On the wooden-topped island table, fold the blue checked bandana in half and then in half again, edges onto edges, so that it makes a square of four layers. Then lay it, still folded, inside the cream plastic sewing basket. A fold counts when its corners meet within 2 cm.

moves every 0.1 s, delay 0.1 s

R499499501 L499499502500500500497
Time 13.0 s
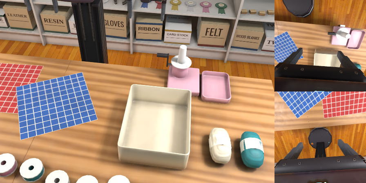C546 R399663529500600500401500514110e346571588 L510648490500600500599500485110e511581566

L492503505500507500500
L482510510500518500494e501497508
R499500502 L475515514500526500500
L472516516500528500496
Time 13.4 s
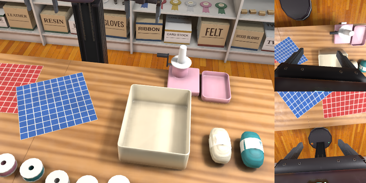C546 R400663529500600500401500514110e347571588 L503652493500600500592500462104e512581570

L472516515500528500500
L473516514500529500500
L473516514500529500500
L472517515500528500500e506505498
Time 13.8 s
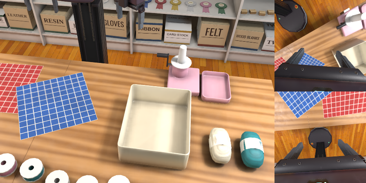C546 R400663529500600500401500514110e347571587 L491660499500600500567500426100e515581572

L472516515500528500500e508508495
L474515515500527500500
L481510511500519500500
L491503505500508500500
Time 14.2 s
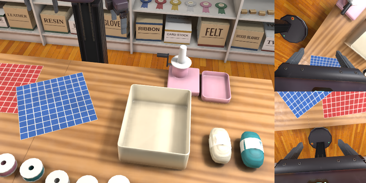C546 R400663529500600500401500514110e347571588 L481666505501600500534500406100e517583571

L498500502
hold
hold
hold
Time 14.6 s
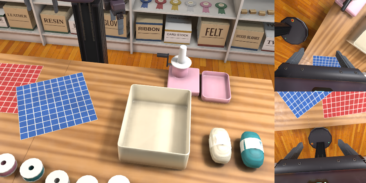C546 R400663529500600500401500514110e347571587 L480667505500600500533500406100e517583571

hold
L498498502
hold
hold
hold
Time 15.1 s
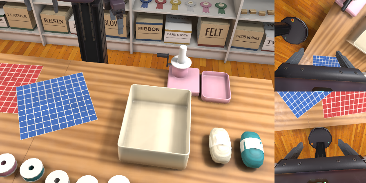C546 R400663529500600500401500514110e347571588 L480666505500600500533500406100e517583571

hold
L499499502500500501500
L499500503500501503500
L499500504501501505500
L499501505502502507500e507504503
L498501506502503509500e509505505
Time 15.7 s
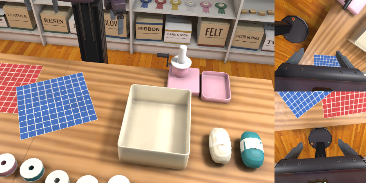C546 R399663529500600500401500514110e347571587 L480667506495600501532503405100e520585573

L496501508502503511500e513508507
L495502509502503513500e515511507
L494502510502505514500e516513508
L491501511502506517500e517516508
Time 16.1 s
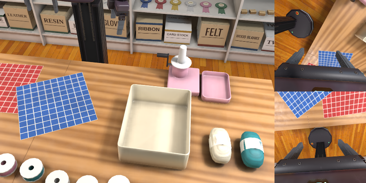C546 R400663529500600500401500514110e347571587 L478668509477597505525511404100e527590577

L489500512502507519500e519519509
L487498513501509521500e520522509
L484497514500510523500e521525509
L482495515500510525500e521528508
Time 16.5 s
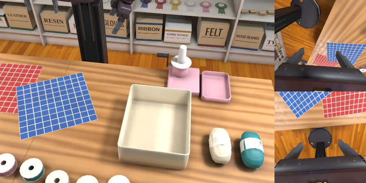C546 R400663529500600500401500514110e346571587 L473668514449585512508519402100e536600582

L481493516499511526500e520532507
L481491516497511526500e518536506
L482489515497510527500e516539505
L483489512497508525500
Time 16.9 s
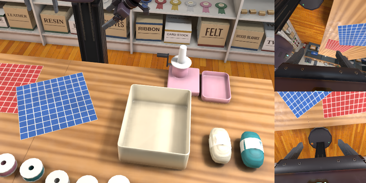C546 R400663529500600500401500514110e346571587 L465665520423560521485514402100e545616586

L485491507499505521500
L487494502501502516500
L488498497503500512500e505531491
L488500495504498508500e502532489
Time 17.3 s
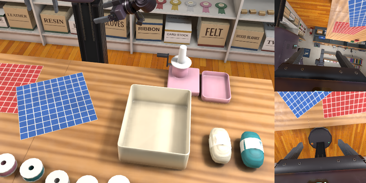C546 R400663529500600500401500514110e346571587 L459661521410535526475507403100e548631584

L487502493506497505500e500530486
L485503493507498503500
L482504494507500501500
L479504494507500500500e493521477
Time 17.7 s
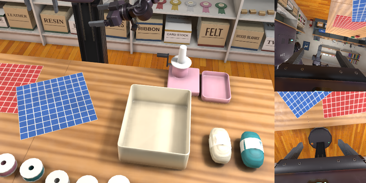C546 R400663529500600500401500514110e346571587 L453663518407525526477515404100e547643576

L476504496506501498500e491515476
L474504498506503496500e488510472
L473505499506504495500e487506469
L473505500505504493500e486502469
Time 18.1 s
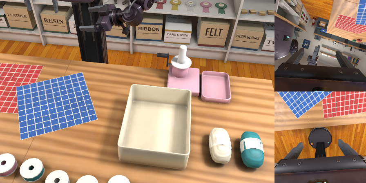C546 R400663529500600500401500514110e346571588 L443665515409526532474526407100e543648565

L474506502504504491500e485497470
L475507503503505489500e482492469
L477508503502505488500e481487470
L479509503501504486500e481483472
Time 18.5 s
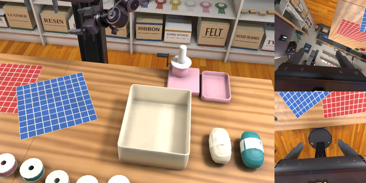C546 R400663529500600500401500514110e347571587 L432668515416536541472535411100e535644552

L483509502500503484500e481478474
L488509500499502483500e480476477
L492509499497501483500e479474482
L496510497496501482500e480472483
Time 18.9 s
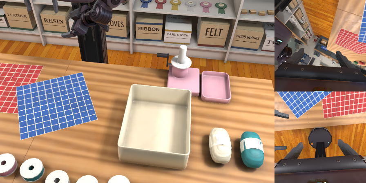C546 R399663529500600500401500514110e347571587 L425674515431558544479541411100e527634542

L501509495496500482500e480469487
L504507492495498482500e481468491
L508505490493497481500e481467494
L512503489493496482500e481468497
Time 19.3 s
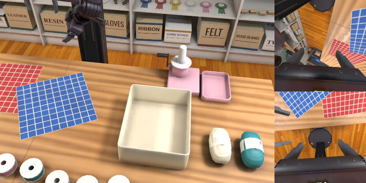C546 R399663529500600500401500514110e347571587 L426677512447576538491540409100e519620538

L515500487493495483500e482469500
L517498485493495483500e482470502
L518496485492495484500e482471503
L519493485492494485500e484474505
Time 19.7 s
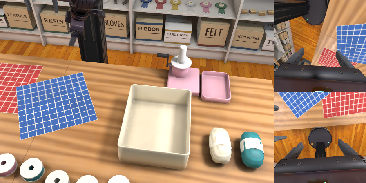C546 R399663529500600500401500514110e347571588 L435677504469592524509528404100e512607540

L520491485492494486500e485476506
L520490487492494488500e486478507
L519489488493494489500e488480508
L518489489494494490500e488482507
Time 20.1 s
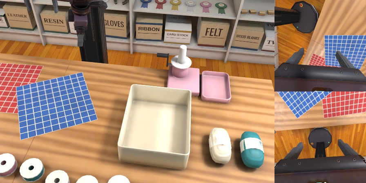C546 R399663529500600500401500514110e347571588 L444673497486598511522514404100e508597543

L516489490494495491500e489485507
L514489492495495493500e491488506
L512490495496496494500e492490505
L509492496496497495500e493492504
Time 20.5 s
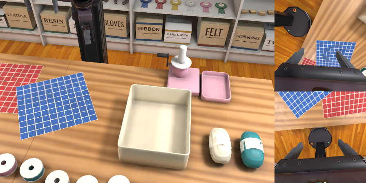C546 R399663529500600500401500514110e347571588 L450669494495600504530505405100e504591547

L507494497497498496500e494494502
L504495499498499498500e496497501
hold
hold
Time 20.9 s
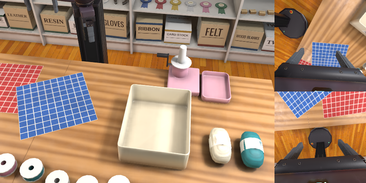C546 R399664529500600500401500514110e347571588 L453666492500600500533500406100e504589548

hold
L498501500
L489510495
L479521490
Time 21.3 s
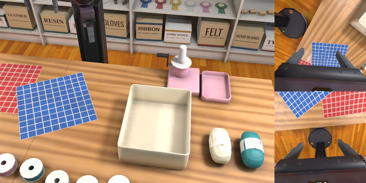C546 R400663529500600500401500514110e347571588 L451668491500600500533500406100e502590546

L471530486
L467534483
L467537484
L469538485e467518478
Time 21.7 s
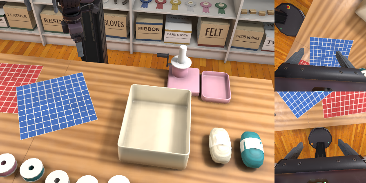C546 R399664529500600500401500514110e347571588 L436686483500600501533501406100e490597536

L471539486
L473541486
L476544488
L481545490e478537482
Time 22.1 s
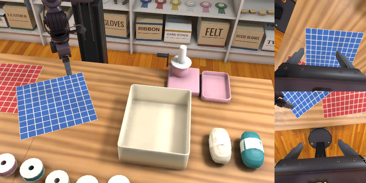C546 R399663529500600500401500514110e347571588 L426702477500600501533501405100e477608527

L487542494
L494536497
L498520499
hold
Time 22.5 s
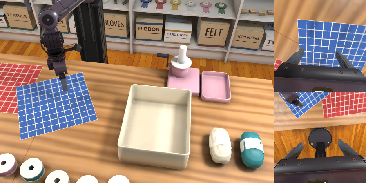C546 R399663529500600500401500514110e346571588 L422718475500600500533500406100e473619523

hold
hold
hold
hold
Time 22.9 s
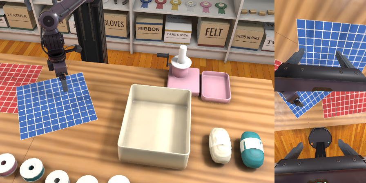C546 R399663529500600500401500514110e346571588 L422717475500600500533500405100e473619523

hold
L501500501
hold
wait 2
L500510501
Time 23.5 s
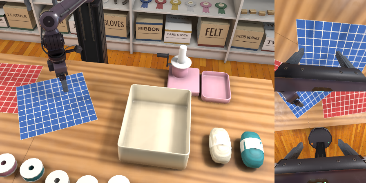C546 R399663529500600500401500514110e346571588 L422718474500600500533500406100e473619523

L500521501
L501524502e496520495
L500520501e498519496
L500515501
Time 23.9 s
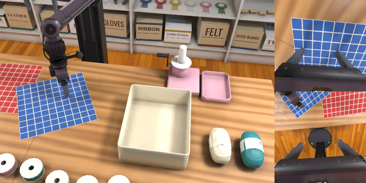C546 R399663529500600500401500514110e346571588 L422728474500600500533500406100e472626521

L500510501
L501511502
hold
hold
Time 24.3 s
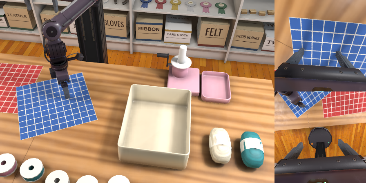C546 R399663530500600500401500514110e347571587 L422728474499600500533500406100e472627521

hold
L508506506500504499500
L517502509500508499500
L525502513500511500500
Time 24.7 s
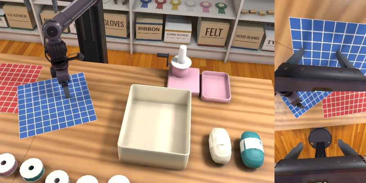C546 R399664529500600500401500514110e347571587 L426728476500600500525500403100e475625521

L530501515500514500500e532499502
L533501517500515500500
L533501516500516500500
L531502515500516499500e529501506
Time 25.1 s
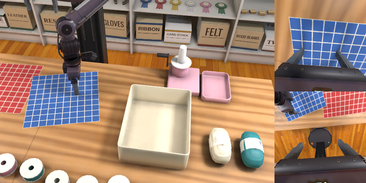C546 R400663529500600500401500514110e346571588 L438727482499600500505500400100e490623524

L528501514500514499500e527505506
L524502512500511500500
L518501509500509500500
L511501506
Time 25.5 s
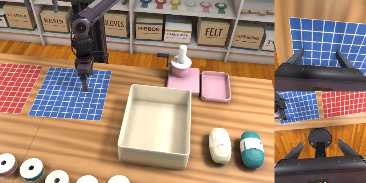C546 R399663529500600500401500514110e346571588 L448727486499600500487500401100e501623527

hold
hold
hold
R501512496500508500488 L502493503
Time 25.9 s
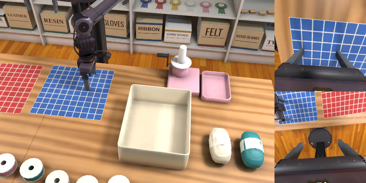C546 R399663529500600500401500514110e347571587 L449727486500600500486500401100e501623527

R502526490500517500472 L503485504
R502534486500523500500 L505480504
R502536485499526500460 L508479507500501500479
R502536487499527500465 L511480510
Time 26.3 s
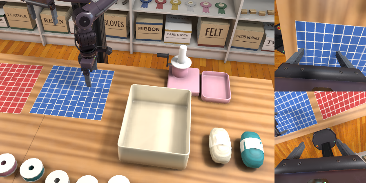C546 R400677523500600500411500546086e348576575 L451720488500600500486500401100e505619530

R502535488500528500463 L514482512500500500460
R501533489499527500500 L516486513500499500460
R501531490499527500476 L517490514500499500460
R501530491499527499500 L518493515500500500460
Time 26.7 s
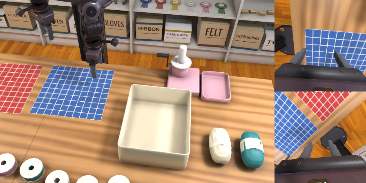C546 R401693517499600500438499579035e350585562 L459714493499600499486499401074e514617536

R501528492499527499494 L518495514501500499460
R500527493500528500500 L518497514501500499468
R500525494500527500500 L516499513
R501523496499527500500 L515502512
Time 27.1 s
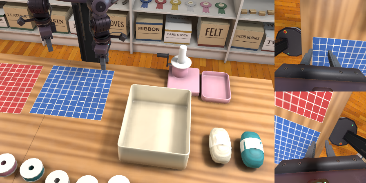C546 R402705514500600501476499597029e350595553 L467713499500600500486500401033e522618541

R500522498499526500500 L513504511
R500522498500522500500e503517488 L509506509
R499521499500517500500 L506508507
R499512500499510500500 L503506504500499500500
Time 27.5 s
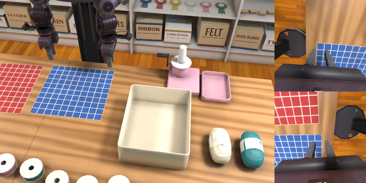C546 R402715512500600500511500599029e350602548 L471716503500600500486500401028e526620545

R499503501
hold
hold
hold
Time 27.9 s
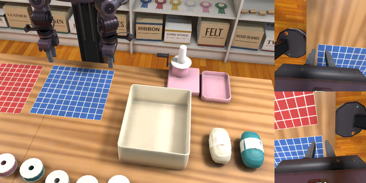C546 R402716512500600500514500599029e350603547 L472716503500600500487500401028e526620545

hold
hold
R499499502 L499499501
hold
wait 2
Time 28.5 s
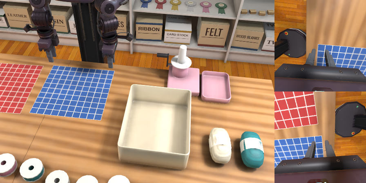C546 R402716512500600500513500599029e350603547 L472716503500600500487500401028e526620545

R499509501 L499510502
R499519501500499500500 L498520502
R499522500 L498521501
R498519500e500516492 L499518501
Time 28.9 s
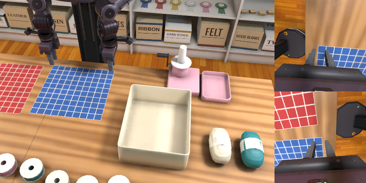C546 R402723512500600500513500599029e351607545 L471723503500600500487500401028e525623543

R498514501e496517493 L499514502e499511496
R499509502e496514494 L499509502e500511497
R500505502
L500501501
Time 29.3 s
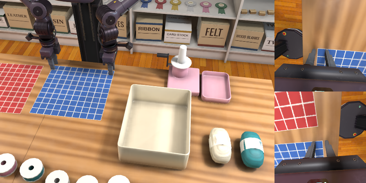C546 R402728512500600500513500599029e350612543 L471727503500600500487500401028e526626542

hold
R499500501500500499487 L500501501500500500487
hold
hold
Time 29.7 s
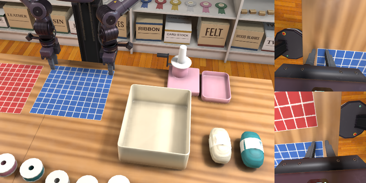C546 R402728512501600500513500599029e349612543 L471728503500600500487500401028e526626542

hold
hold
hold
L500501503
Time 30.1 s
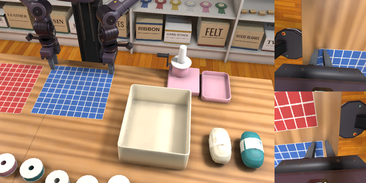C546 R402728512500600500513500599017e349612543 L471728503500600499487499401015e526626542

hold
hold
hold
R499500501500500500492 L500501502501500499492
R499500501500500500492 L500501502501500499492
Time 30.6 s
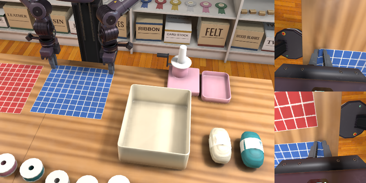C546 R402728512500600500513500599006e349612543 L471727503500600500487500401015e526626542

R499500501500500500495 L500501502500499500492
hold
L500501503501500500495
hold
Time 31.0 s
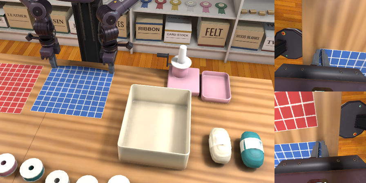C546 R402728512500600500513500599003e349612543 L471727503500600500487500401002e526626542

hold
hold
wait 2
R501493511 L501494512
R503486523 L502487524
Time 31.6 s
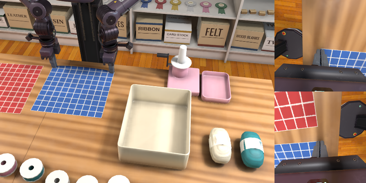C546 R402727513500600500513500599002e349611543 L471727503500600500487500401001e527626543

R504482534500500500500 L503482534
R504481542 L505480542
R504479543 L505478543
R505475539 L504475539
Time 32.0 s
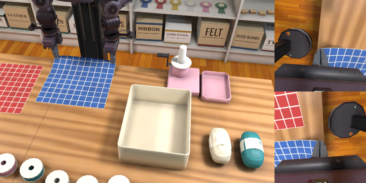C546 R404719528500600499513500599002e345605547 L473719519500600499487499401001e536627554

R502467525e494480514 L502467526e509494518
R500461509e493477518 L500460509e503487510
R497462489 L498461489e495482499
R495468472 L495468471e487476489
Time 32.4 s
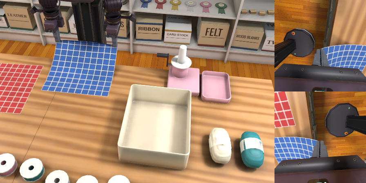C546 R405704536500600500513500599002e341596555 L474704527500600499487499401001e538623559

R494478460 L493477459e480471483
R494487455 L493486455e476475480
R494492456 L494492456e476483479
R494495462 L495495462
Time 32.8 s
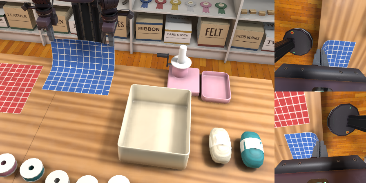C546 R403696518500600501513499599002e344595555 L472696509500600501487501401001e528612551

R496498478 L497497479
L498498495
hold
hold
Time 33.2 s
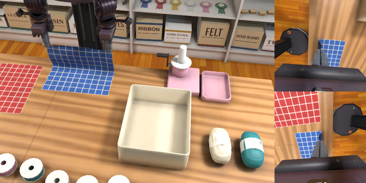C546 R402695510500600500513500599002e346595554 L471695500500600500487500401001e526611548

hold
hold
R499500500 L499500500
R499500500 L499500501
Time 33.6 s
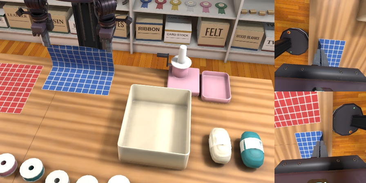C546 R402695510500600500513500599002e346595554 L471695500500600500487500401001e525611548

hold
hold
L499499501
hold
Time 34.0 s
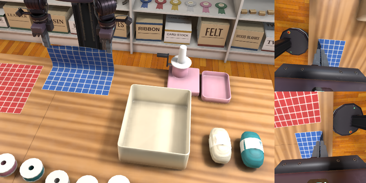C546 R402695509500600500513500599002e346595554 L471695500500600500487500401001e525611548

hold
hold
R497500487 L498500488
R496502473 L496502473
R495507465 L495507464
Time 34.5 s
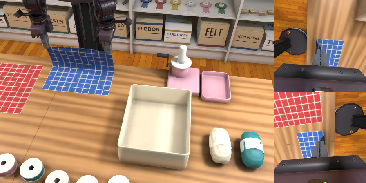C546 R401695504500600500513500599002e349597552 L470696494500600500487500401001e522611545

R494512463 L495512463
R495518465 L495517466e474503479
R496523470 L496522470
R496528476e514529483 L496527476
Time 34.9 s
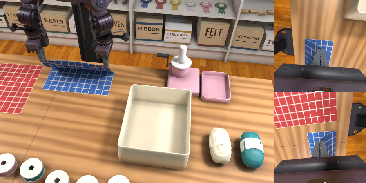C546 R399704487500600501513499599002e356604546 L468704478500600501487501401001e511613536

R497531481e508535483 L497531482
R497530488e506533486 L498530487
R498527493e506527490 L498526492
R499521497e506520493 L499521497e496520492
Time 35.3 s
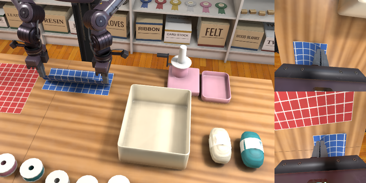C546 R398717480500600500513499599002e359617540 L467717471500600501487501401001e506619530

R499516500e504517495 L500516500e498518494
R499508501e502512497 L500508501e497510496
R499502502
L499499502
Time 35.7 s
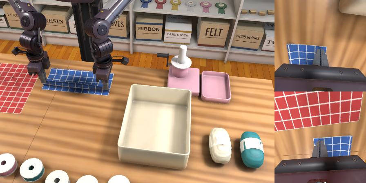C546 R398722480500600500513500599002e359621539 L467722471500600500487500401001e506624529

hold
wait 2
R499499502 L500498502
R499498503
hold
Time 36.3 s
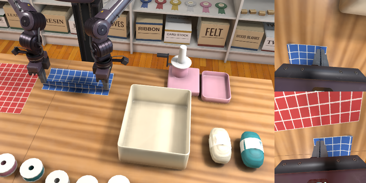C546 R398722480500600500513500599002e359621539 L468722471500600500487500401001e506624529

hold
hold
R499500502500500500524 L499499502500500500524
hold
hold
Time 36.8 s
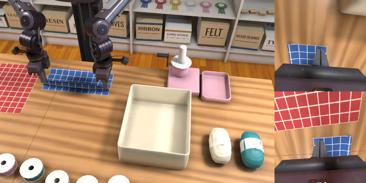C546 R398721480500600500513500599005e358621539 L467722471500600500487500401001e506624529

hold
hold
hold
L500499501
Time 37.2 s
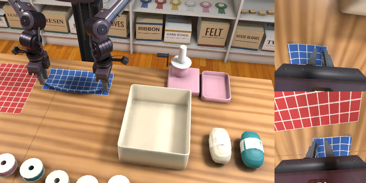C546 R398721480500600500513500599026e358621539 L467722471500600500487500401025e506624529

hold
R499492502 L498492503500501500504
R498481503 L494480504500503500500
R495475506 L489474506499510500504
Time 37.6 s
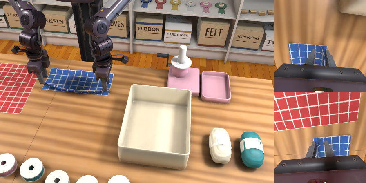C546 R398718480500600500513500599026e358618540 L467718472500600500485500401029e507622530

R492475509 L485476508499521500500
R491477510 L482482510500527499503
R490477511 L479487511500528499500e485486498
R487478514 L477491511500529500503e485488498
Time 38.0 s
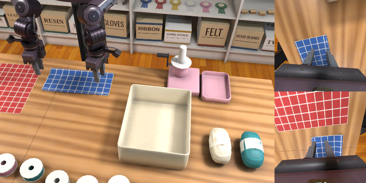C546 R395707484500600500513500599026e352611543 L459710475500600500450500413036e504615531

R485478517 L475493512500529500500
R484479519 L475495513500528500504
R482479521 L474497513500528500500
R480479523 L474501514500529500500
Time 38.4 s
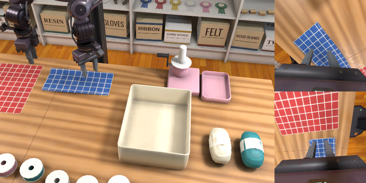C546 R388698492500600500513500599026e342604549 L448708480500600500417500444043e499612530

R477479525 L475503513500529500500
R475479527 L477505512500528500500
R474480529 L480507511500528500500e486504494
R472480531 L484510509500527500500e488508493
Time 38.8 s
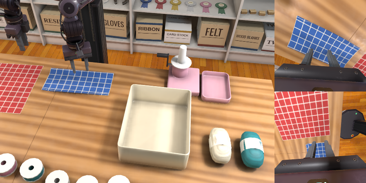C546 R377688503500600500513500599026e329598559 L438710485500600500401500485043e493611528

R471481532 L487512507500525501500e488507494
R473483531 L491511505500519501500
R477486527 L496510504
R484491519 L499507502500501500500
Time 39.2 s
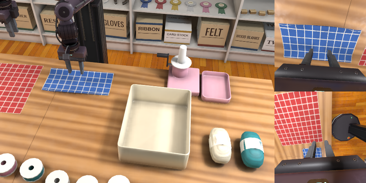C546 R364681517501600499513500599026e316596573 L433716487500600500401500513043e490613527

R494496508
L501500500
hold
hold
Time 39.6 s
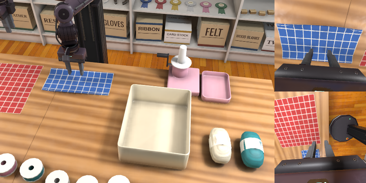C546 R363680518500600500513500599026e315596574 L433716487500600500401500512043e489614526

hold
R500499502 L501509501
L502519501
L502522501e497517494
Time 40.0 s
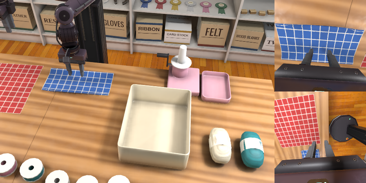C546 R363680518500600500513500599026e315596574 L434722487500600500401500512043e489616525

L501519500e500519494
L501514501e499516495
L501509501
L501504501
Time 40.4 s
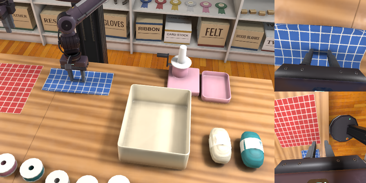C546 R363680518500600500513500599026e315596574 L434727487500600500401500512043e489622524

hold
hold
L500501501500500500490
L500501501500500500490
L501501501500500500490
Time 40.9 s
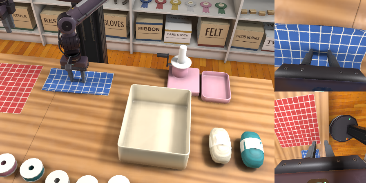C546 R363680518500600500513500599026e315596574 L434727487500600500401500512043e489622524

hold
L501501502500500500490
hold
hold
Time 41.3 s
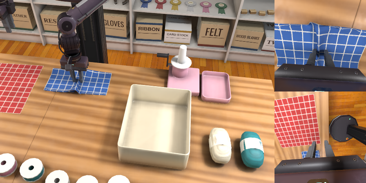C546 R363680518500600500513500599026e315596574 L434727487500600500401500512024e489622524

hold
L501501501500500500490
L500501501500500500490
L500501501500500500493
L501501501500500500493
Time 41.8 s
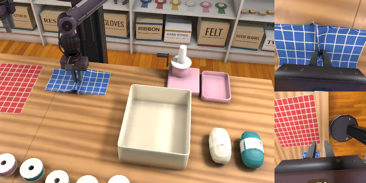C546 R363680518500600500513500599026e315596574 L434727487500600500401500512007e489622524

L501501501500500500495
hold
hold
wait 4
L497490502500500501500
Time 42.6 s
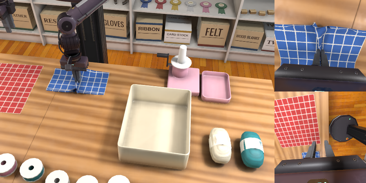C546 R363680518500600500513500599026e315596574 L434727487500600500401500512002e489622524

L492479503501500504500
L490474503502500510500
L491475503502500515500
L493475502502500517500
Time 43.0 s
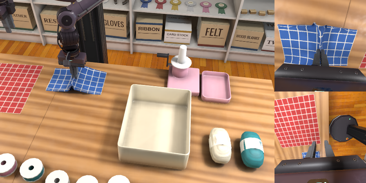C546 R363680518500600500513500599026e315596574 L430719488490599501401489512002e497620526

L494476502502500518500
L494478502503500518500
L494479502503500517500
L494480501502500518500
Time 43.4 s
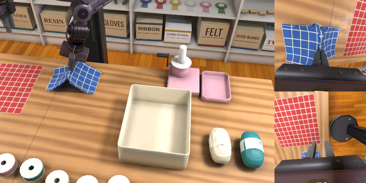C546 R363680518500600500513500599026e315596574 L427709488463593505408463511002e511622532

L496481501502500518500
L497483502502500517500
L498483502502500518500
L499484501502500518500
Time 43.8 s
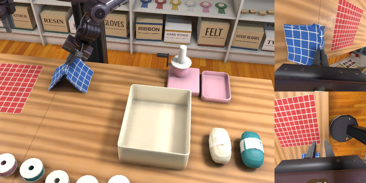C546 R363680518500600500513500599026e315596574 L425701488440580507421440510002e522628538

L500485501502500518500
L500487501503500518500e513512510
L501488501503500517500
L502488501502500517500
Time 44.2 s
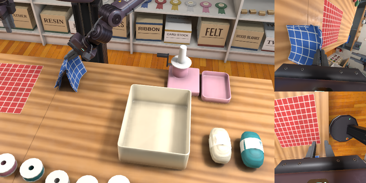C546 R363680518500600500513500599026e315596574 L426695488421560510440420507002e528634543

L503490501502500517500
L502494501501500511500
hold
hold
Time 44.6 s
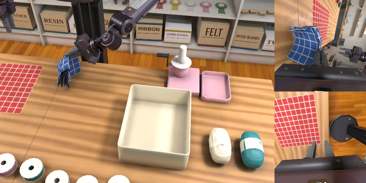C546 R363680518500600500513500599026e315596574 L427691488411544511457410505002e531638546

L499499501
hold
hold
hold
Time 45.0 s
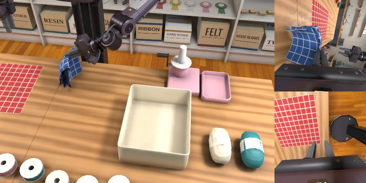C546 R363680518500600500513500599026e315596574 L427691488411544511457410505002e531638546

hold
hold
hold
hold
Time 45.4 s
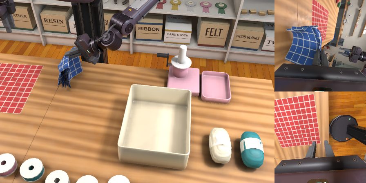C546 R363680518500600500513500599026e315596574 L427691488411544511457410505002e531638546

hold
hold
hold
hold
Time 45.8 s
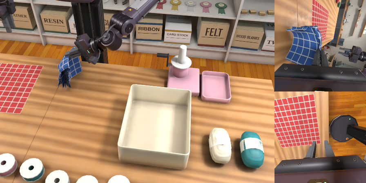C546 R363680518500600500513500599026e315596574 L427691488411544511457410505002e531638546

hold
hold
hold
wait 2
L509507500
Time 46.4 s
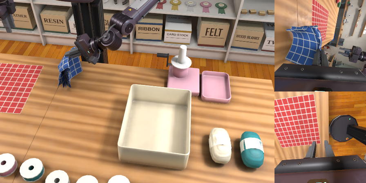C546 R363680518500600500513500599026e315596574 L427691488411544511457410505002e531638546

L520515499
L530514499
L537510498
L539509497
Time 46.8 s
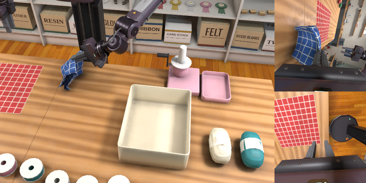C546 R363680518500600500513500599026e315596574 L439697487411544511457410505002e534639550

L537511497500500499500
L535514497499500493500
L532518498498501486500
L529521498498501482500
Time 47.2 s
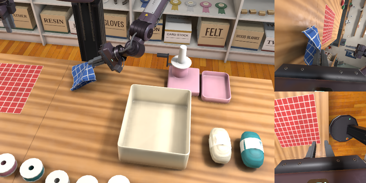C546 R363680518500600500513500599026e315596574 L454703485414550510450413506002e536637552

L527523498498500481500
L525526498498500482500
L523527499498500483500
L517525500498500485500
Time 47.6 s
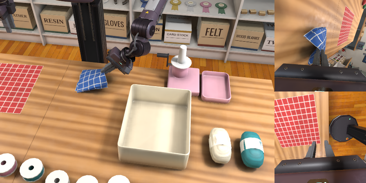C546 R363680518500600500513500599026e315596574 L466714484431571509429430509002e533633549

L511520500498500488500
L505511501499500493500
hold
L499499501
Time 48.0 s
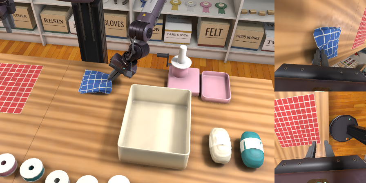C546 R363680518500600500513500599026e315596574 L470721484442581508420441510002e532633547

hold
hold
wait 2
L498499501
hold
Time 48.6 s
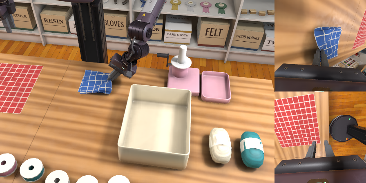C546 R363680518500600500513500599026e315596574 L470721483441581508420441510002e532633547

hold
hold
L495489502
L490478502
L488469502500499499500
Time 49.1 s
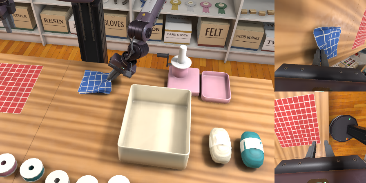C546 R363680518500600500513500599026e315596574 L468717484441581507420441510002e532632548

L488462502500497498500
L489455501500493497500
L492451500500489496500
L496449499500488496500
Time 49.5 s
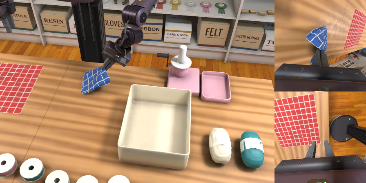C546 R363680518500600500513500599026e315596574 L464701483444583502417444503002e535627552

L500449497500487496500
L503452496500486496500
L506458494499486496500e499485505
L509466491499485497500
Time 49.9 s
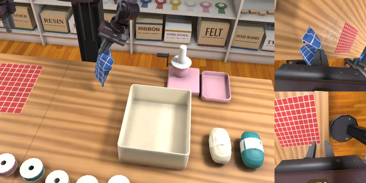C546 R363680518500600500513500599026e315596574 L465679482450586490415449486002e536622556

L512473488498483497500
L515477484498482498500
L518478480498482498500
L520480475497482499500
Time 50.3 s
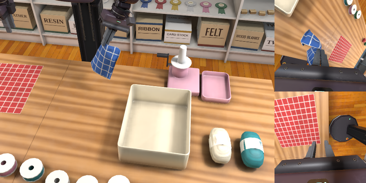C546 R363680518500600500513500599026e315596574 L471667475457587476420451465002e535619557

L522481472496482500500
L524483469496482500500
L526486467496482501500
L527489465495482502500
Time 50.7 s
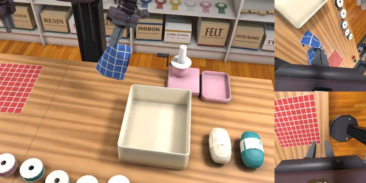C546 R363680518500600500513500599026e315596574 L483659459467585459435448445002e534617555

L528490464494482502500e494496494
L528493463494483503500
L528496462494483504500
L528500462493483505500
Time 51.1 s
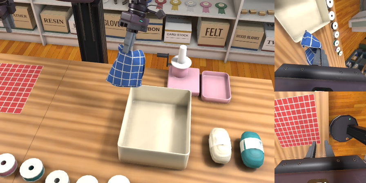C546 R363680518500600500513500599026e315596574 L495656444474580446451441435002e531616552

L526503462492483505500
L525507463492484505500
L523511464492485506500
L521516466492485507500
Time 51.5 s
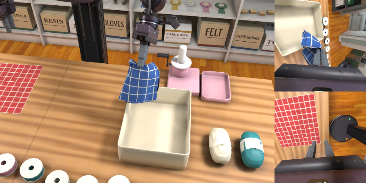C546 R363680518500600500513500599026e315596574 L507659427483572433474431432002e528620547

L519520468492486507500
L516527470494491505500
L514533472
L509535477
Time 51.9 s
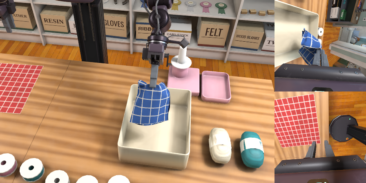C546 R363680518500600500513500599026e315596574 L515670412489565425491424436002e523627539

L504534484499500499500
L501529490
L499522495
L498511500
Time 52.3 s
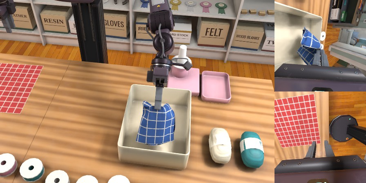C546 R363680518500600500513500599026e315596575 L518684404490565424491424436002e517634533

L498503502
hold
hold
hold
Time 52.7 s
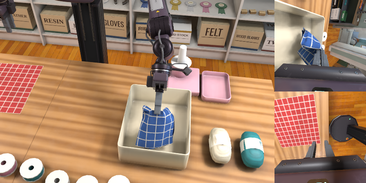C546 R363680518500600500513500599026e315596575 L518686404490564424491423436002e517634533

hold
hold
L499498503
hold
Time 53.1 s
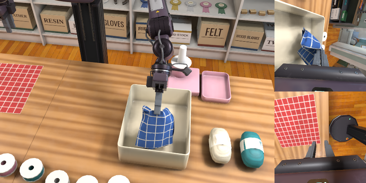C546 R363680518500600500513500599026e315596574 L518686404490564424491424436002e517634533

hold
hold
hold
hold
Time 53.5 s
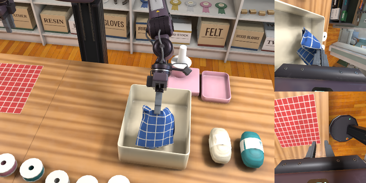C546 R363680518500600500513500599026e315596574 L518686404490564424491423436002e517634533

L499507502
L499515504
L500518511e507506505
L502517520e517501513
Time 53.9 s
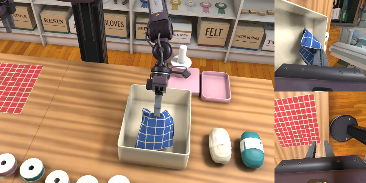C546 R363680518500600500513500599026e315596574 L518692406490564424491424436002e519636535

L504512529505500500500e517496514
L504507534510500499500
L503507534512500499500
L503511533514500498500
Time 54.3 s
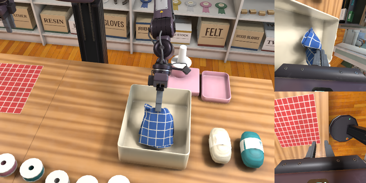C546 R363680518500600500513500599026e315596575 L520697419491573432490431428002e527633542

L503515531515500498500
L503518529515500498500
L503520527515500498500
L502521525515500498500
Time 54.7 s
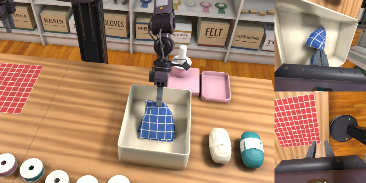C546 R363680518500600500513500599026e315596574 L522706433493588452488452413002e526632541

L501522521512500498500
L501520516509500498500
L501517512505500499500
L500514509
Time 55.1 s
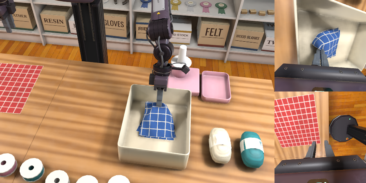C546 R363680518500600500513500599026e315596574 L523715439495593463488463408002e523634539

L500507505
hold
L499498502
hold
hold
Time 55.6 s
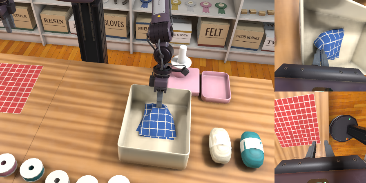C546 R363680518500600500513500599026e315596574 L523716439495593463488462408002e524634539

L500499502500500500518
hold
hold
hold
hold
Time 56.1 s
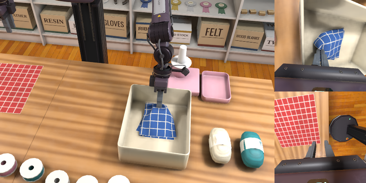C546 R363680518500600500513500599026e315596574 L523717439495593463488462408018e524635539

hold
L499496502
L499486506
L500475511500500500504
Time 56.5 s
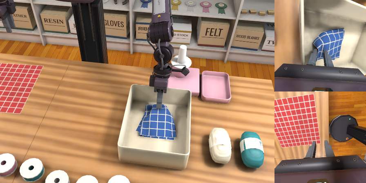C546 R363680518500600500513500599026e315596574 L523716440495593463488463408020e525634540

L501464514
L501457517
L501454518e508482513
L501454519e506482512
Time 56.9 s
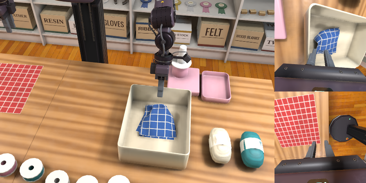C546 R363680518500600500513500599026e315596574 L524699446495593462487462408024e531627548

L499457522
L496461527
L491468535
L487477541
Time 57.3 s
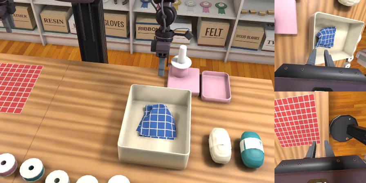C546 R363680518500600500513500599026e315596574 L522680459495593462488462408024e537624557

L486484539
L486488535e510503518
L486490532e508497519
L487492530e506492519
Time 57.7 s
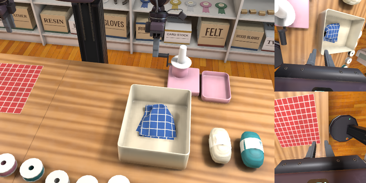C546 R363680518500600500513500599026e315596574 L517675473495592462487462408024e543626568

L488494527e504492516
L493496517e502495509
hold
hold
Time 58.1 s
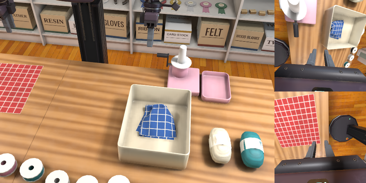C546 R363680518500600500513500599026e315596574 L514673482495593462488462408024e545624573

hold
hold
hold
L499498502
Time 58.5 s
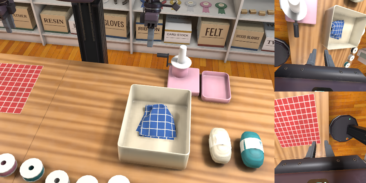C546 R363680518500600500513500599026e315596574 L514673481495593463488463408024e544624573

L499497502
hold
L499499501
hold
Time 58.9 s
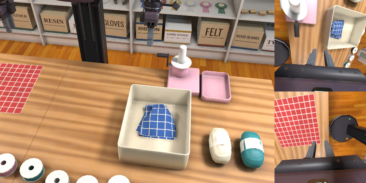C546 R363680518500600500513500599026e315596574 L514672481495593463488463408024e544624573

L499499501500500500508
L499498492499501501500
L498498477497502501520
L498498465495502502500
L497499456494503503528
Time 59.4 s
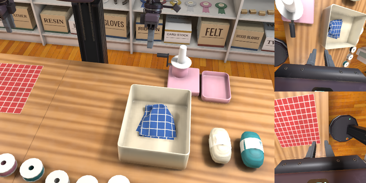C546 R363680518500600500513500599026e315596574 L513672474493592460486460409035e542620569

L496500452493504503500e487496474
L495502452492504503515e487506471
L495506452492504504500e486507472
L494508452491504504517e484504473
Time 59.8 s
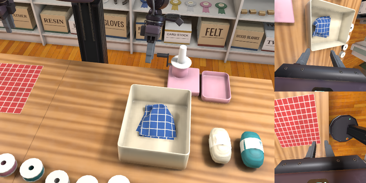C546 R363680518500600500513500599026e315596574 L512674452486587452484451415071e536620557

L493510453490504504500e484504476
L492513454490504504520
L492516456489504504500
L491519457488505504509
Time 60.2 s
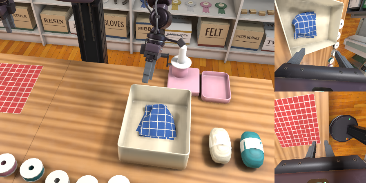C546 R363680518500600500513500599026e315596575 L509680431477579443482439423105e529624546

L491523459487505504500
L490527461486505504500
L489530466488504504500
L490531472491502503500
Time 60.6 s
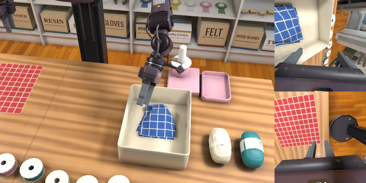C546 R363680518500600500513500599026e315596575 L505691412467565432480425437110e520635536

L492528479495501501500
L493524487
L495514494
hold
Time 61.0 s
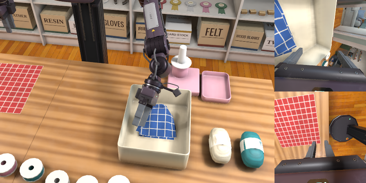C546 R363680518500600500513500599026e315596575 L501704403465561429480421442110e509645529

L500499502499500500500
hold
hold
hold
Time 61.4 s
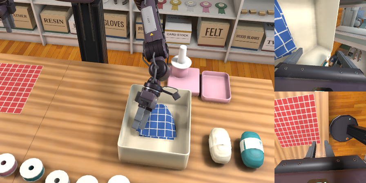C546 R363680518500600500513500599026e315596575 L502704403465560428481420443110e509646528

hold
hold
L499498504
hold
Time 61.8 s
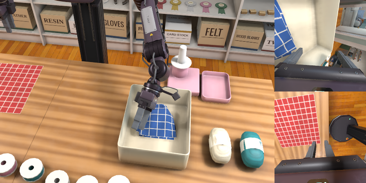C546 R363680518500600500513500599026e315596575 L502704403465560428481420443110e509645529

hold
L498499503
hold
L499500503
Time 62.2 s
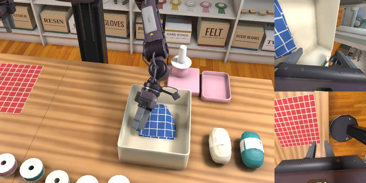C546 R363680518500600500513500599026e315596575 L501704403465560428481420443110e510645529

L499507503
L498514503
L497516503
L498515503
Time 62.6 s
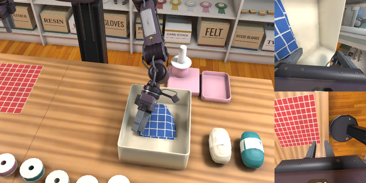C546 R363680518500600500513500599026e315596575 L501711403465560428481420443110e507649528

L498511503
L499507504
L499502504
hold
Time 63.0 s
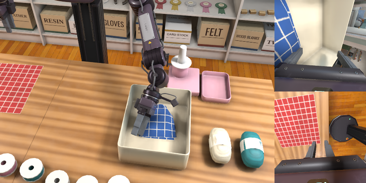C546 R363680518500600500513500599026e315596575 L501713403465560428481420443109e506652528

hold
L498502503
L495502505
L492501507
L491501508
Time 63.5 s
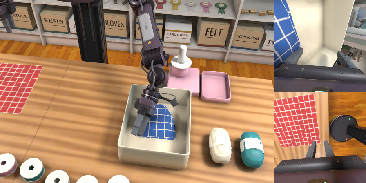C546 R363680518500600500513500599026e315596574 L500713403465560428480420443109e508650529

L491501508
L494500506
hold
hold
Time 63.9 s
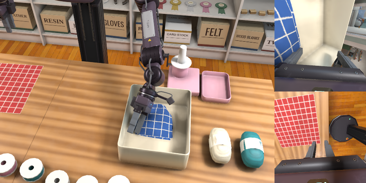C546 R363680518500600500513500599026e315596574 L498713405465560428480420443109e511649530

hold
L500489504
L501477505501499501492
L505470508505495504500
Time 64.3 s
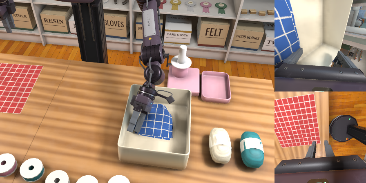C546 R363680518500600500513500599026e315596575 L498709406465560428481421442110e514646531

L507471511510490508482
L509475513514485511500
L510481514517481513471e495482497
L512485515518479513500e491484496
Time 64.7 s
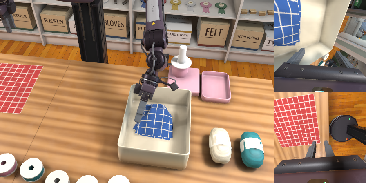C546 R363680518500600500513500599026e315595574 L502699411470569434508433426083e516638533

L513487516518479512488
L513491518517478511500
L513492518516477510490
L514496519516477509500
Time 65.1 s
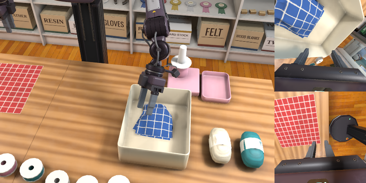C546 R363680518500600500513500599026e315596575 L509695417477580445545459421061e514633532

L514499520515476509490
L513503521515475508500
L513505521514474507500
L511508520513474506500
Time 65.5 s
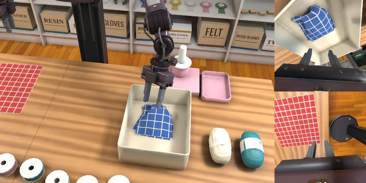C546 R363680518500600500513500599026e315596574 L516696425485589457577483439051e510632529

L511511521513474505500e475504489
L509513520513473504500e474504489
L507515519511474503500e479508490
L504517518508479502500e494507497
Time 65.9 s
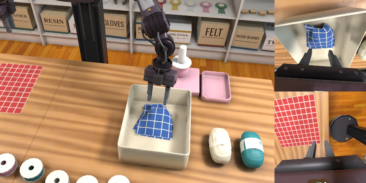C546 R363680518500600500513500599026e315596574 L520702432494595470596498473051e501634525

L503517516505486501500e507504503
L502510511502494500500e505503503
L500503507e499503500
L498500504500500500500e495503498
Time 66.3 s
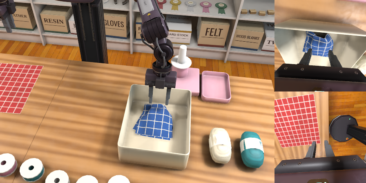C546 R364680518500600500513500599026e315595574 L522707436496597474599500485051e505634526

Le495502498
hold
hold
hold
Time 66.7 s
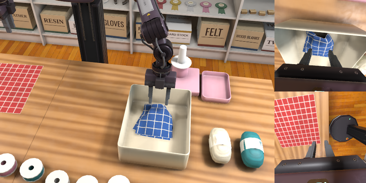C546 R363680518500600500513500599026e315596574 L521707435496597474599500486051e504634526

hold
L499500505
hold
hold
hold
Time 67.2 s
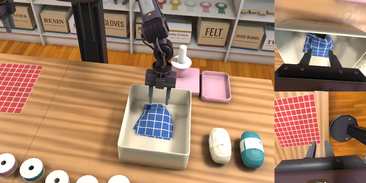C546 R363680518500600500513500599026e315596574 L522707436496597474599500486051e506634527

L496493502497512497512
L495486500494524494525
L494484498492527492500
L491487496492527492535
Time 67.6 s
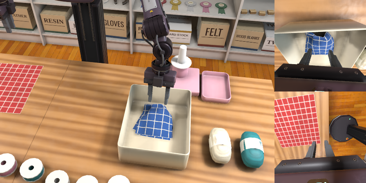C546 R363680518500600500513500599026e315596574 L521704435496595469593493463061e514630532

L489489493493526491500
L487491490492526490519
L486494489492526490500
L486495489492525490509e497495499
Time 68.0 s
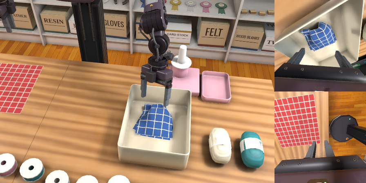C546 R363680518500600500513500599026e315596574 L516700431495592460568474431101e516628534

L486497489492525489500
L487499490492525488500
L487502490491525488500
L488504491491524487500
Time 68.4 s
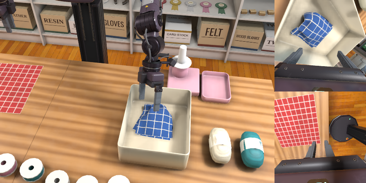C546 R363680518500600500513500599026e315596574 L510699425493587452531456416110e516627534

L491507493491524486500e501508499
L493510496492522487500e503514499
L496518499495514491500
L498525500497506496500
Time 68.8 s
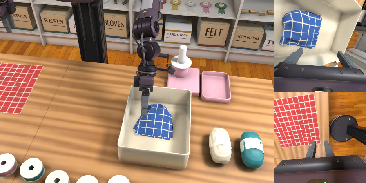C546 R363680518500600500513500599026e315596575 L506704422492583444492444418110e518631535

L499526501
L500522501
L499515501
L498510501
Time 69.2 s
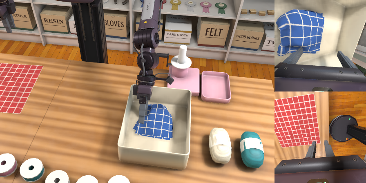C546 R363680518500600500513500599026e315596574 L507715421492582443488443419110e518636534

L498504496498500500500
L498499490496500501500
L498498485494500501500
L497498481493500501500
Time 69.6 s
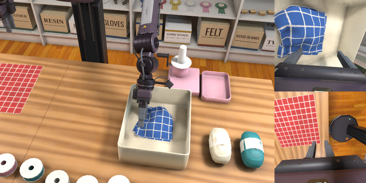C546 R363680518500600500513500599026e315596574 L506716418491580440489439421110e515638532

L497497479493500501500
L497497479493500501500
L497497479492500501500
L497497481492500501500
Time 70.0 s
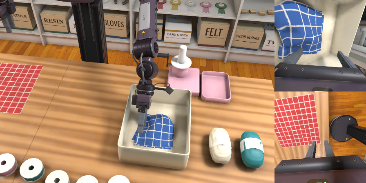C546 R363680518500600500513500599026e315596574 L505715408490573432490432428110e509643529

L498498485494500501500
L498499489495500500500
L498499495
hold
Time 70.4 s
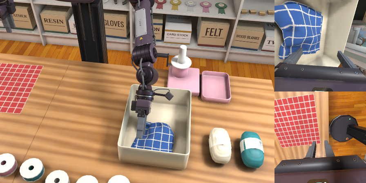C546 R363680518500600500513500599026e315596574 L504714401489567427490426433109e504647526

L500500502
hold
L500499503
L501491504
L503482506501499500477
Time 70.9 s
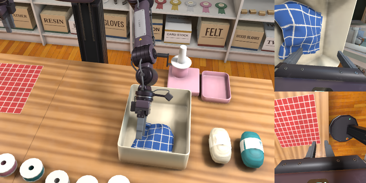C546 R363680518500600500513500599026e315596575 L504714401489567427490426434110e505646527

L508477511504499500500
L512477517507500499460
L515483523509500499460
L518490526510500499460
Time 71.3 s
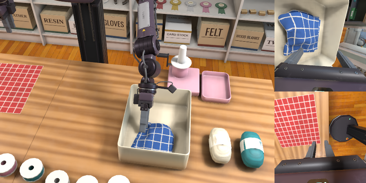C546 R363680518500600500513500599026e315596575 L508705406490573432490431428091e511637530

L519499527509500499460e506487505
L517505526509500499464e507491504
L515510524508499499500
L511514520506500499500
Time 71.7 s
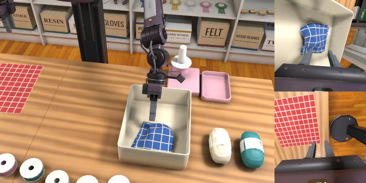C546 R363680518500600500513500599026e315596574 L517707418492582444489443418034e516633533

L506514514503500499500
L503513509e501511500
L501507505
hold
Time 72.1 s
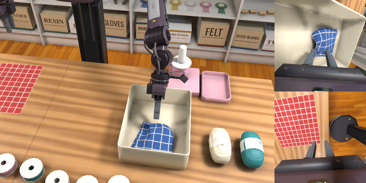C546 R363680518500600500513500599026e315596575 L520712422493584446489446417034e518636534

L498498502
hold
L499499501
L499505500
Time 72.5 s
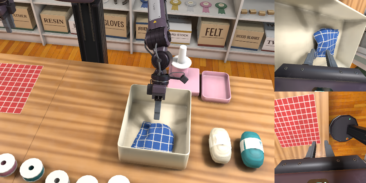C546 R363680518500600500513500599026e315596575 L520712422493584446489445417034e518636534

L498511498500500500503
L498514497
L498514496500500500504
L498512494
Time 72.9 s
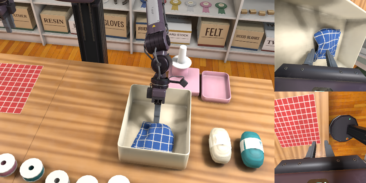C546 R363680518500600500513500599026e315596575 L519718420493584446489446417034e514640531

L498510493
L498506493
L498502494
L498499498
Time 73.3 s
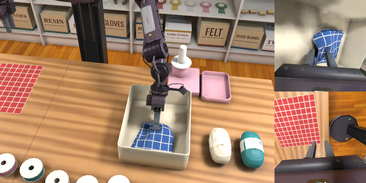C546 R363680518500600500513500599026e315596575 L519722416492584446489446417038e506645527

hold
hold
L500498503500500500482
hold
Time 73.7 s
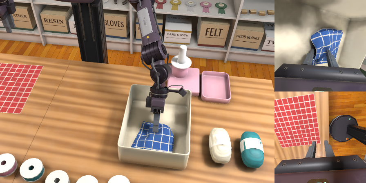C546 R363680518500600500513500599026e315596575 L519722415492584446489446417038e505646527

hold
hold
hold
hold
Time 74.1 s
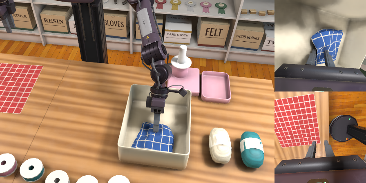C546 R363680518500600500513500599026e315596575 L519723415492584446489446417020e504646526

L499498504500500500490
L499498503500500500490
L499498503499500500495
L498499503499500500495
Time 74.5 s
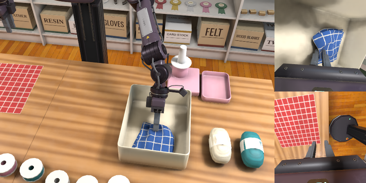C546 R363680518500600500513500599026e315596575 L519722415492584446489446417003e505646527

hold
hold
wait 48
L499497503
hold
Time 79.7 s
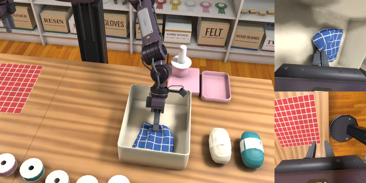C546 R363680518500600500513500599026e315596575 L519722415492584446489445417002e505646527

hold
hold
L499490502499500499500
L500482500498500498500
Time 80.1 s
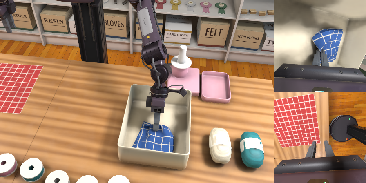C546 R363680518500600500513500599026e315596575 L519721415493583445489445417002e506645527

L502477497494501497500
L502475494491501497500
L503473491489501496500
L503474488488501495500
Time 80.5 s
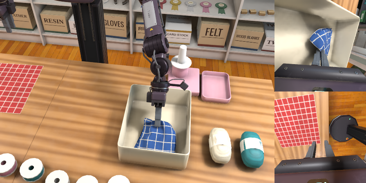C546 R363680518500600500513500599026e315596575 L520710411496576436484436425002e513639531

L502477486489501496500
L501481485490501496500
L501486487491500496500
L501489490493500497500
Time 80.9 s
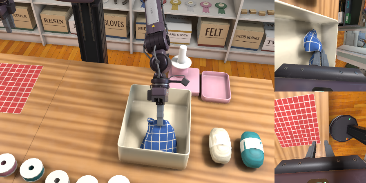C546 R363680518500600500513500599026e315596575 L522702404500566425479426436002e514639531

L500493496
hold
L499498502499500500500
L499498502
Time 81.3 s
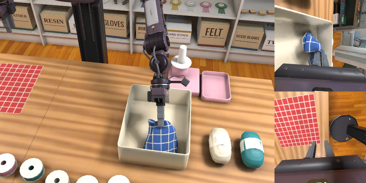C546 R363680518500600500513500599026e315596575 L522701403501563423478424438002e514640531

hold
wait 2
L499499502
L499499501
hold
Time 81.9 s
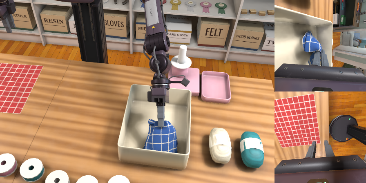C546 R363680518500600500513500599026e315596575 L522701402500563422478424438002e514640531

hold
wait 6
L502502508501500499500
L506506515502500498500
L508510521504500498500
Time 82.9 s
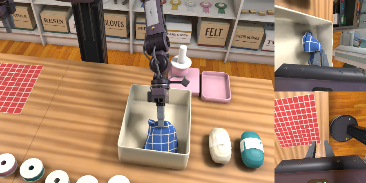C546 R363680518500600500513500599026e315596575 L523702404501564423478425437002e516639533

L507514523506499498500
L503517522508498498500
L498519520511496499500
L491520516511494501500e484499489
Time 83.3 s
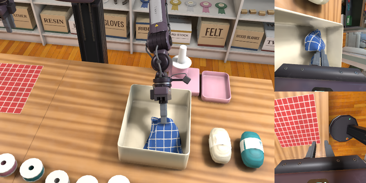C546 R363680518500600500513500599026e315596575 L526710413505572430477433429002e519638535

L486521513511492503500e478503485
L484518510509492505500
L482515508507493507500
L483511507505494507500
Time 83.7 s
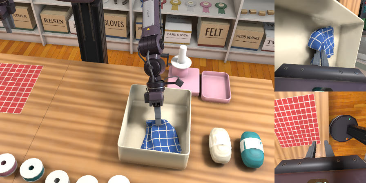C546 R363680518500600500513500599026e315596574 L519719417507582443490444418002e512640530

L487507506504495505500
L492503504
hold
L499499502500500500500
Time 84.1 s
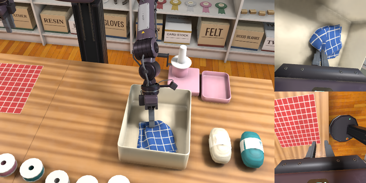C546 R363680518500600500513500599026e315596574 L515722419505585447498447415002e510641529

hold
hold
hold
L499498502500500500520
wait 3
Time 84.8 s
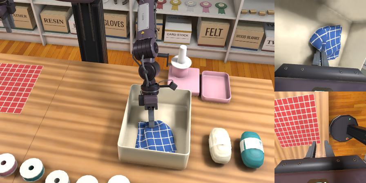C546 R363680518500600500513500599026e315596574 L515722419505585447498447415002e510641529

hold
hold
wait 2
L499496503
L499489507
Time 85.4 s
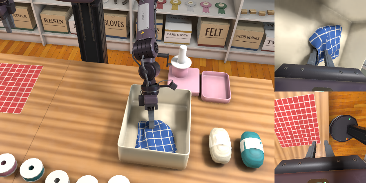C546 R363680518500600500513500599026e315596574 L515722419505585447498447415022e510641529

L499482512499500500507
L498477516500501500500
L496474513500503501540
L490473503500508502540
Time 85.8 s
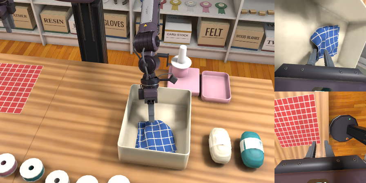C546 R363680518500600500513500599026e315596575 L514714423504585447497447415028e518635534

L484475494500512503540
L479478486499513504540
L478482482498512504540
L480488481498511503532
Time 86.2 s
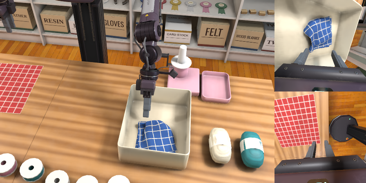C546 R363680518500600500513500599026e315596574 L507704419490584446485445417085e513633531

L483495481498511503500
L488502484497510503500
L492504489497507502500
L496502496
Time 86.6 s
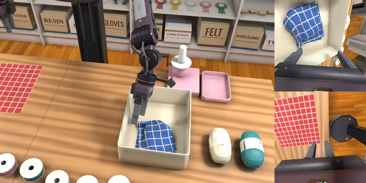C546 R363680518500600500513500599026e315596574 L501703410478581446475442422110e498639524

L498499502499501500500
hold
hold
hold
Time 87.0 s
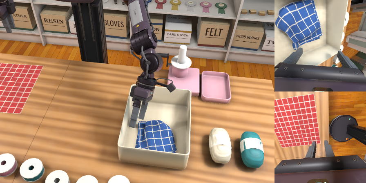C546 R363680518500600500513500599026e315596575 L501703409477581446474441424110e497640524

hold
L499500504
L499499505
hold
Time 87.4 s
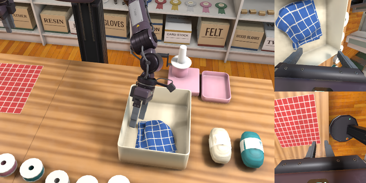C546 R363680518500600500513500599026e315596575 L501704409477581446474441423110e498639524

hold
L499499504
hold
L499503504
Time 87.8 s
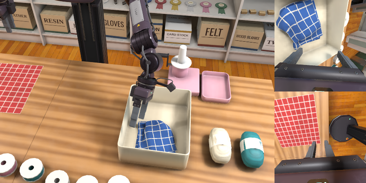C546 R363680518500600500513500599026e315596575 L501704409477581446474441423110e498639524

L499508505
L499511505
L498512505
L498512506
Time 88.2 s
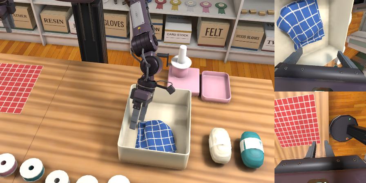C546 R363680518500600500513500599026e315596575 L501709410477581446474441423110e499641524

L498511507
L499511509
L500510511
L500508512
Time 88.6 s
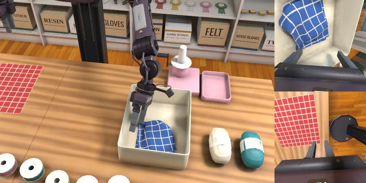C546 R363680518500600500513500599026e315596575 L501714412477581446474441423110e504642526

L499506513
L499504513
L499502512
L499501508
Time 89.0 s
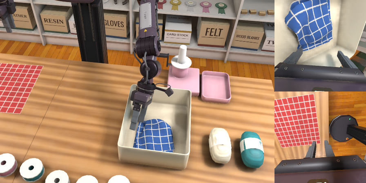C546 R363680518500600500513500599026e315596575 L501717417477581445474441424110e512642530

L499499504
L499493502
L500485501
L502478499
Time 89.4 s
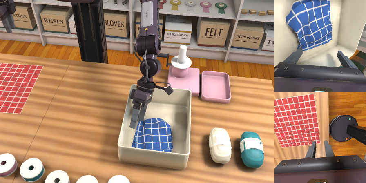C546 R363680518500600500513500599026e315596574 L501714417477581446474441424110e513640531

L504474497
L505476494
L505480493
L503488495
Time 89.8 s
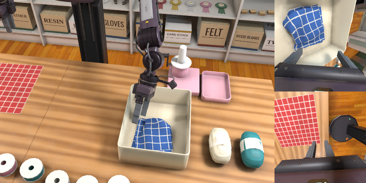C546 R363680518500600500513500599026e315596574 L504704414477581446474441424110e508637528

L501494500
hold
hold
L503496501495509491485
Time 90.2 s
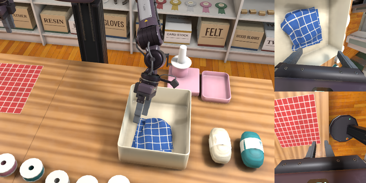C546 R363680518500600500513500599026e315596575 L504703413477581446474441423110e507637528

L507493498490517481470
L509494495489519478500
L510497492490519478460
L509502490490519477464
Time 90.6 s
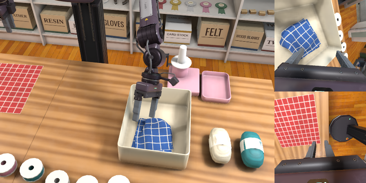C546 R363680518500600500513500599026e315596575 L508701410486578439437445445087e510634529

L508504489490519477469
L509508490491518476500
L508510490492518476500e488517493
Re503498499 L506514491492518475500e489521494
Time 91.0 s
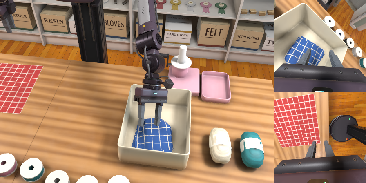C546 R363680518500600500513500599026e315596575 L512706404495572431406473478056e507638527

L506517493493516476500e489521494
L504521496494513480500e489522496
L501526499496510484500
L500525501498505491500
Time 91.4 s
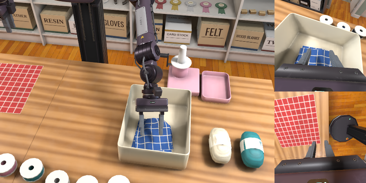C546 R363680518500600500513500599026e315595575 L514715401502568426400498496056e504646526

L499523503
L499518503
L499512503
L499505504
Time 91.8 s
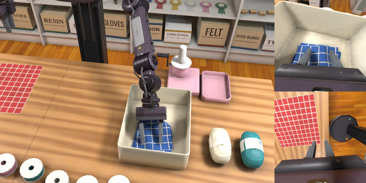C546 R363680518500600500513500599026e315595575 L514725401502567426400500497056e498654525

L499500505500499500500
L502500509502497500500
L505500515505494500500
L508500520507492501500
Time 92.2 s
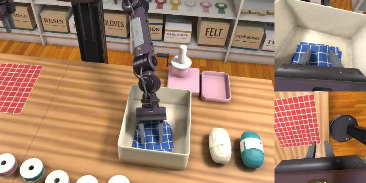C546 R363680518500600500513500599026e315595575 L515725403506569428400500492056e501651526

L509500522508491501500
L509500523509491501500
L509500523509490501500
L509500522508490502500
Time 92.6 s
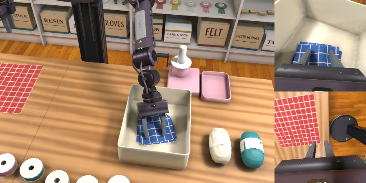C546 R363680518500600500513500599026e315595575 L520725412514577438402500478056e506645527

L508500520508491502500
L508500517507492502500
L505499514505494501500
L502493508
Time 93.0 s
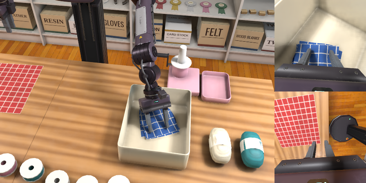C546 R363680518500600500513500599026e315595575 L523725419518583448406500467056e507643527

L499486503501500500490
L494480498499506501490
L488478495497513501480
L483480492495518501500
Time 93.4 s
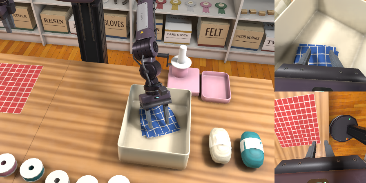C546 R363680518500600500513500599026e315595575 L520718417512583445403499476056e510639529

L481484489493521501470
L479491488491523501500
L480496489490522500500
L485501492489521500500
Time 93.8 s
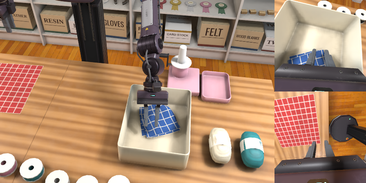C546 R363680518500600500513500599026e315595575 L512714412492575435400497509026e514639531

L489504496489519499500
L494503499493512499500
hold
L499498502
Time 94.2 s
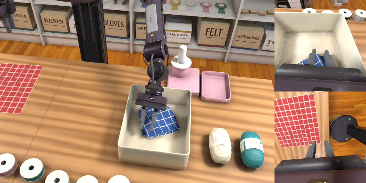C546 R363680518500600500513500599026e315595575 L509716410480569430404500528026e515642532

hold
L500500502499501500500
L499507502500505500500
L498513503501509500500
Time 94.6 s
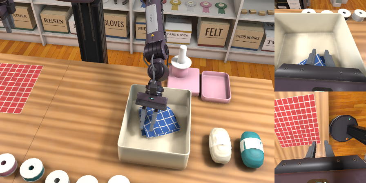C546 R363680518500600500513500599026e315595575 L509717410477568431405500531026e515644532

L498516503501508500500
L498515503500505500500
L498511502
L499508503
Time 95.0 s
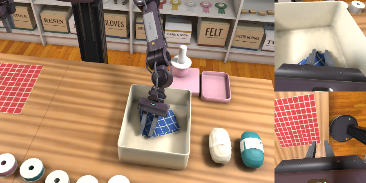C546 R363680518500600500513500599026e315595575 L509724410471569434408500539026e510650530

hold
L499501503500500500497
L499502502500500500509
hold
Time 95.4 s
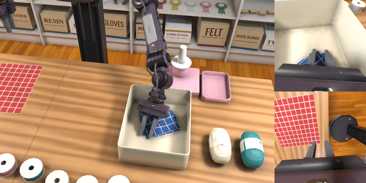C546 R363680518500600500513500599026e315595575 L509725410471568433408500540026e509652530

hold
hold
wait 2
L499501504501500500494
hold
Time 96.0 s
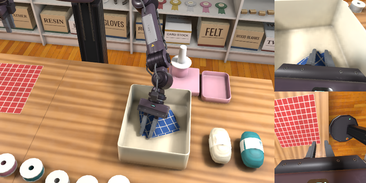C546 R363680518500600500513500599026e315595575 L509725410471568433408500540025e510652530

hold
hold
hold
L499502503
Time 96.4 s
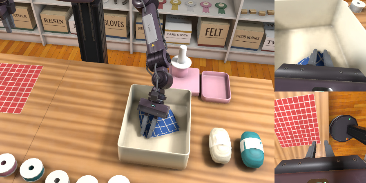C546 R363680518500600500513500599026e315595575 L509725410471568433408500540019e510651530

L499502503501500500497
hold
hold
hold
L499501503501500499495
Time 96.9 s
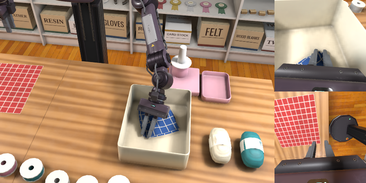C546 R363680518500600500513500599026e315595575 L509725410471568433408500540016e509652529

hold
hold
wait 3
L499499504
L499497504500500500506
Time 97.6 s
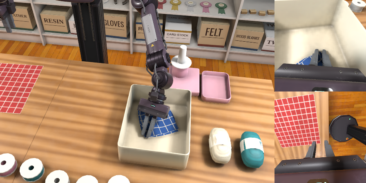C546 R363680518500600500513500599026e315595575 L509725410471569433408500540011e509651529

L499492503
L499485502500500500519
L499477502
L499473503
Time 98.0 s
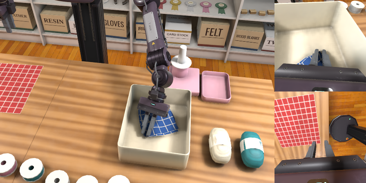C546 R363680518500600500513500599026e315595575 L509721410471569434408500540021e512647530

L499481503
hold
hold
hold
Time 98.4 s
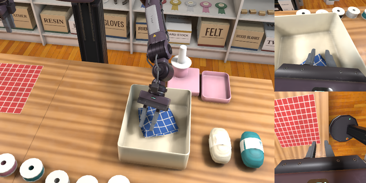C546 R363680518500600500513500599026e315595575 L509715411471569433408500540030e514644531

hold
hold
hold
hold
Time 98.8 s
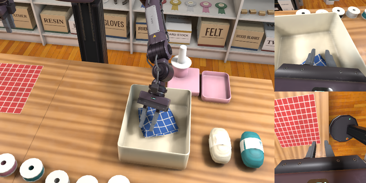C546 R363680518500600500513500599026e315595575 L509715410471569433408500540030e514644531

L499498501
L499498500
hold
L499498502
hold
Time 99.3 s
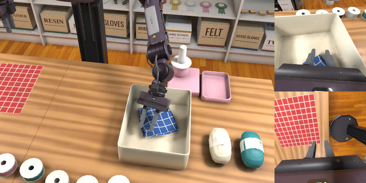C546 R363680518500600500513500599026e315595575 L509715410471569434408500540030e513644531

hold
L500486506501499500503
L500473510503499499506
L500463516504500498500
L500458521505501498511e513474511
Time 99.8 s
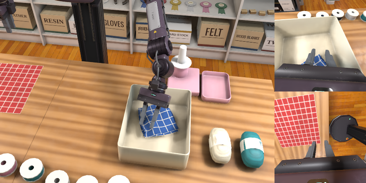C546 R363680518500600500513500599026e315595575 L509707412472571435408500539030e518635534

L500458527506500497500e515476515
L499459532506500497506e515478516
L499462536507500498500e515480518
L499466539507500498503
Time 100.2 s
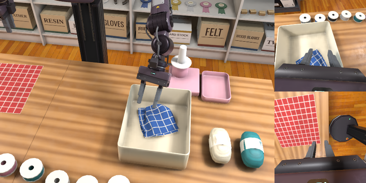C546 R363680518500600500513500599026e315595575 L509689424475577441408500539047e527625544

L499471543507501497500
L499475546507501497500
L498480546507500497500
L498485545508500497500
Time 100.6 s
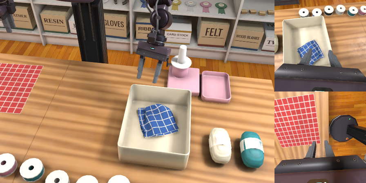C546 R363680518500600500513500599026e315595575 L509677443478583449408500540050e535621555

L498491540507500497500
L498495532505500498500
L499498519504500499500
hold
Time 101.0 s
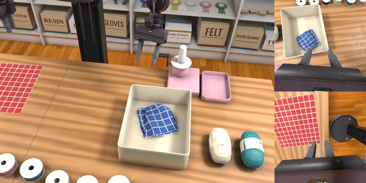C546 R363680518500600500513500599026e315595575 L509674458481588456408500539050e539622561

hold
hold
hold
L499499502
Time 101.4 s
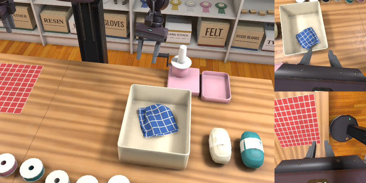C546 R363680518500600500513500599026e315595575 L509674459482588457408500539050e539621561

hold
hold
hold
hold
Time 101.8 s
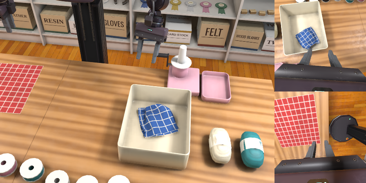C546 R363680518500600500513500599026e315595575 L509674459482588457408500539050e539621561

L499499501
hold
hold
hold
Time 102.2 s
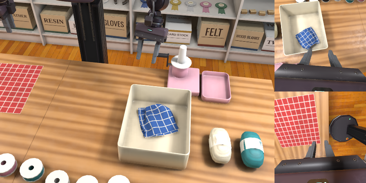C546 R363680518500600500513500599026e315595575 L509674459482588457408500539050e539621561

hold
hold
hold
hold
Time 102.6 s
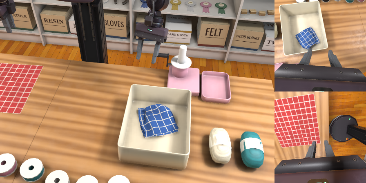C546 R363680518500600500513500599026e315595575 L509674459482588457408500539050e539621561

done
